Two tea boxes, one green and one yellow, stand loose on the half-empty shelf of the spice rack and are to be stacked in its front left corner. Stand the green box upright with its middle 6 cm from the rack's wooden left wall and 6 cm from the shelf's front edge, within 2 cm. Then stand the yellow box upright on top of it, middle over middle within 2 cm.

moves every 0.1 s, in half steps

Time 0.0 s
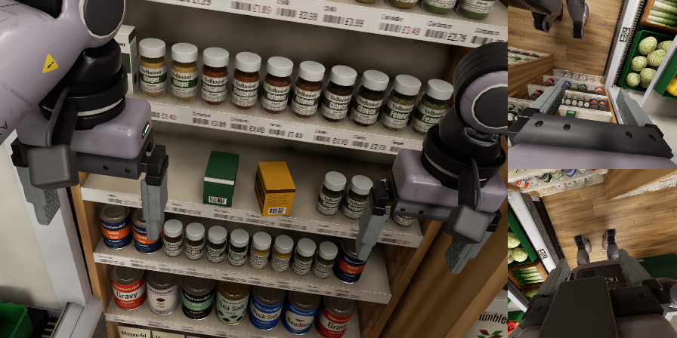C540 R554593329500600500600500491094e613572305 L472582324500600500400500509094e443561267

hold
L502504502500498498500
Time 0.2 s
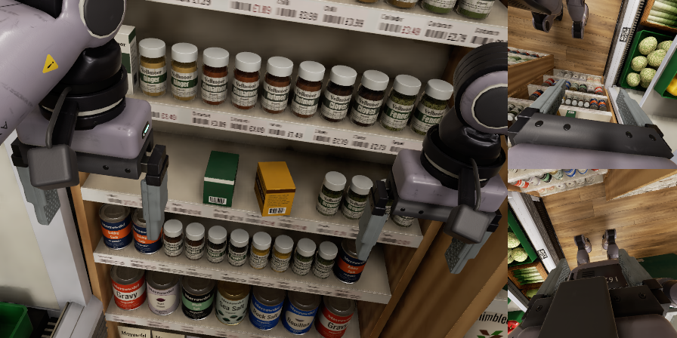C540 R554593329500600500600500491094e613572305 L472582324500600500400500509094e443561267

L505508505501496494500e487508505
L508516510501490486500e473520513
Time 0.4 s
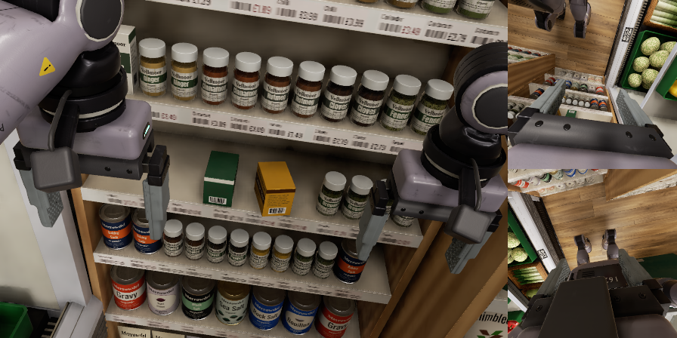C540 R554593329500600500600500491094e613572305 L472583324503600501400503507094e442562267

L515524517503484476496e464530517
L518532524502482470500
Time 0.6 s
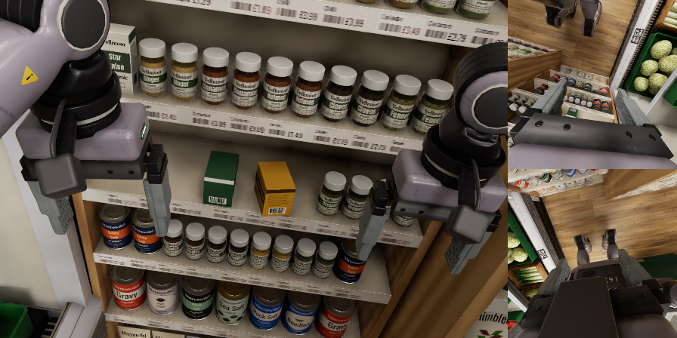C540 R554593329500600500600500491094e613572305 L474586327513599502401513500090e438565269

L519534526502480468500
L519534526502480468500
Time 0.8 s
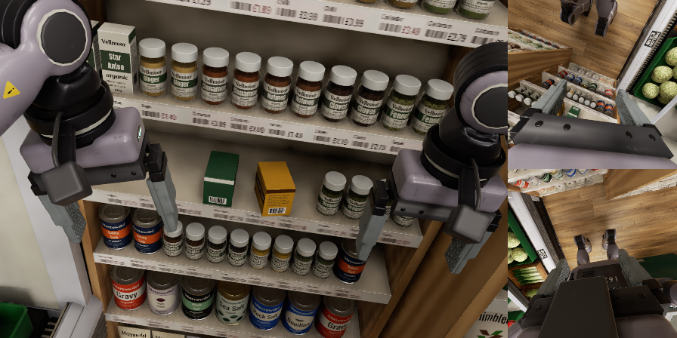C540 R554593329500600500600500491094e613572305 L476590329524597504403524493090e435569270

L519532526502480468500
L517532526500480467500
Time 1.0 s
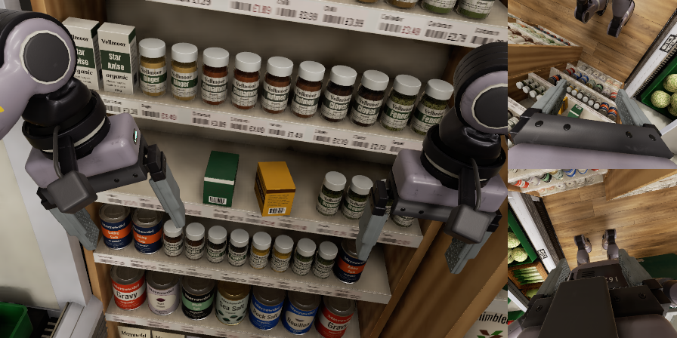C540 R554593329500600500600500491094e613572305 L478593332535593507408536486090e431572270

L519532526500480467496
L519530526498480467500
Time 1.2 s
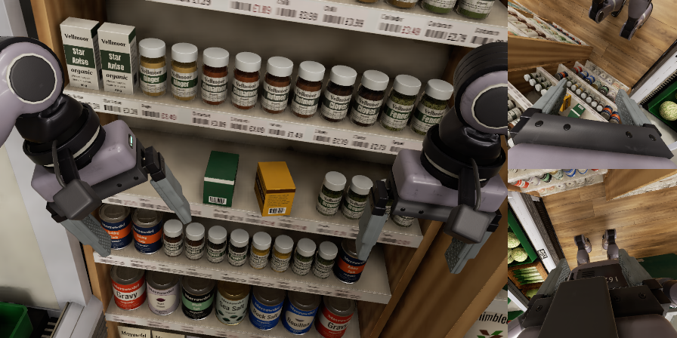C540 R554593329500600500600500491094e613572305 L480597335546588510414547479090e427576270

L519528526498480467495
L517530526498480467505
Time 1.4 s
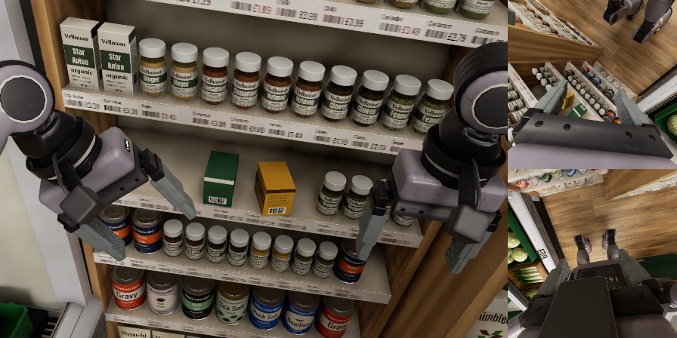C540 R554593329500600500600500491094e613572305 L482600338555582513422557473085e424581270

L517530526498482467500
L515528526498482469500
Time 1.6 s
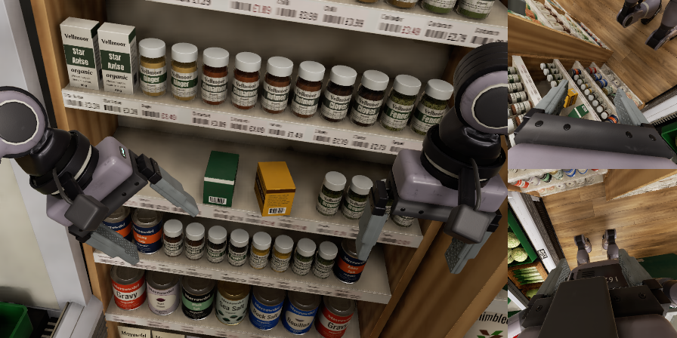C540 R554593329500600500600500491094e613572305 L484603341564575516432565467085e421586271

L516526524496480469500
L516526524496480469500
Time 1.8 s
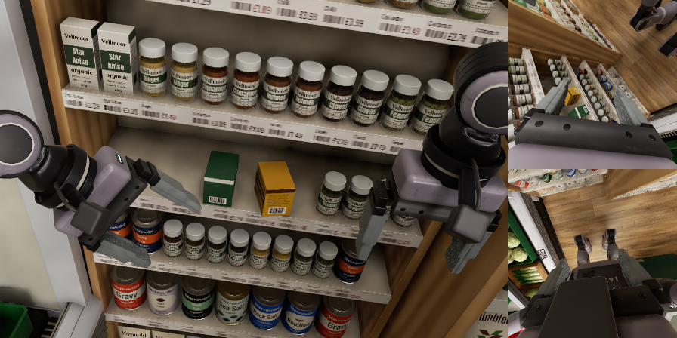C540 R554593329500600500600500491094e613572305 L486606343571567520442572461085e418591271

L515530526496480469496
L515530527494480468500
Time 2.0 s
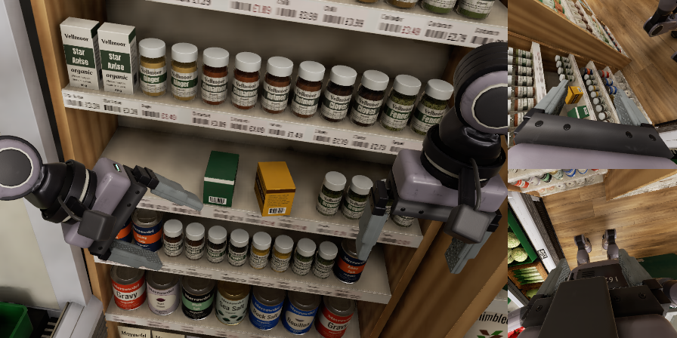C540 R554593329500600500600500491094e613572305 L488609346577559525454578456085e415597271

L512530529494480468495
L512530529494480468500
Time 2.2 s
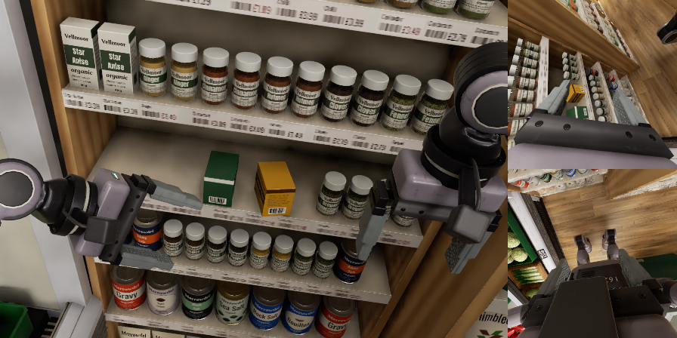C540 R554593329500600500600500491094e613572305 L489612349581550529467581451080e413604272

L513530527494480468500
L513530527492480470500
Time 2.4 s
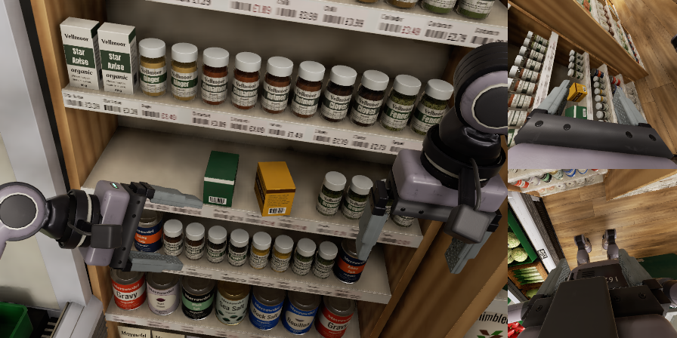C540 R554593329500600500600500491094e613572305 L490616352584541534481583447080e411612272

L513528527492480470500
L513528527492478470500e502610519
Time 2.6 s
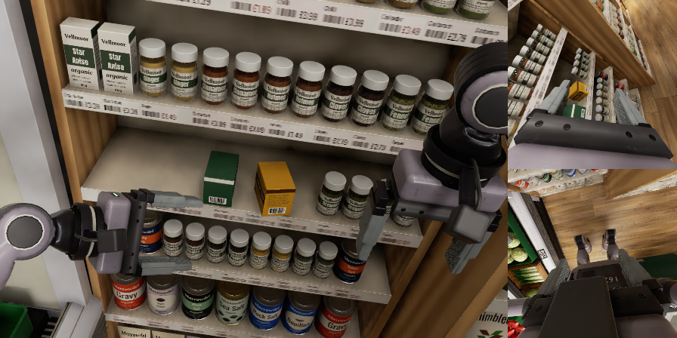C540 R554593329500600500600500491094e613572305 L492619355586533539494583444080e411622274

L511526529490478469503
L509526528489478471500
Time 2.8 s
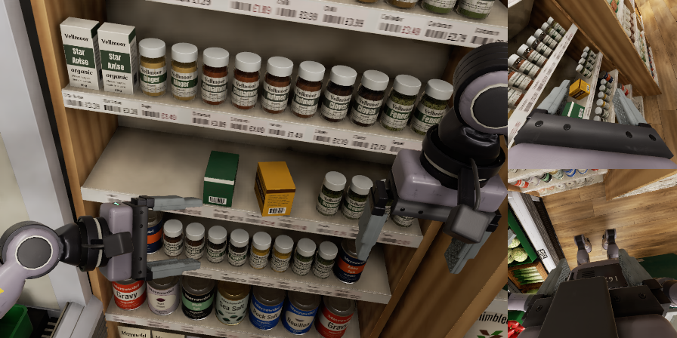C540 R554593329500600500600500491094e613572304 L493621358586525545508580441080e411632275

L510526531491478472500
L510528533489478471500
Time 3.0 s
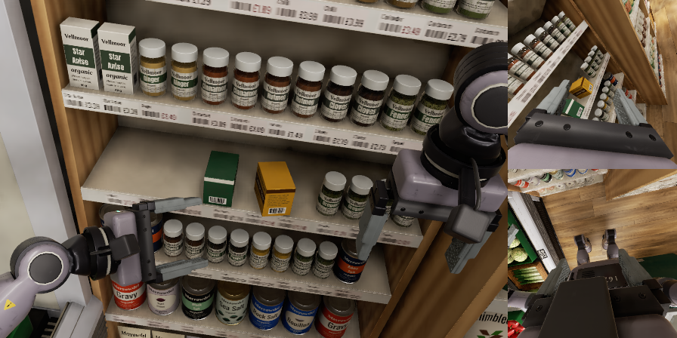C540 R554593329500600500600500491094e613572304 L494624362584517552522576439083e412637275

L510526533489476471500
L509524535489476473496
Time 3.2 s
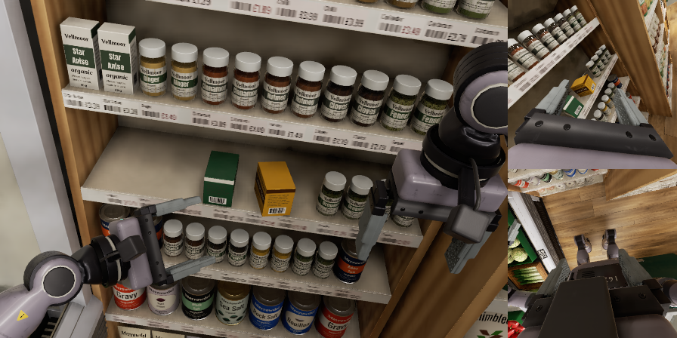C540 R554593329500600500600500491094e613572304 L495627365580511558535571439083e412638274

L509524536489476473500
L503518533490480478500
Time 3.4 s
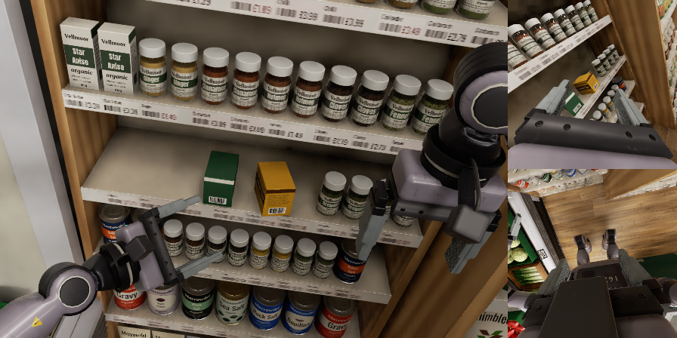C540 R554593329500600500600500491094e613572304 L496630369576506565547564439080e412637275

L502514523493486484506
L501510515496490491500
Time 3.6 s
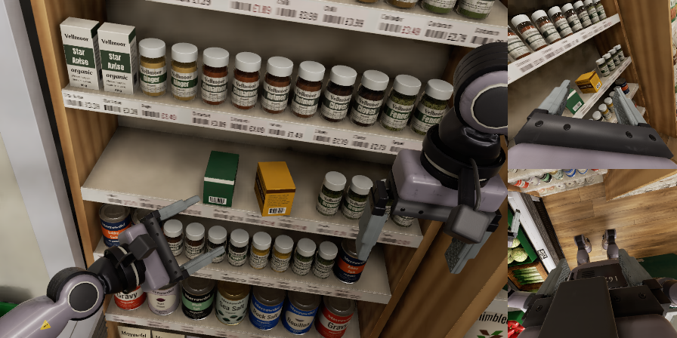C540 R554593329500600500600500491094e613572304 L496631371573504568552560440079e412636276

L502510513495492493500
L502508511496492491500
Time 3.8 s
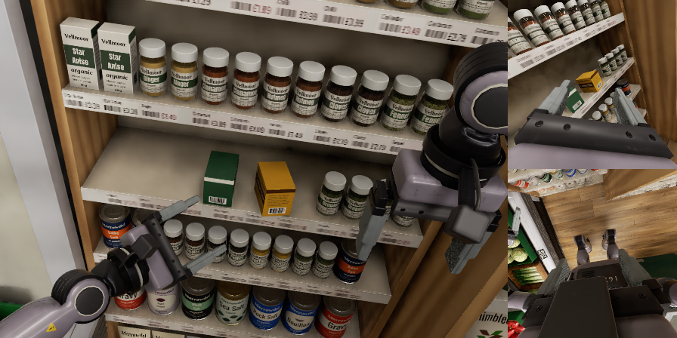C540 R554593329500600500600500491094e613572304 L496632373571503570556558441079e412634277

L502508513498492491500e500472510
L502508511498492491500e500468512
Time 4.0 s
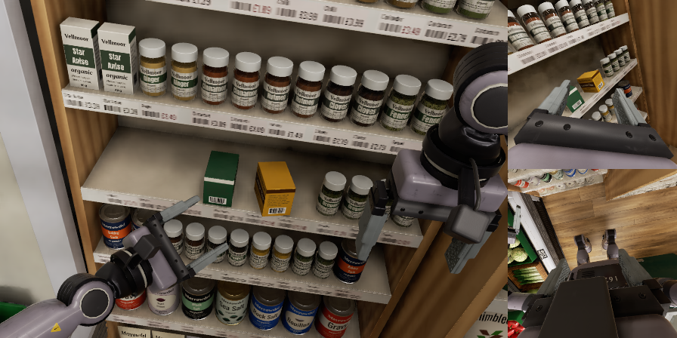C540 R554593329500600500600500491094e613572304 L496632374569501572560556442079e412632278

L500506510497492493500
L500508508495494493500
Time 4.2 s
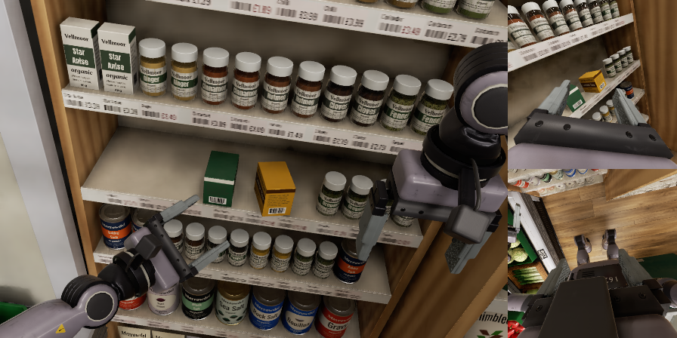C540 R554593329500600500600500491094e613571304 L496633375568499574563553443079e412630279

L500508510495492495500
L500506512497492495500
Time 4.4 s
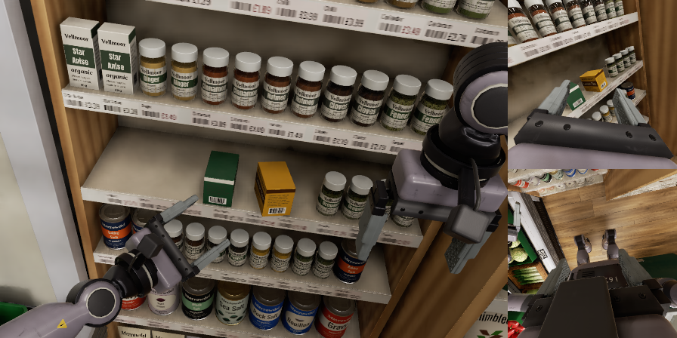C540 R554593329500600500600500491094e613571304 L496634376565499576565551444079e412629280

L500506510497492493500
L500508510495492493500
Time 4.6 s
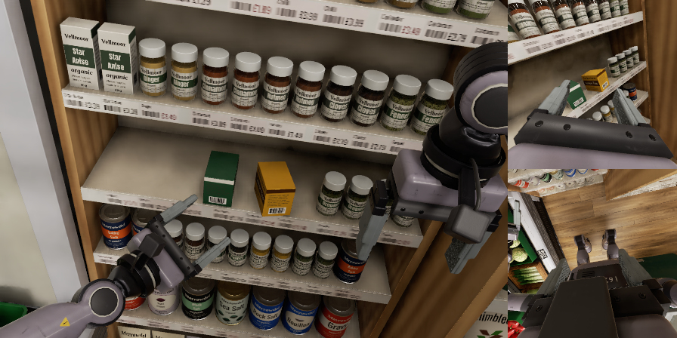C540 R554593329500600500600500491094e613571304 L496634377563498578568548445079e412629282

L503508515496490491500
L503512527493482484500e510506531
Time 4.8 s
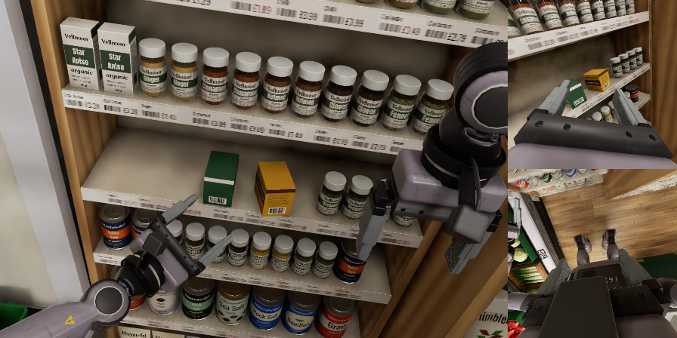C540 R554593329500600500600500491094e613571304 L497635379560498580572545448079e413630283

L501520537490476478500
L500522541488472477500
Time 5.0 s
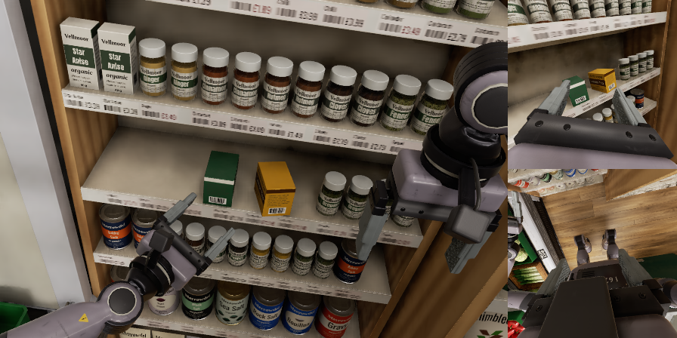C540 R554593329500600500600500491094e613571304 L497638383551496586581536453079e414631287

L498524542488472477500
L500520543488472477500
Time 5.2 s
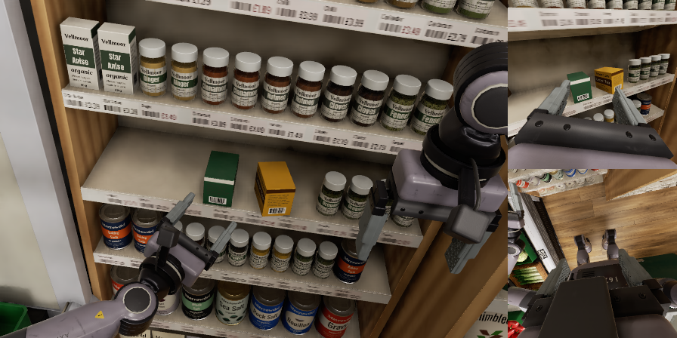C540 R554593329500600500600500491094e613571304 L496640388542496591588527461079e417633292

L500518543490472478500
L498516540490470478500
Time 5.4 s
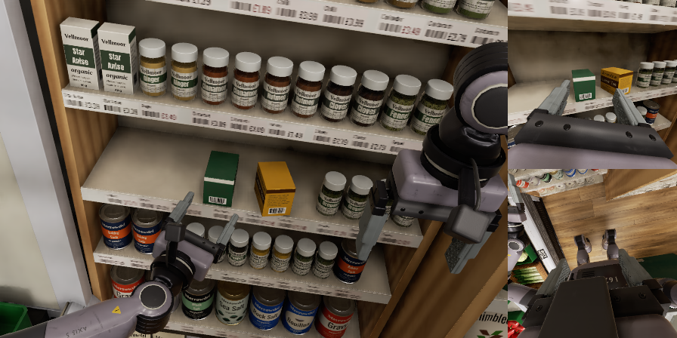C540 R554593329500600500600500491094e613571304 L496642393532496595594518470079e420636297

L494516540490470478500
L496516540490472480500
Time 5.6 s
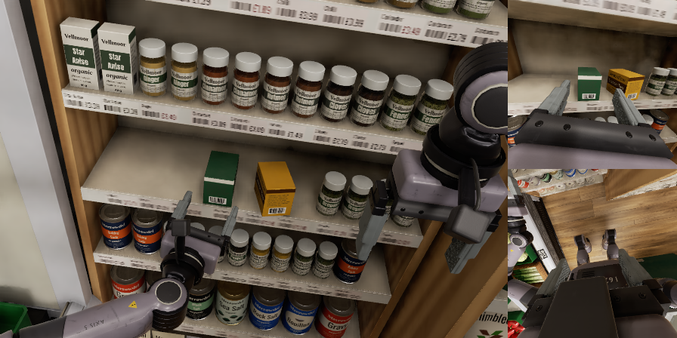C540 R554593329500600500600500491094e613571304 L496644397521498598597509480079e423639302

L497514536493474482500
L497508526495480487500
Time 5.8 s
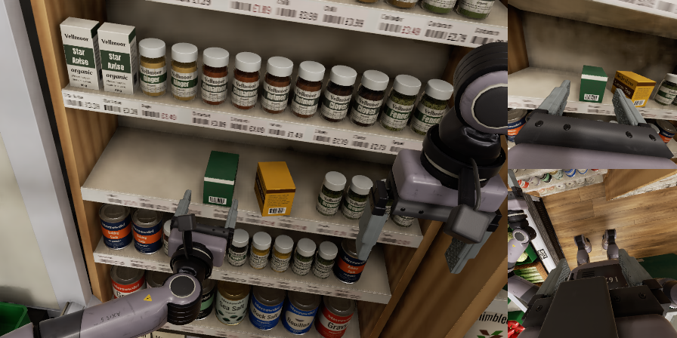C540 R554593329500600500600500491094e613571304 L496645401512499599599503488079e427642307

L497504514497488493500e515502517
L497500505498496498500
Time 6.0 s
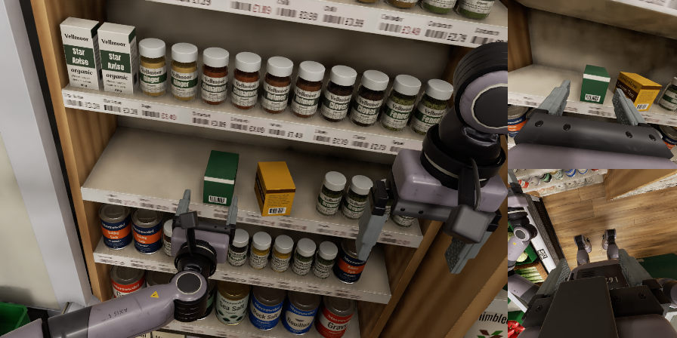C540 R554593329500600500600500491094e613571304 L495645402508500600600501492079e429642309

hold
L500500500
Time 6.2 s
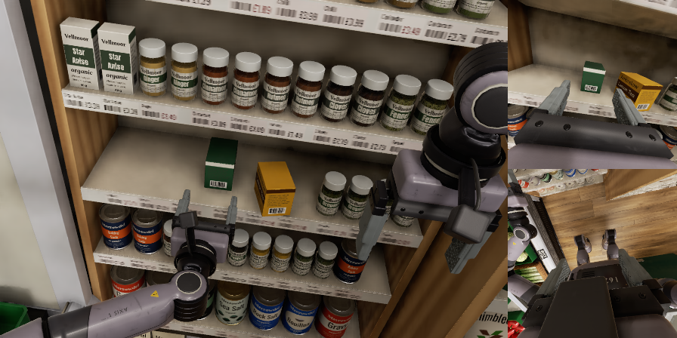C540 R554593329500600500600500491094e613571304 L495645402508500600600501492079e429642309

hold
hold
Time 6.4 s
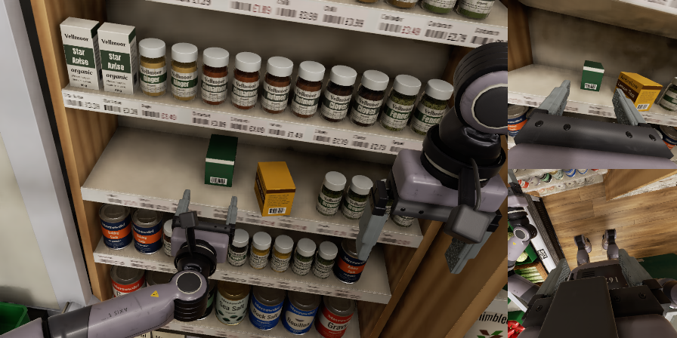C540 R554593329500600500600500491094e613571304 L495645402508500600600501492079e429642309

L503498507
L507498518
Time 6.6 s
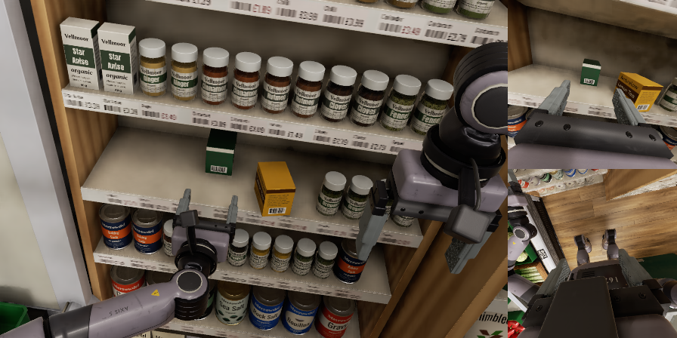C540 R554593329500600500600500491094e613571304 L495645403509500600600501491079e429642309

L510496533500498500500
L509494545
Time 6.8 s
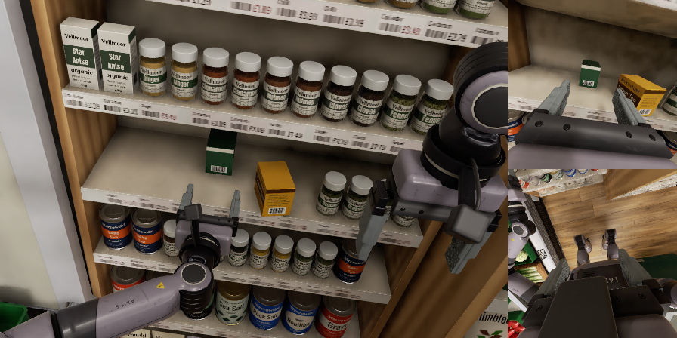C540 R554593329500600500600500491094e613571304 L497645407508500600600501492079e431642311

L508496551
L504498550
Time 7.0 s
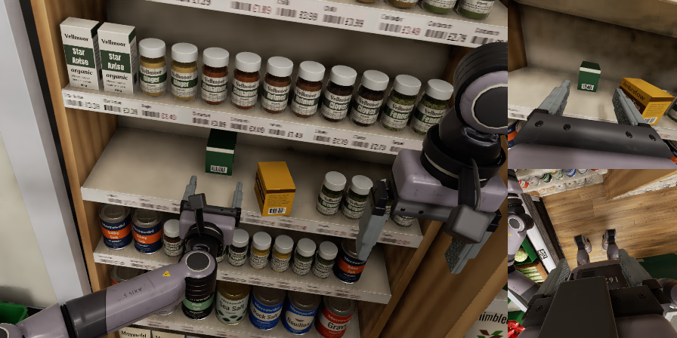C540 R554593329500600500600500491094e613571304 L497644412508500600600501492079e434642314

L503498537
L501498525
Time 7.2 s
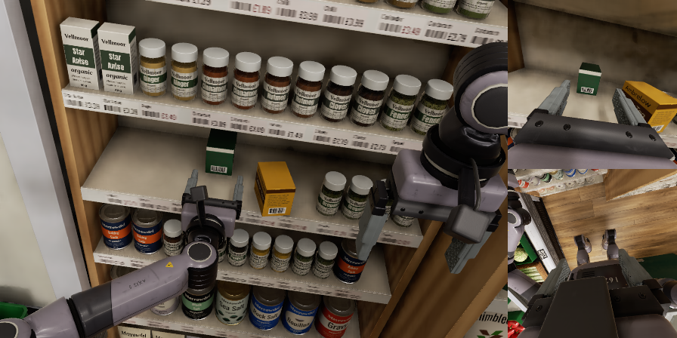C540 R554593329500600500600500491094e613571304 L498644416508500600600501492079e436642316

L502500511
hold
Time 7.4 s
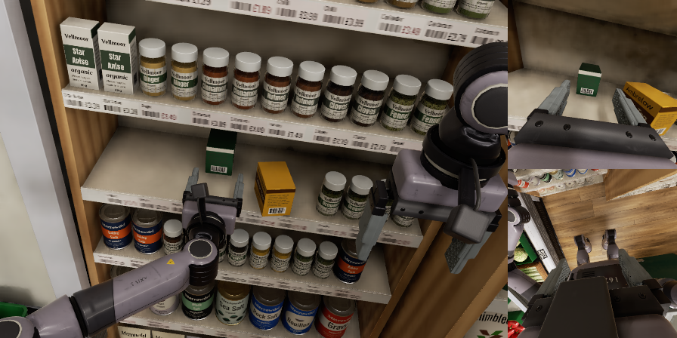C540 R554593329500600500600500491094e613571304 L498644417508500600600501492079e437642317

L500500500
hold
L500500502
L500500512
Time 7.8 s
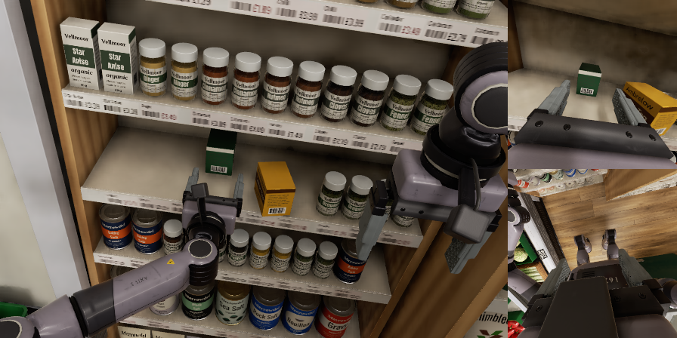C540 R554593329500600500600500491094e613571304 L498644417508500600600501492079e437642317

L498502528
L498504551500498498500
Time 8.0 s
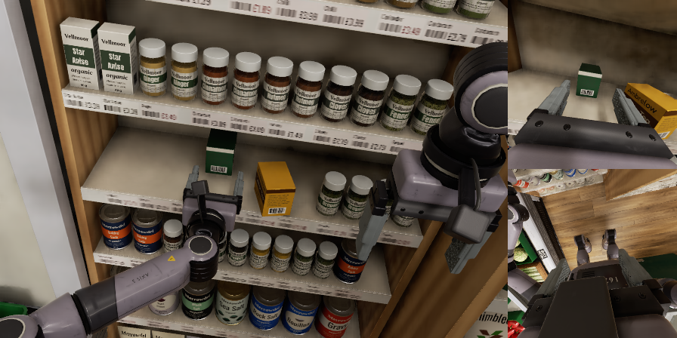C540 R554593329500600500600500491094e613571304 L497644420508500600600501492079e439642318

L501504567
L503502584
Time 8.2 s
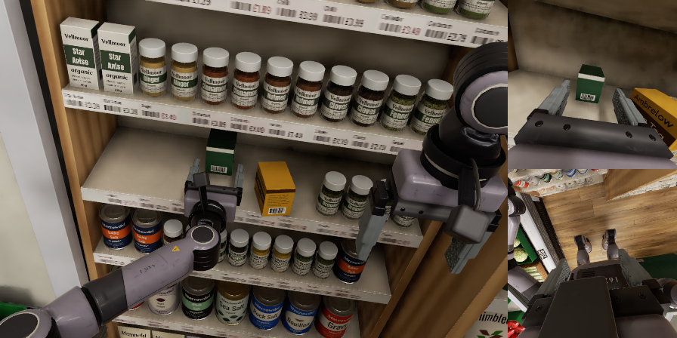C540 R554593329500600500600500491094e613571304 L497645427507500600600500493079e443643321

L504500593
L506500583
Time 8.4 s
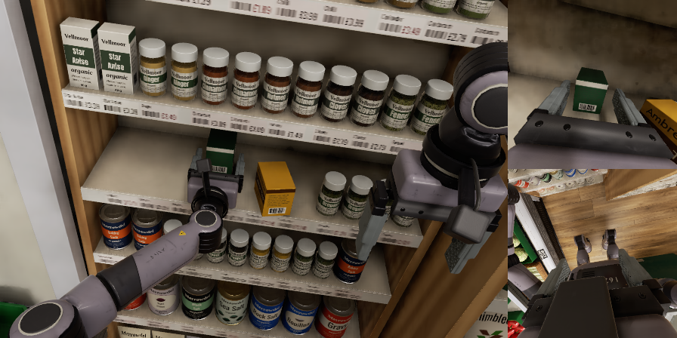C540 R554593329500600500600500491094e613571304 L498645437507500600600500493079e450643325

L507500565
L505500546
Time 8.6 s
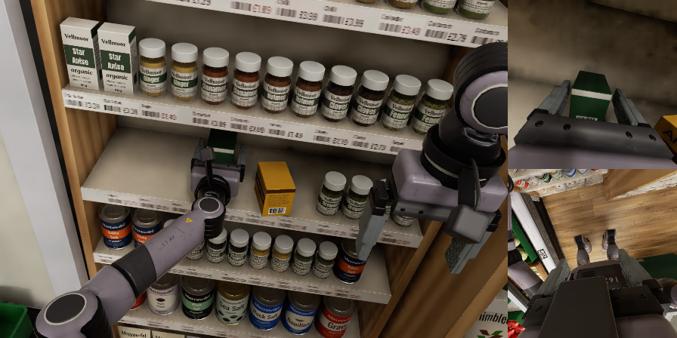C540 R554593329500600500600500491094e613571304 L499645444507500600600500493079e456642329

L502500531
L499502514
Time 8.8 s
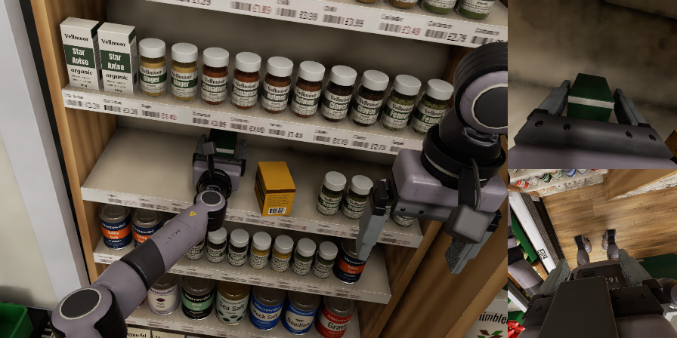C540 R554593329500600500600500491094e613571304 L499645448507500600600500493079e460642330

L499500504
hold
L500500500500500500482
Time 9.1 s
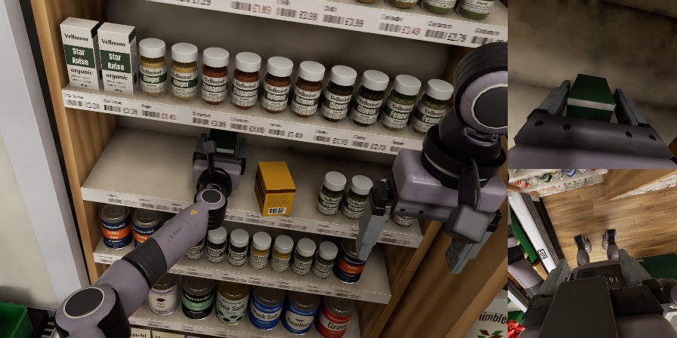C540 R554593329500600500600500491094e613571304 L499645449507500600600500493079e460642331

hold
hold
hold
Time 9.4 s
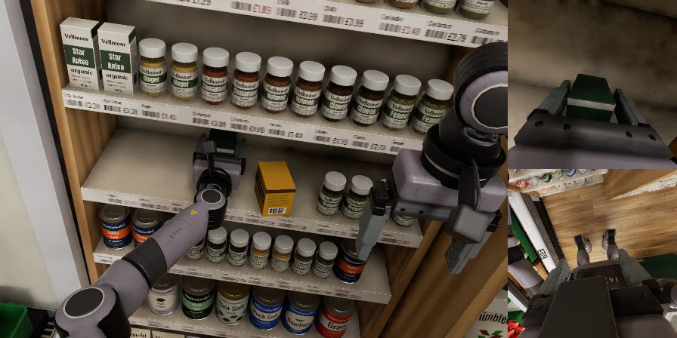C540 R554593329500600500600500491094e613571304 L499645449507500600600500493067e460642331

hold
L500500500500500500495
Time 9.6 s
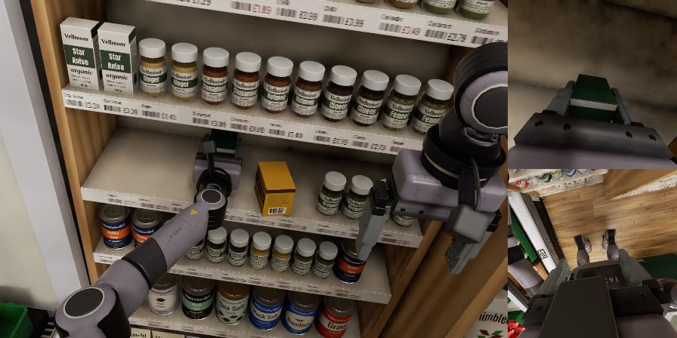C540 R554593329500600500600500491094e613571304 L499645449507500600600500493063e460642331

hold
L500494500
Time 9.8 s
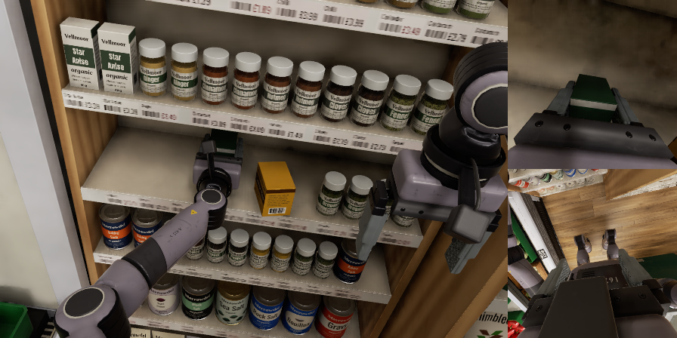C540 R554593329500600500600500491094e613571304 L499645449507500600600500493063e460642331

L500486500
L500480500
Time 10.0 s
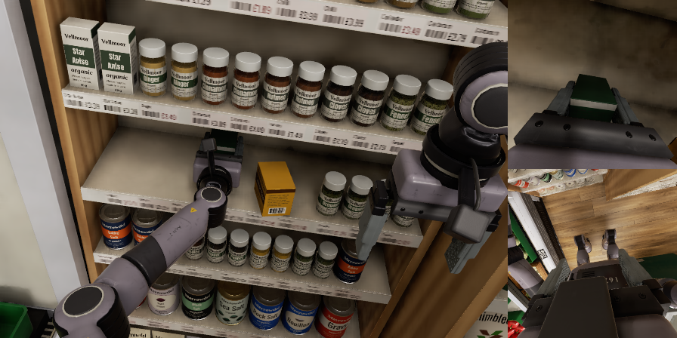C540 R554593329500600500600500491094e613571304 L499643449507500600600500493063e460641331

L500482500
L500490500
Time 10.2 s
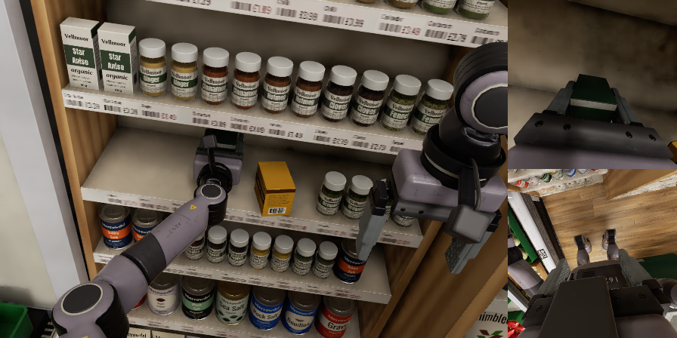C540 R554593329500600500600500491094e613571304 L499641449507500600600500493063e460640331

hold
L500498500
hold
L498498500
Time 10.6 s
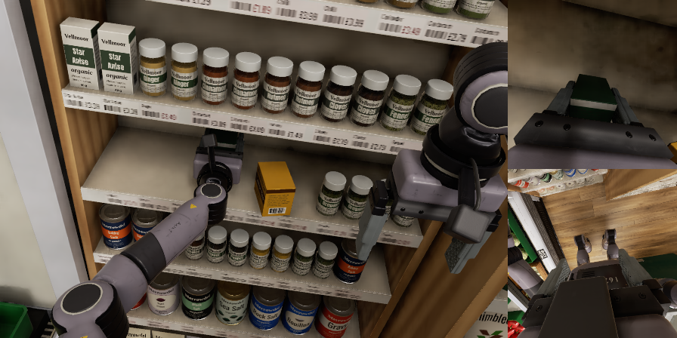C540 R554593329500600500600500491094e613571304 L499641449507500600600500493063e460639331

L489500496
L475500493
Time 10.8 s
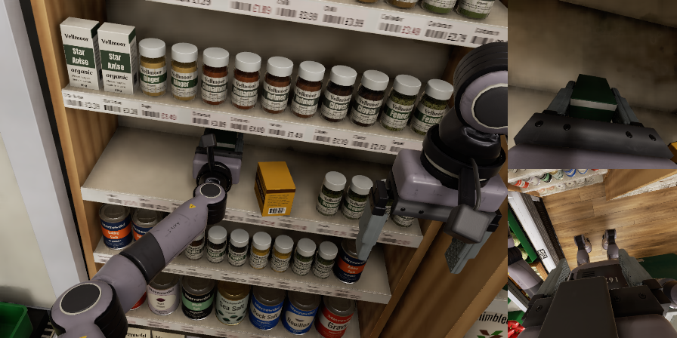C540 R554593329500600500600500491094e613571304 L498641448507500600600500493063e459639331

L452500486
L431500478
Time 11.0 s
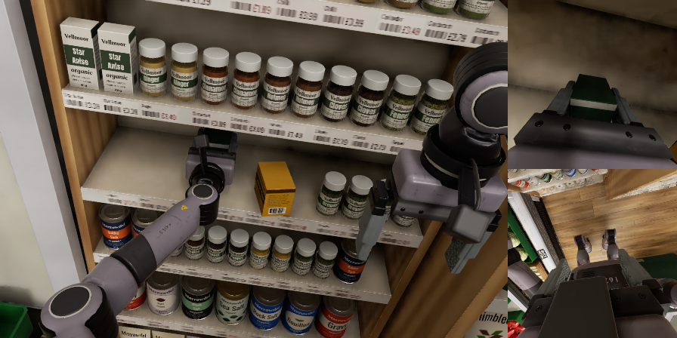C540 R554593329500600500600500491094e613571304 L493641447507500600600500493063e455639329

L411500474
L401498474
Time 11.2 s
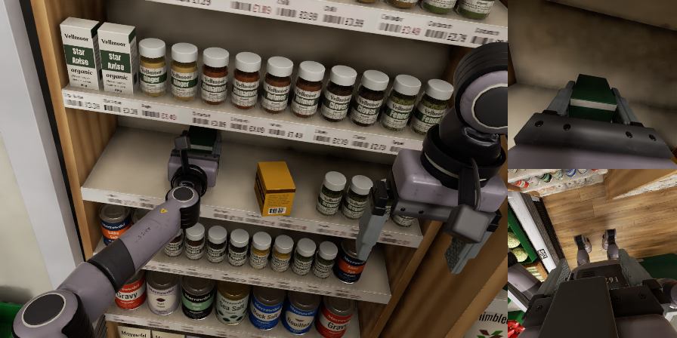C540 R554593329500600500600500491094e613571304 L484641444507500600600500493063e447639325

L395496473500498500500
L394496468
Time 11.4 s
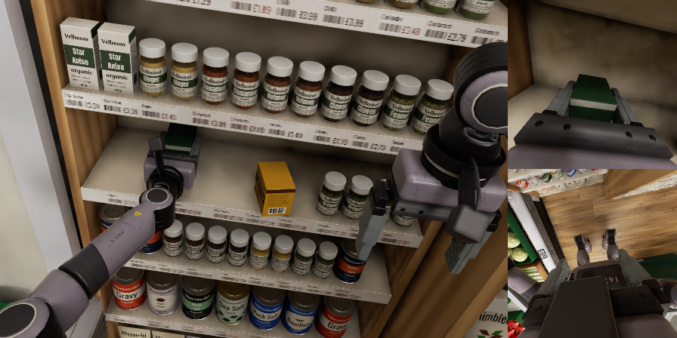C540 R554593329500600500600500491094e613571304 L473641441506500600600500494063e440639320

L393496466
L393496466
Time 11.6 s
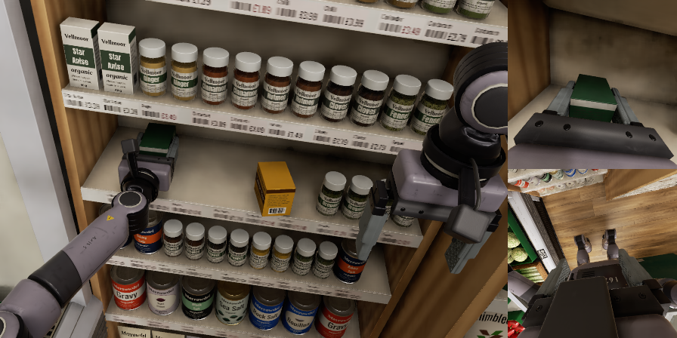C540 R554593329500600500600500491094e613571304 L461640437506500600600500494063e433638315

L404500468
L420508474
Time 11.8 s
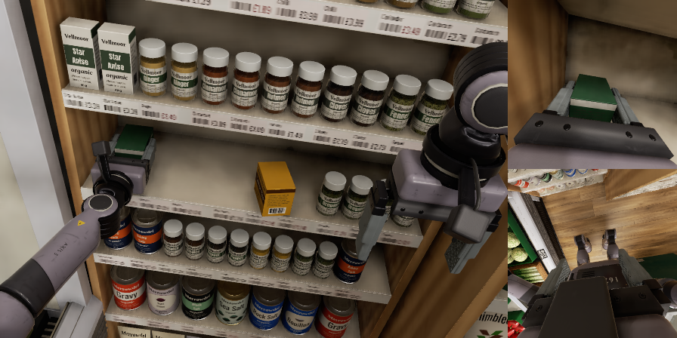C540 R554593329500600500600500491094e613571304 L451640434506500600600500494063e428637309

L446516483
L473522492
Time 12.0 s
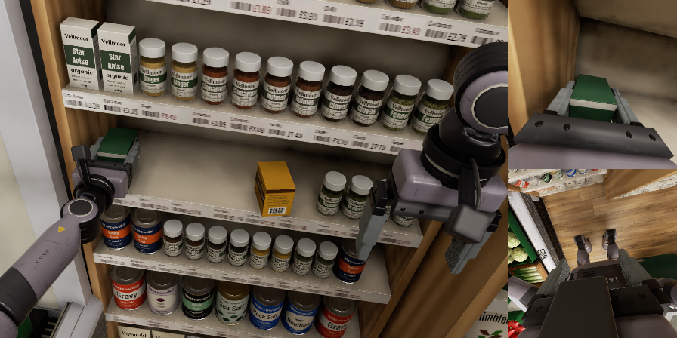C540 R554593329500600500600500491094e613571304 L444642432506500600600500494063e426639306

L493520496
L500516498500498500516
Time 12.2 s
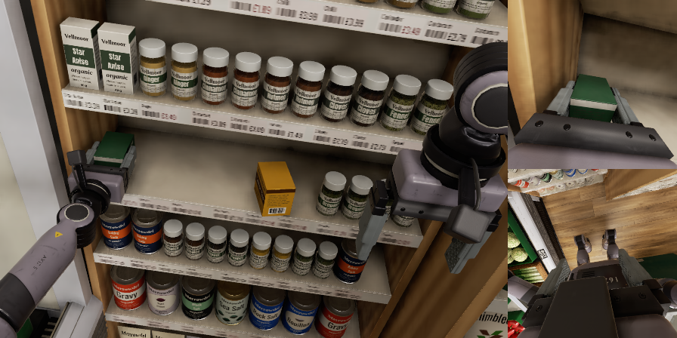C540 R554593329500600500600500491094e613571304 L443644431506500600600500494063e426641305

hold
L502504500
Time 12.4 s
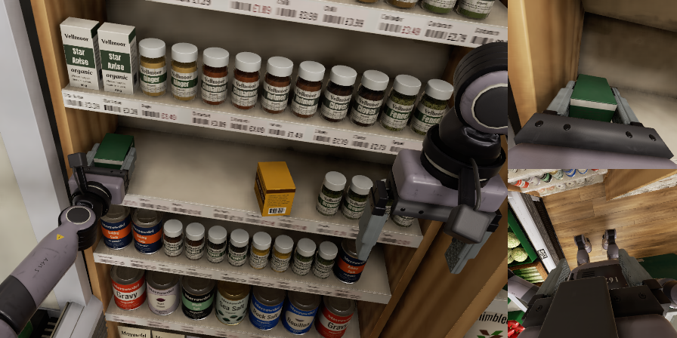C540 R554593329500600500600500491094e613571304 L443645431505500600600500495063e426641305

hold
L500500500
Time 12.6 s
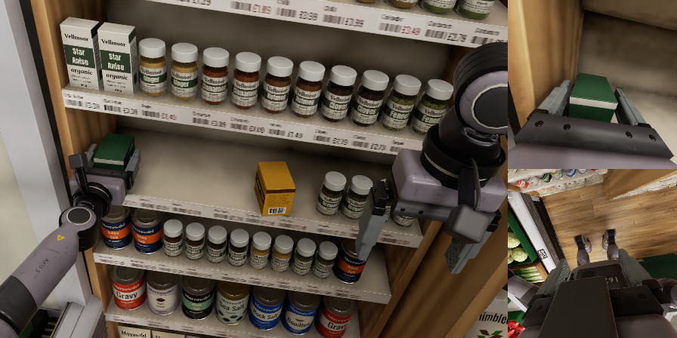C540 R554593329500600500600500491094e613571304 L443646431505500600600500495079e426641306

hold
hold
hold
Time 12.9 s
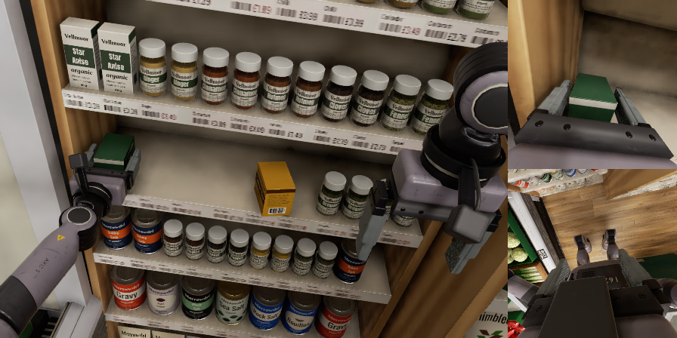C540 R554593329500600500600500491094e613571304 L444645431505500600600500495079e426641306

L500500488
L499498473
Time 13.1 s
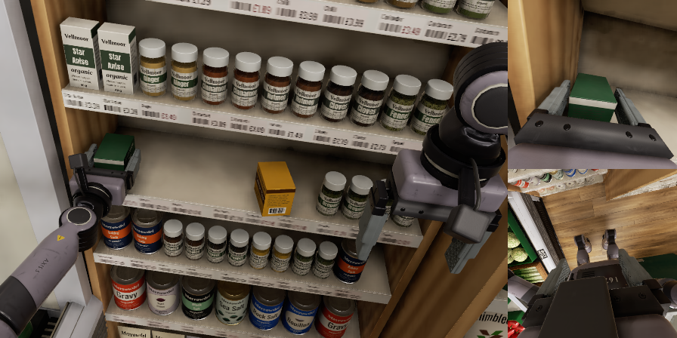C540 R554593329500600500600500491094e613571304 L444645430505500600600500495079e426641305

L496498450
L494498427
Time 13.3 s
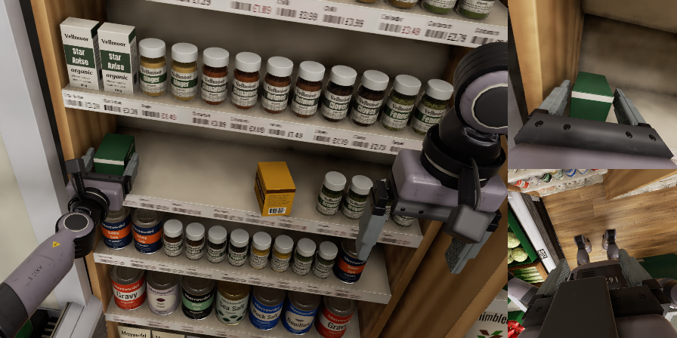C540 R554593329500600500600500491094e613571304 L443645425505500600600500495079e423640301

L498498408
L506496401
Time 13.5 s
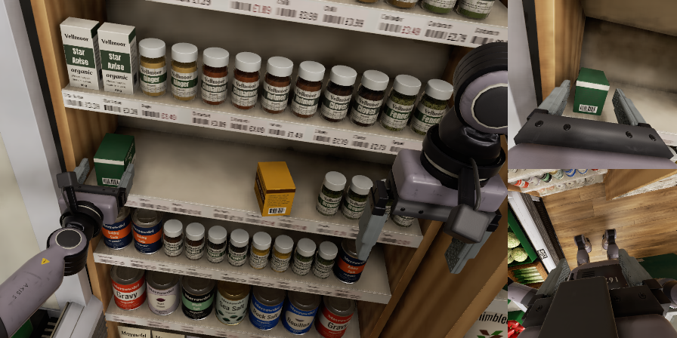C540 R554593329500600500600500491094e613571304 L443645416505500600600500495079e418638292

L528498420
L554502446500498500500
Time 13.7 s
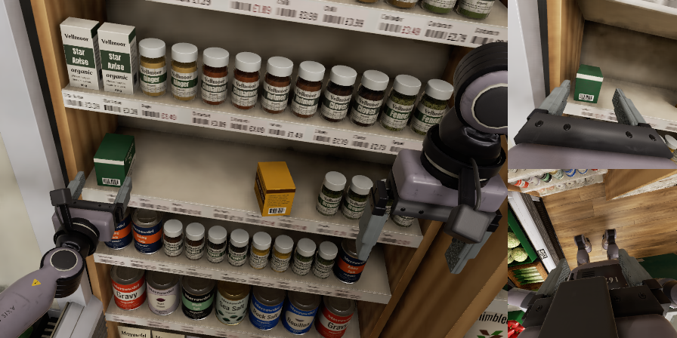C540 R554593329500600500600500491094e613571304 L445644406505500600600500495079e414635286

L581506472500494500500
L599504485500492500500
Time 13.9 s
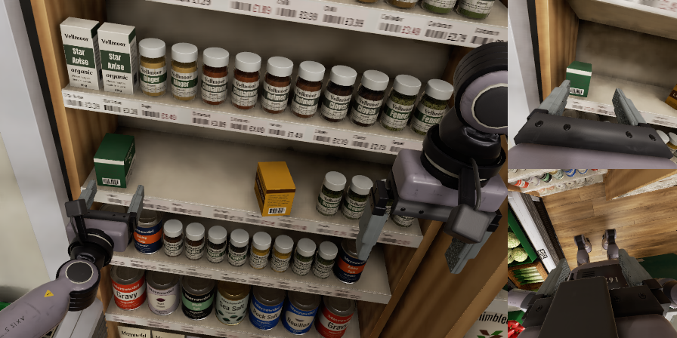C540 R554593329500600500600500491094e613571304 L453645403503500600600500497079e415635286

L609504494500492500500e531534559
L611502494500492500500
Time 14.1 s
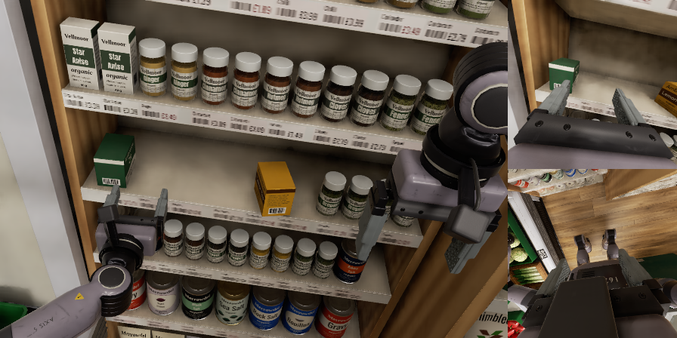C540 R554593329500600500600500491094e613571304 L465646402500500600600500500079e418639292

L612500492502492500500
L608502491500492500500
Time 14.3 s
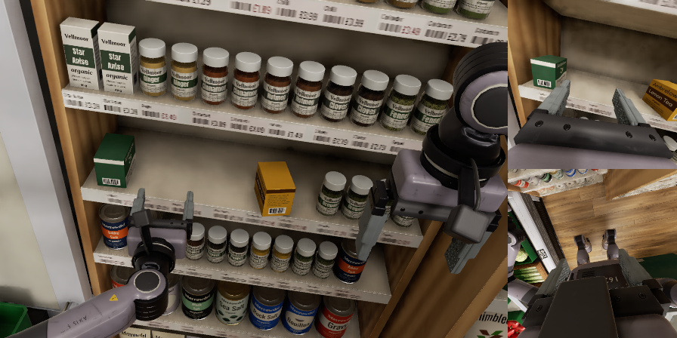C540 R554593329500600500600500491094e613571304 L477645401497500600600500503079e423644300

L607502495500492500500
L607500497500492500500
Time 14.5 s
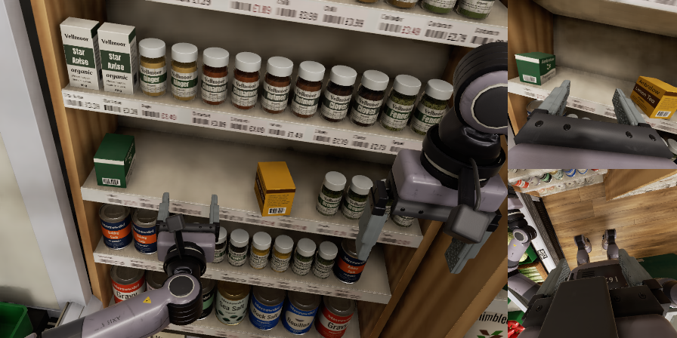C540 R554593329500600500600500491094e613571304 L488646400494500600600500506079e431649307

L605500495500492500500
L606498491500492500500e593526564
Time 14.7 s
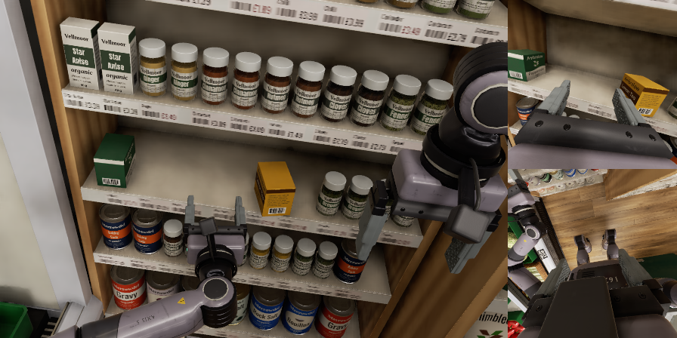C540 R554593329500600500600500491094e613571304 L500646400491500600600500509079e440653315

L606500491500490500500
L606500493500492500500
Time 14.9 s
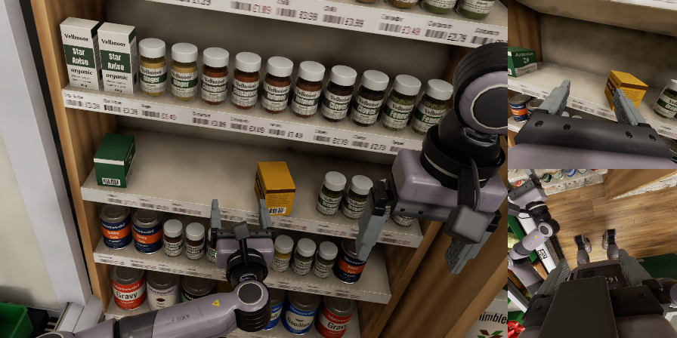C540 R554593329500600500600500491094e613572304 L511646399487500599599500513079e451655321

L597502493500494500500
L583500492500494500500
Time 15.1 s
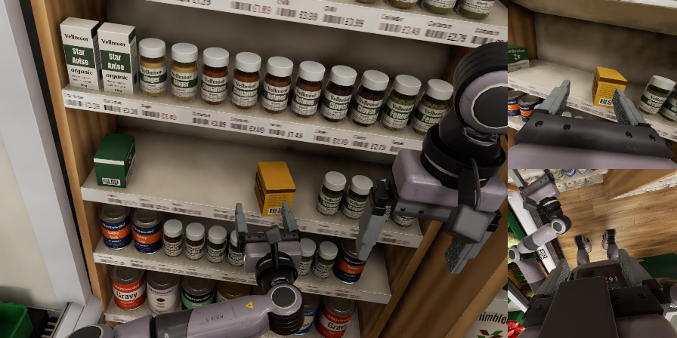C540 R554593329500600500600500491094e613572304 L522646398485500599599500515079e462657325

L560500494
L538500495
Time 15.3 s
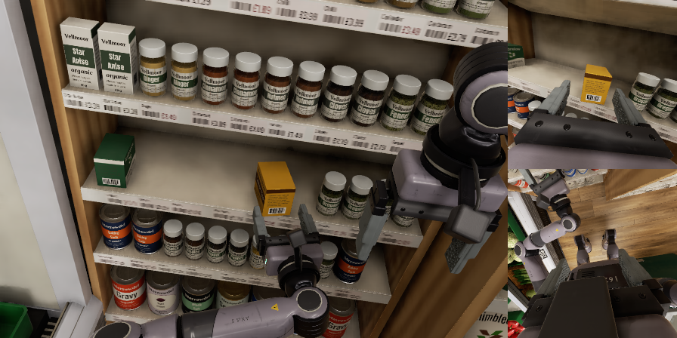C540 R554593329500600500600500491094e613572304 L529646397483500598598500517079e469658327

L519500498500500500500
hold
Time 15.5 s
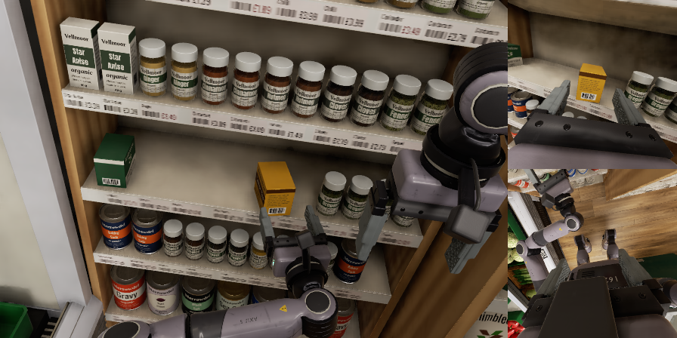C540 R554593329500600500600500491094e613572304 L531646397483500598598500517079e472658327

hold
hold
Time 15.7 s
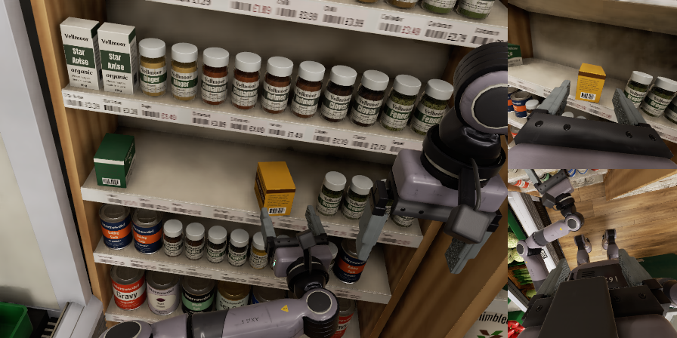C540 R554593329500600500600500491094e613572304 L531646397483500598598500517079e472658328

hold
L498500510
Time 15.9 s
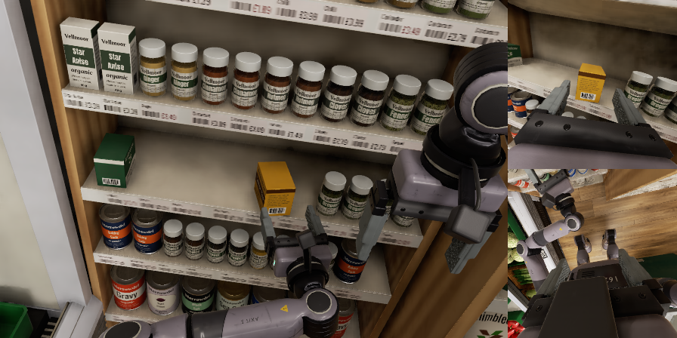C540 R554593329500600500600500491094e613572304 L531646397483500599599500517079e472658328

L496500520
L491502535
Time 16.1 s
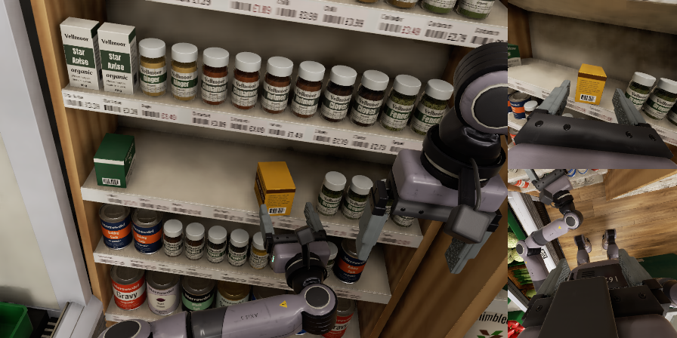C540 R554593329500600500600500491094e613572304 L531646400483500598598500517079e472657328

L490502549500498500500
L488504559
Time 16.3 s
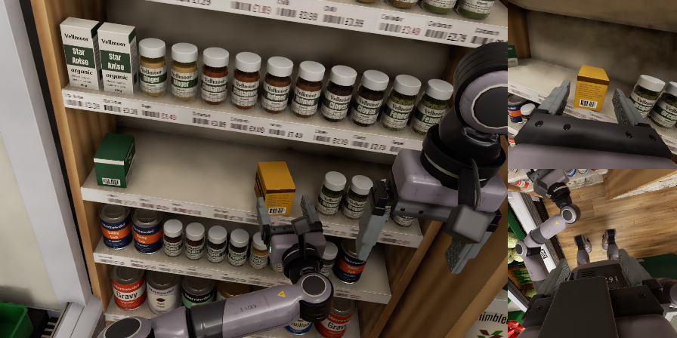C540 R554593329500600500600500491094e613572304 L530646406482500598598500518079e472657328

L490504561
L489502555
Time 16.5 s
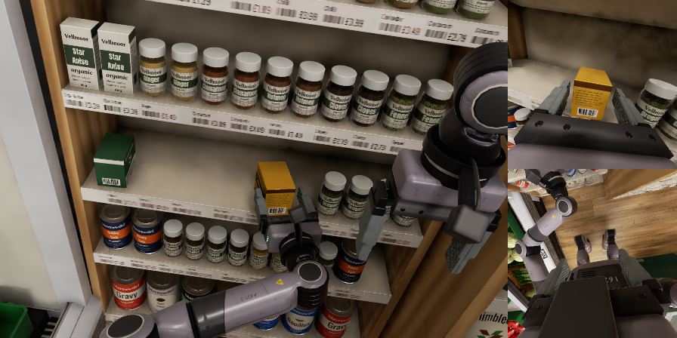C540 R554593329500600500600500491094e613572304 L528646412481500598598500519079e473655329

L491500543
L494502529
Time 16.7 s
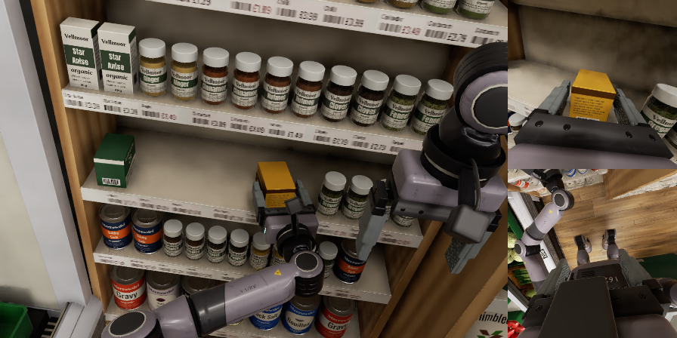C540 R554593329500600500600500491094e613572304 L527646417481500598598500519079e474654330

L496502520
L498500512
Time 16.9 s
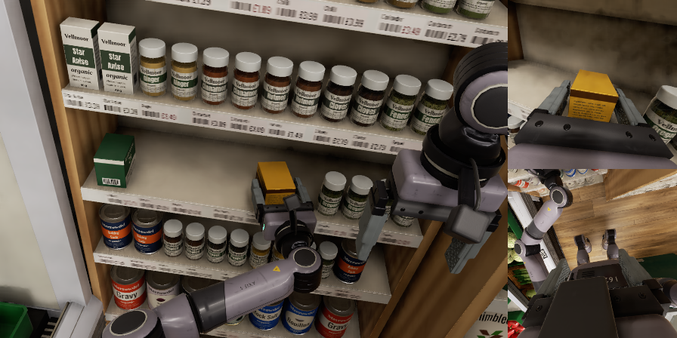C540 R554593329500600500600500491094e613572304 L527647418482500598598500518079e474654330

hold
hold
L502500498500500500482
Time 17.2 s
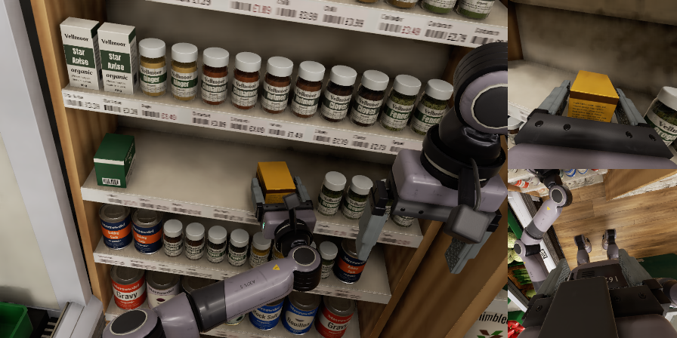C540 R554593329500600500600500491094e613572304 L527647419482500598598500518079e474654330

hold
L500500500
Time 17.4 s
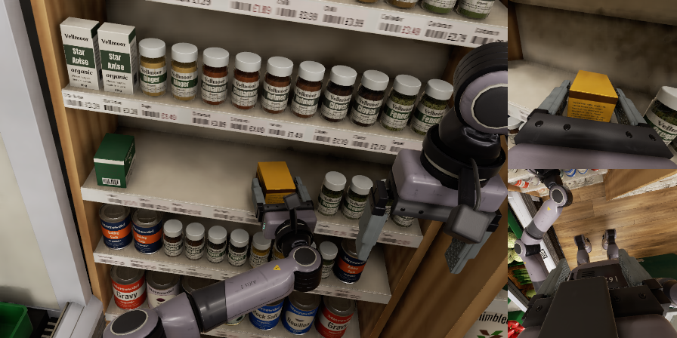C540 R554593329500600500600500491094e613572304 L527647419482500598598500518079e474654330

hold
hold
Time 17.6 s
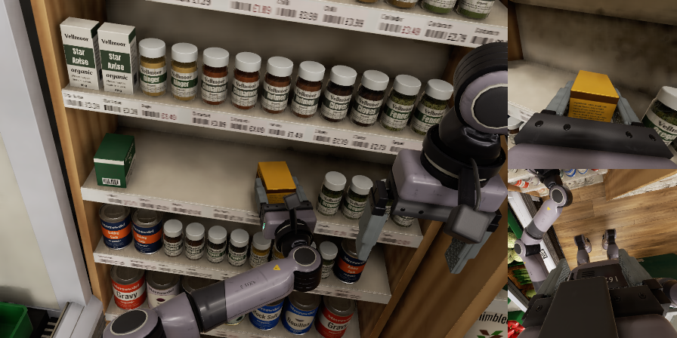C540 R554593329500600500600500491094e613572304 L527647419482500598598500518064e474654330

L500500500500500500496
L500498500
L500490500
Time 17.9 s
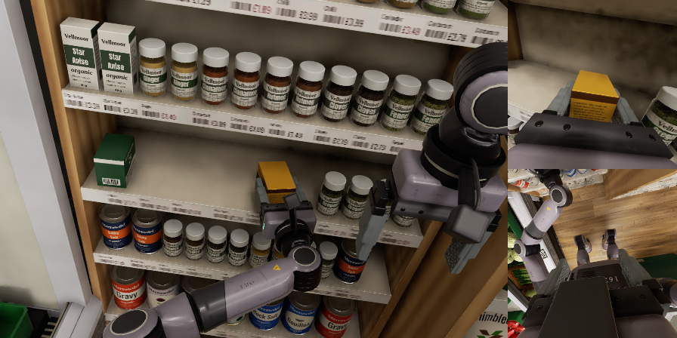C540 R554593329500600500600500491094e613572304 L527647419482500598598500518063e474654330

L500480498
L500474498
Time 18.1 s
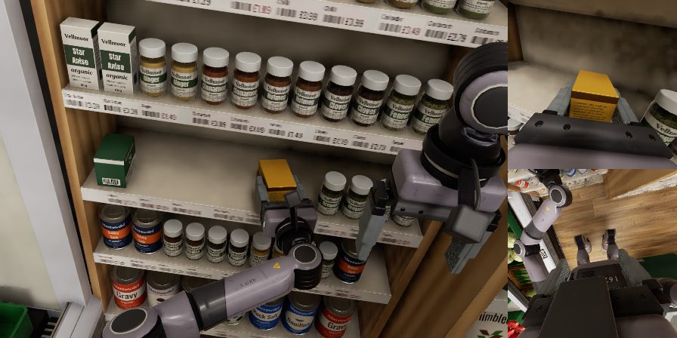C540 R554593329500600500600500491094e613572304 L527645419482500598598500518063e474653330

L498476500
L498484502
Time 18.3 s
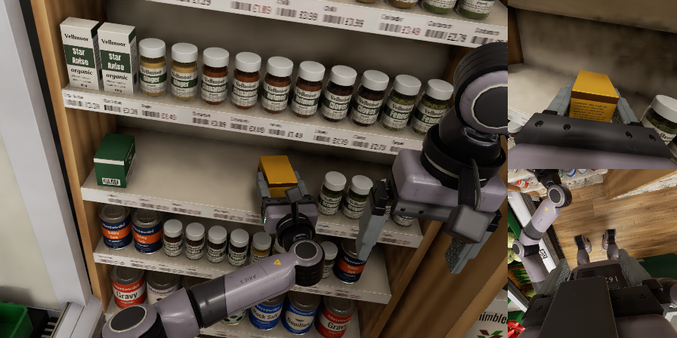C540 R554593329500600500600500491094e613572304 L527642418482500598598500518063e474652331

hold
hold
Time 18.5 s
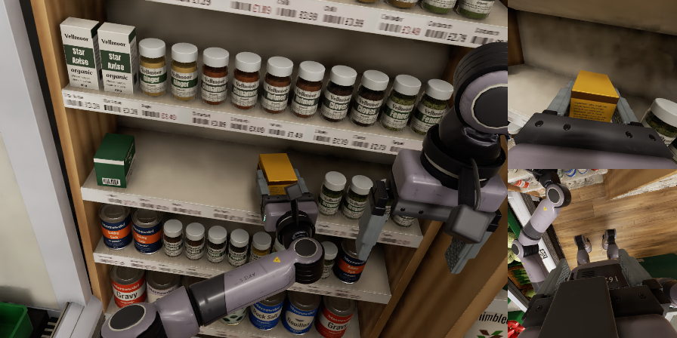C540 R554593329500600500600500491094e613572304 L527641419482500598598500518063e474651331

hold
L492498500
L479494502
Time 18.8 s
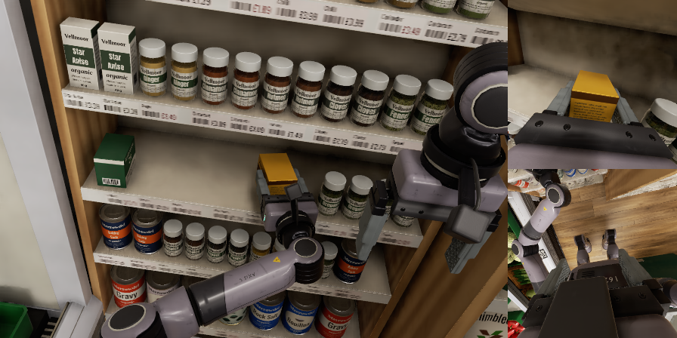C540 R554593329500600500600500491094e613572304 L526641419482500598598500518063e474651331

L458488506500504500500
L436482512500506500500
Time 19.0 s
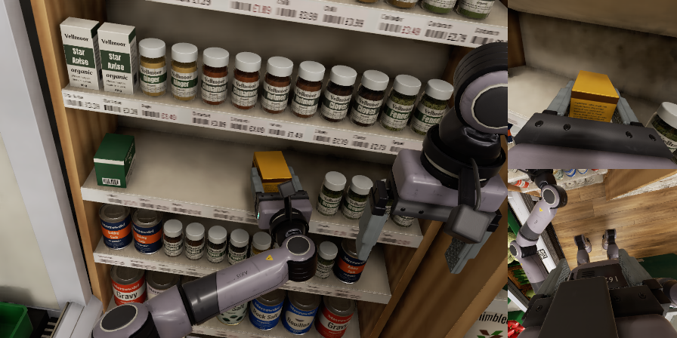C540 R554593329500600500600500491094e613572304 L522640419483500598598500517063e470651330

L418478514500508500500e420482484
L406476512500510500500
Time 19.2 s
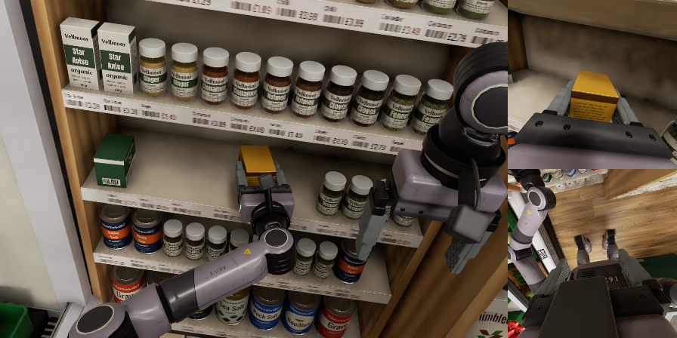C540 R554593329500600500600500491094e613572304 L514638421485500599599500515063e461649329

L402472513500510500500
L403472515500510500500
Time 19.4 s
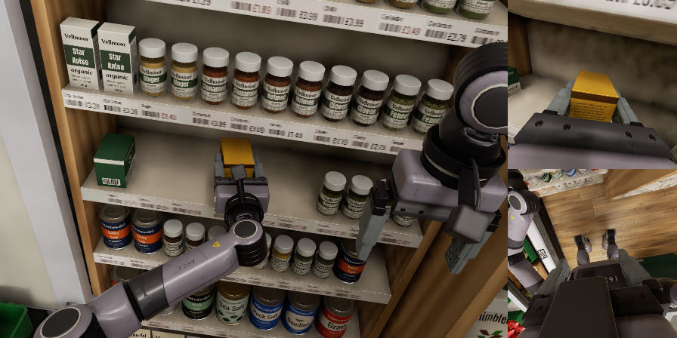C540 R554593329500600500600500491094e613572304 L503635422489500599599500511063e452647325

L405472516502508500500
L403476513500508500500
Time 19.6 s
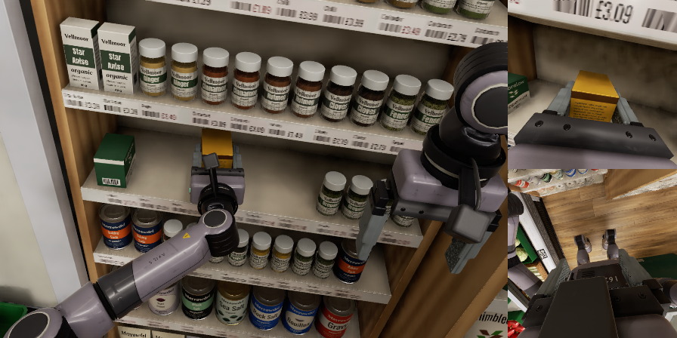C540 R554593329500600500600500491094e613572304 L493632424493500600600500507063e444645322

L401476515500510500500
L399476516500510500500
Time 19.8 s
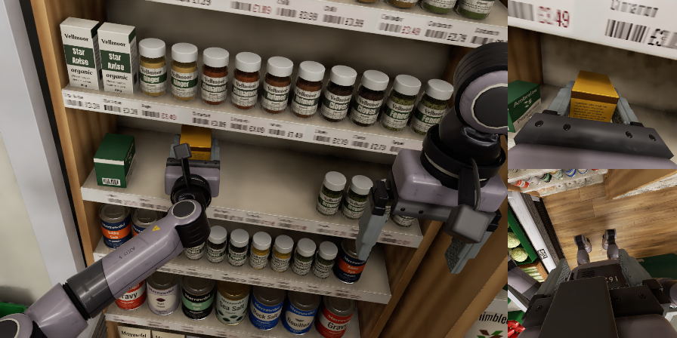C540 R554593329500600500600500491094e613572304 L483629425496500600600500504063e437642317

L399476516500510500500
L399478514500510500500
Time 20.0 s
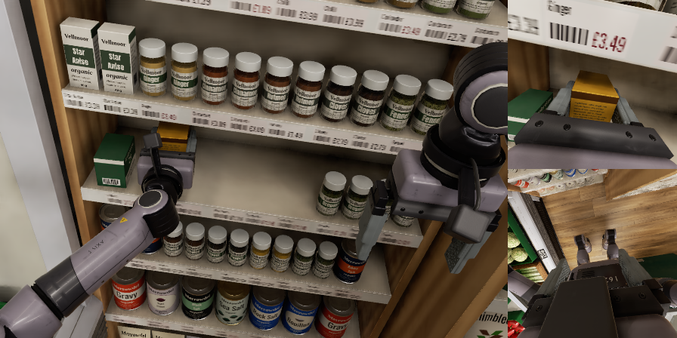C540 R554593329500600500600500491094e613572304 L472627427500500600600500500063e432639313

L398482512500508500500
L396486512500506500500
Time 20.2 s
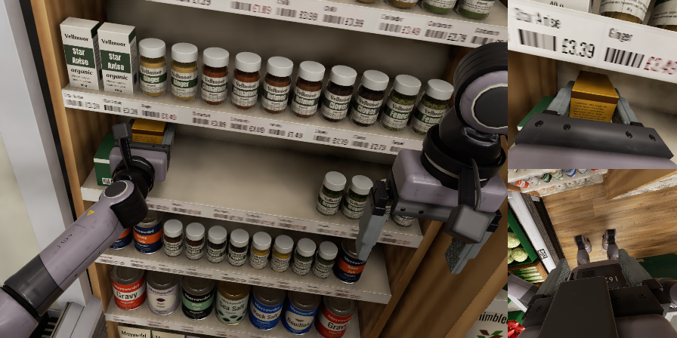C540 R554593329500600500600500491094e613572304 L461625428503500600600500497063e428636309

L406494512500504500500
L424502511
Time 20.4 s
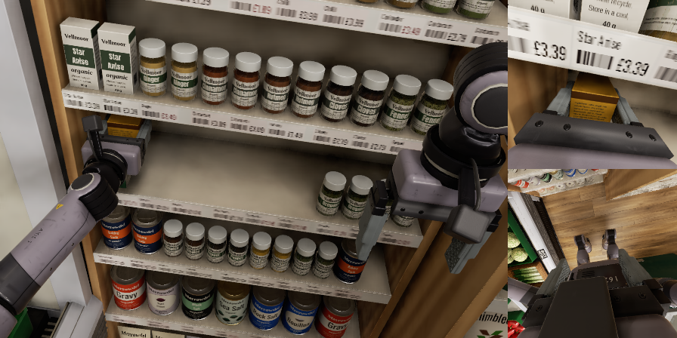C540 R554593329500600500600500491094e613572304 L450624430505500600600500495063e425633307

L452512507
L477518503500500500500
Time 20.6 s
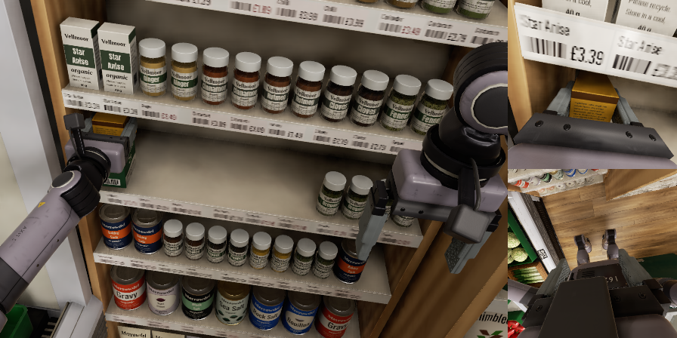C540 R554593329500600500600500491094e613572304 L444625430505500600600500495063e424633306

L492520500
L500516500
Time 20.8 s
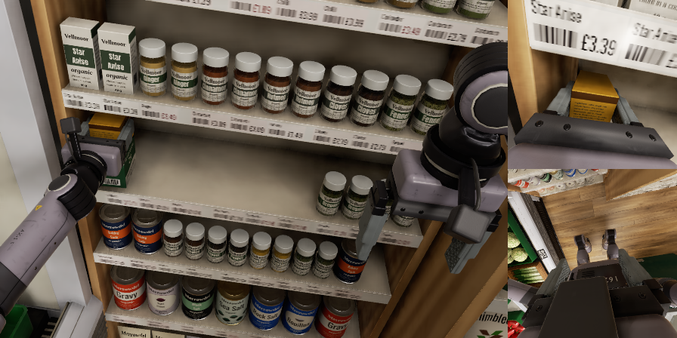C540 R554593329500600500600500491094e613572304 L443627431505500600600500495063e424634306

L502508500
hold
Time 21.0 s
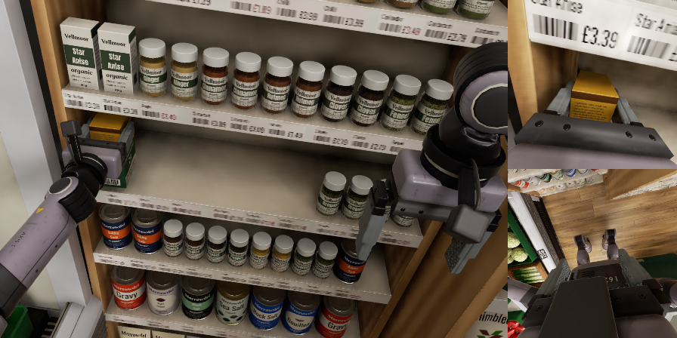C540 R554593329500600500600500491094e613572304 L443628431505500600600500495063e424635306

hold
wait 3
L502504500
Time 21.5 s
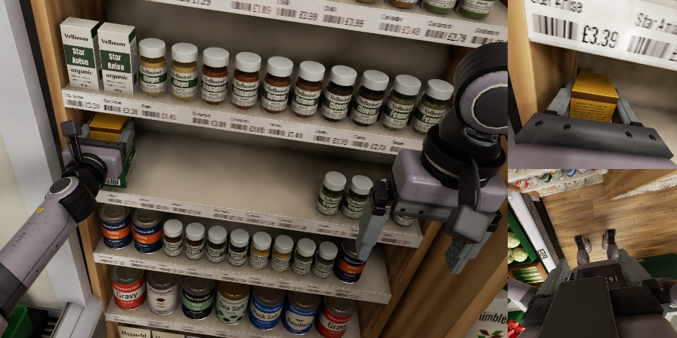C540 R554593329500600500600500491094e613572304 L443628431505500600600500495063e424635306

hold
hold
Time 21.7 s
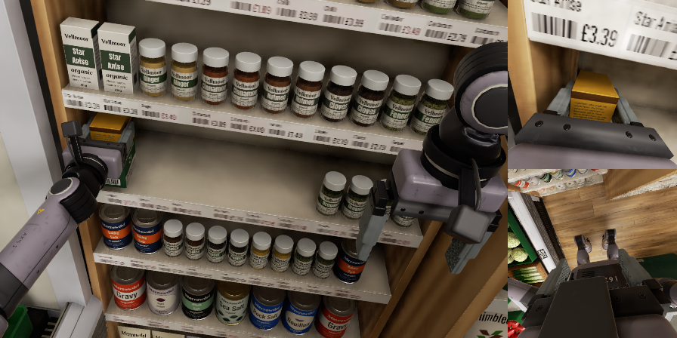C540 R554593329500600500600500491094e613572304 L443628431505499600600500495063e425635306

hold
L500502500500502500516
hold
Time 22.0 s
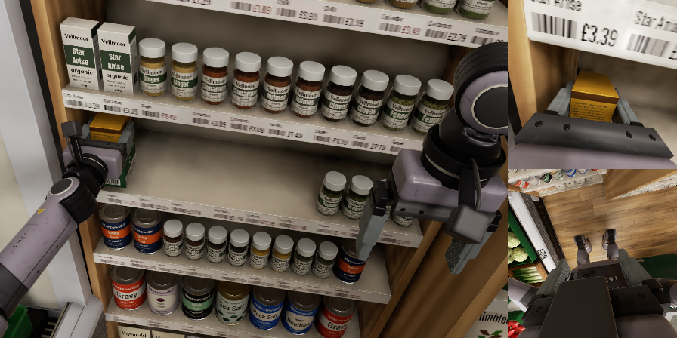C540 R554593329500600500600500491094e613572304 L443628431506499600600500494063e425635306

L500502500498500500500
hold
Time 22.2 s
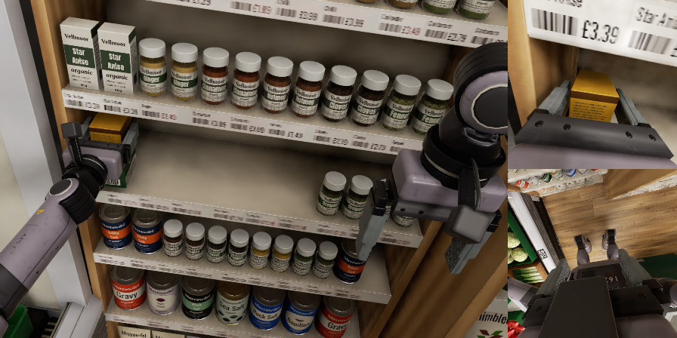C540 R554593329500600500600500491094e613572304 L444629431506500600600500494079e425635306

hold
hold
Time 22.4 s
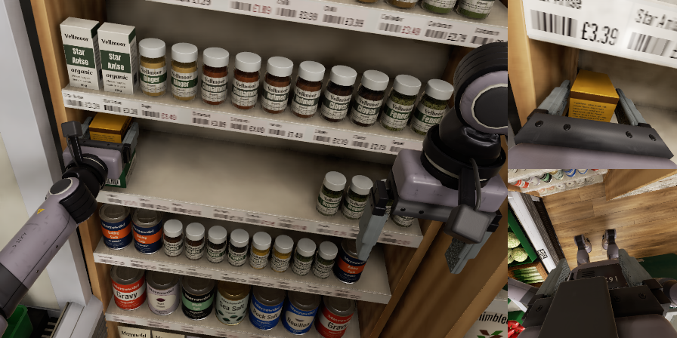C540 R554593329500600500600500491094e613572304 L444628431506500600600500494079e424635306

L499500496
L498498487
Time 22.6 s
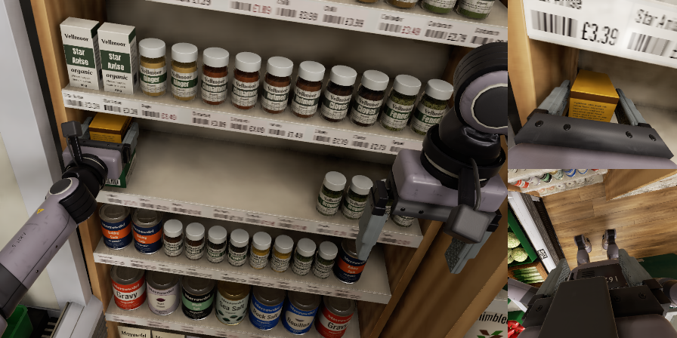C540 R554593329500600500600500491094e613572304 L444628430506500600600500494079e424635305

L498498471
L500500451
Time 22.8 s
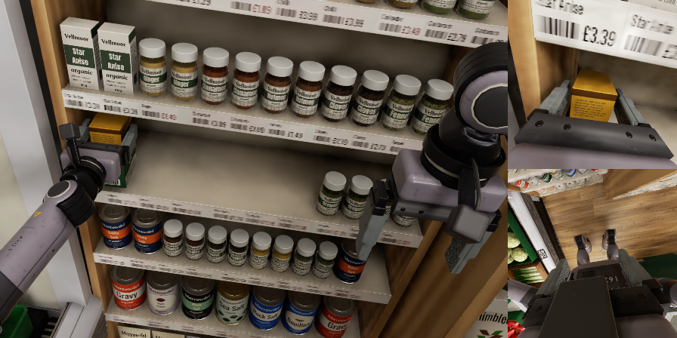C540 R554593329500600500600500491094e613572304 L443628428505500600600500495079e423635303

L500500431
L497498414
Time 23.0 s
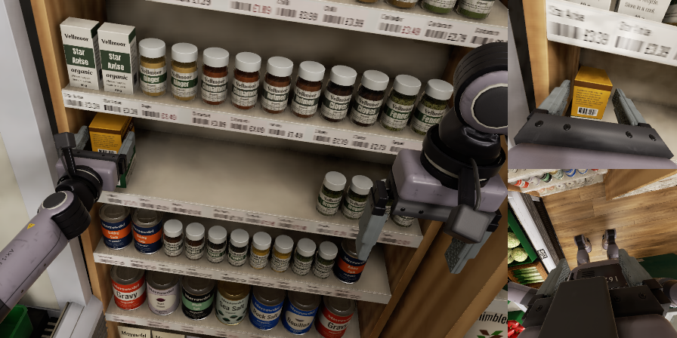C540 R554593329500600500600500491094e613572304 L443628420505500600600500495079e419635297

L498498410
L504500419
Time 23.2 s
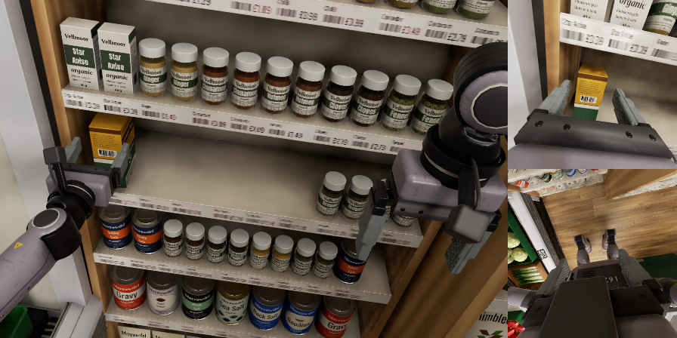C540 R554593329500600500600500491094e613572304 L443628410505500600600500495079e415632288

L508500438
L508500461
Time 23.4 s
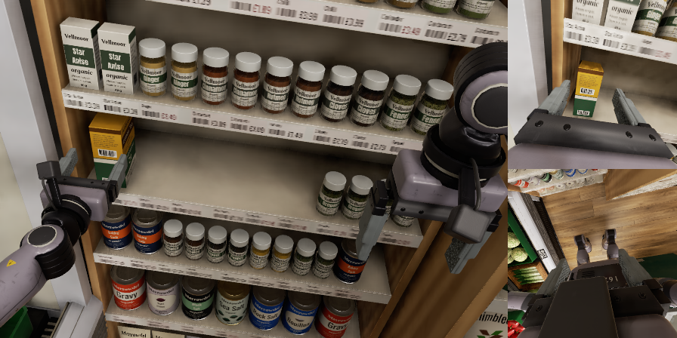C540 R554593329500600500600500491094e613572304 L444628403505500600600500495079e413630282

L506500479
hold
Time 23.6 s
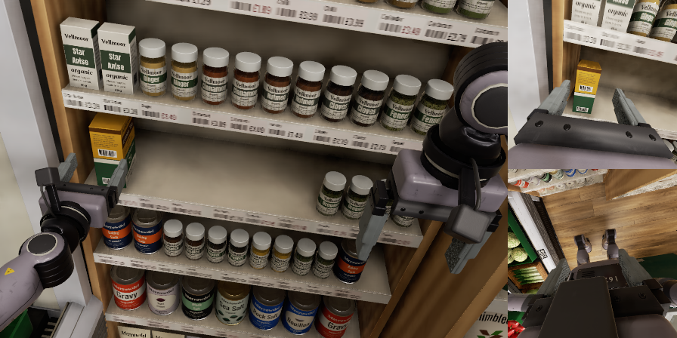C540 R554593329500600500600500491094e613572304 L445628401505500600600500495079e412629280

hold
hold
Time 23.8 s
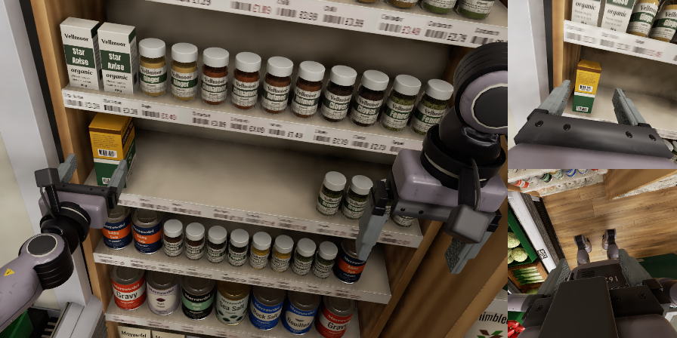C540 R554593329500600500600500491094e613572304 L445628401505500600600500495079e412628280

L500500500
hold
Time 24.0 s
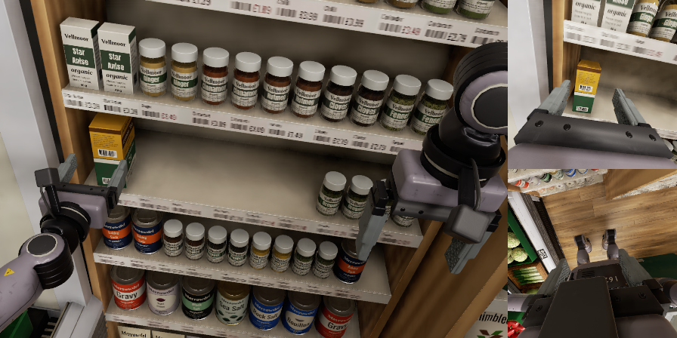C540 R554593329500600500600500491094e613572304 L445628401506500600600500494079e412628280

hold
hold
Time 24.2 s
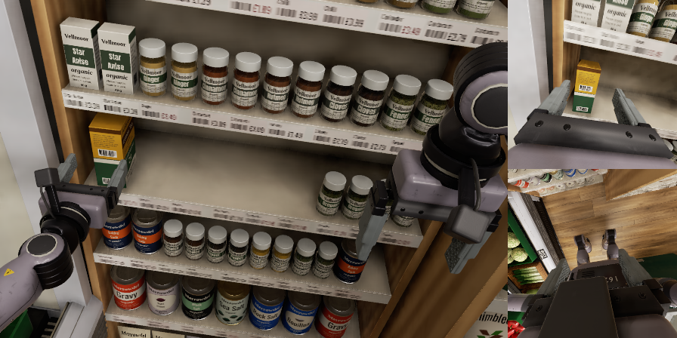C540 R554593329500600500600500491094e613572304 L445628401506500600600500494079e412628280

hold
hold
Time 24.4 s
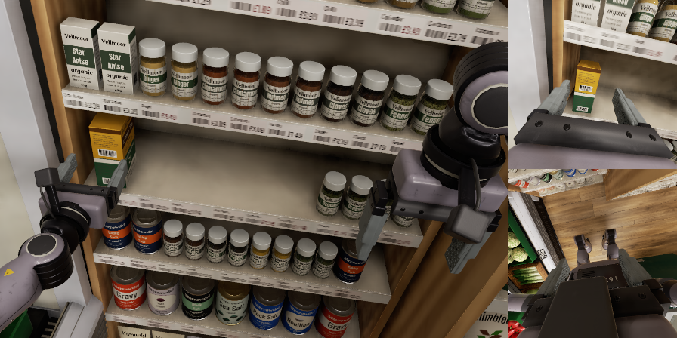C540 R554593329500600500600500491094e613572304 L445628401506500600600500494079e412628280

done
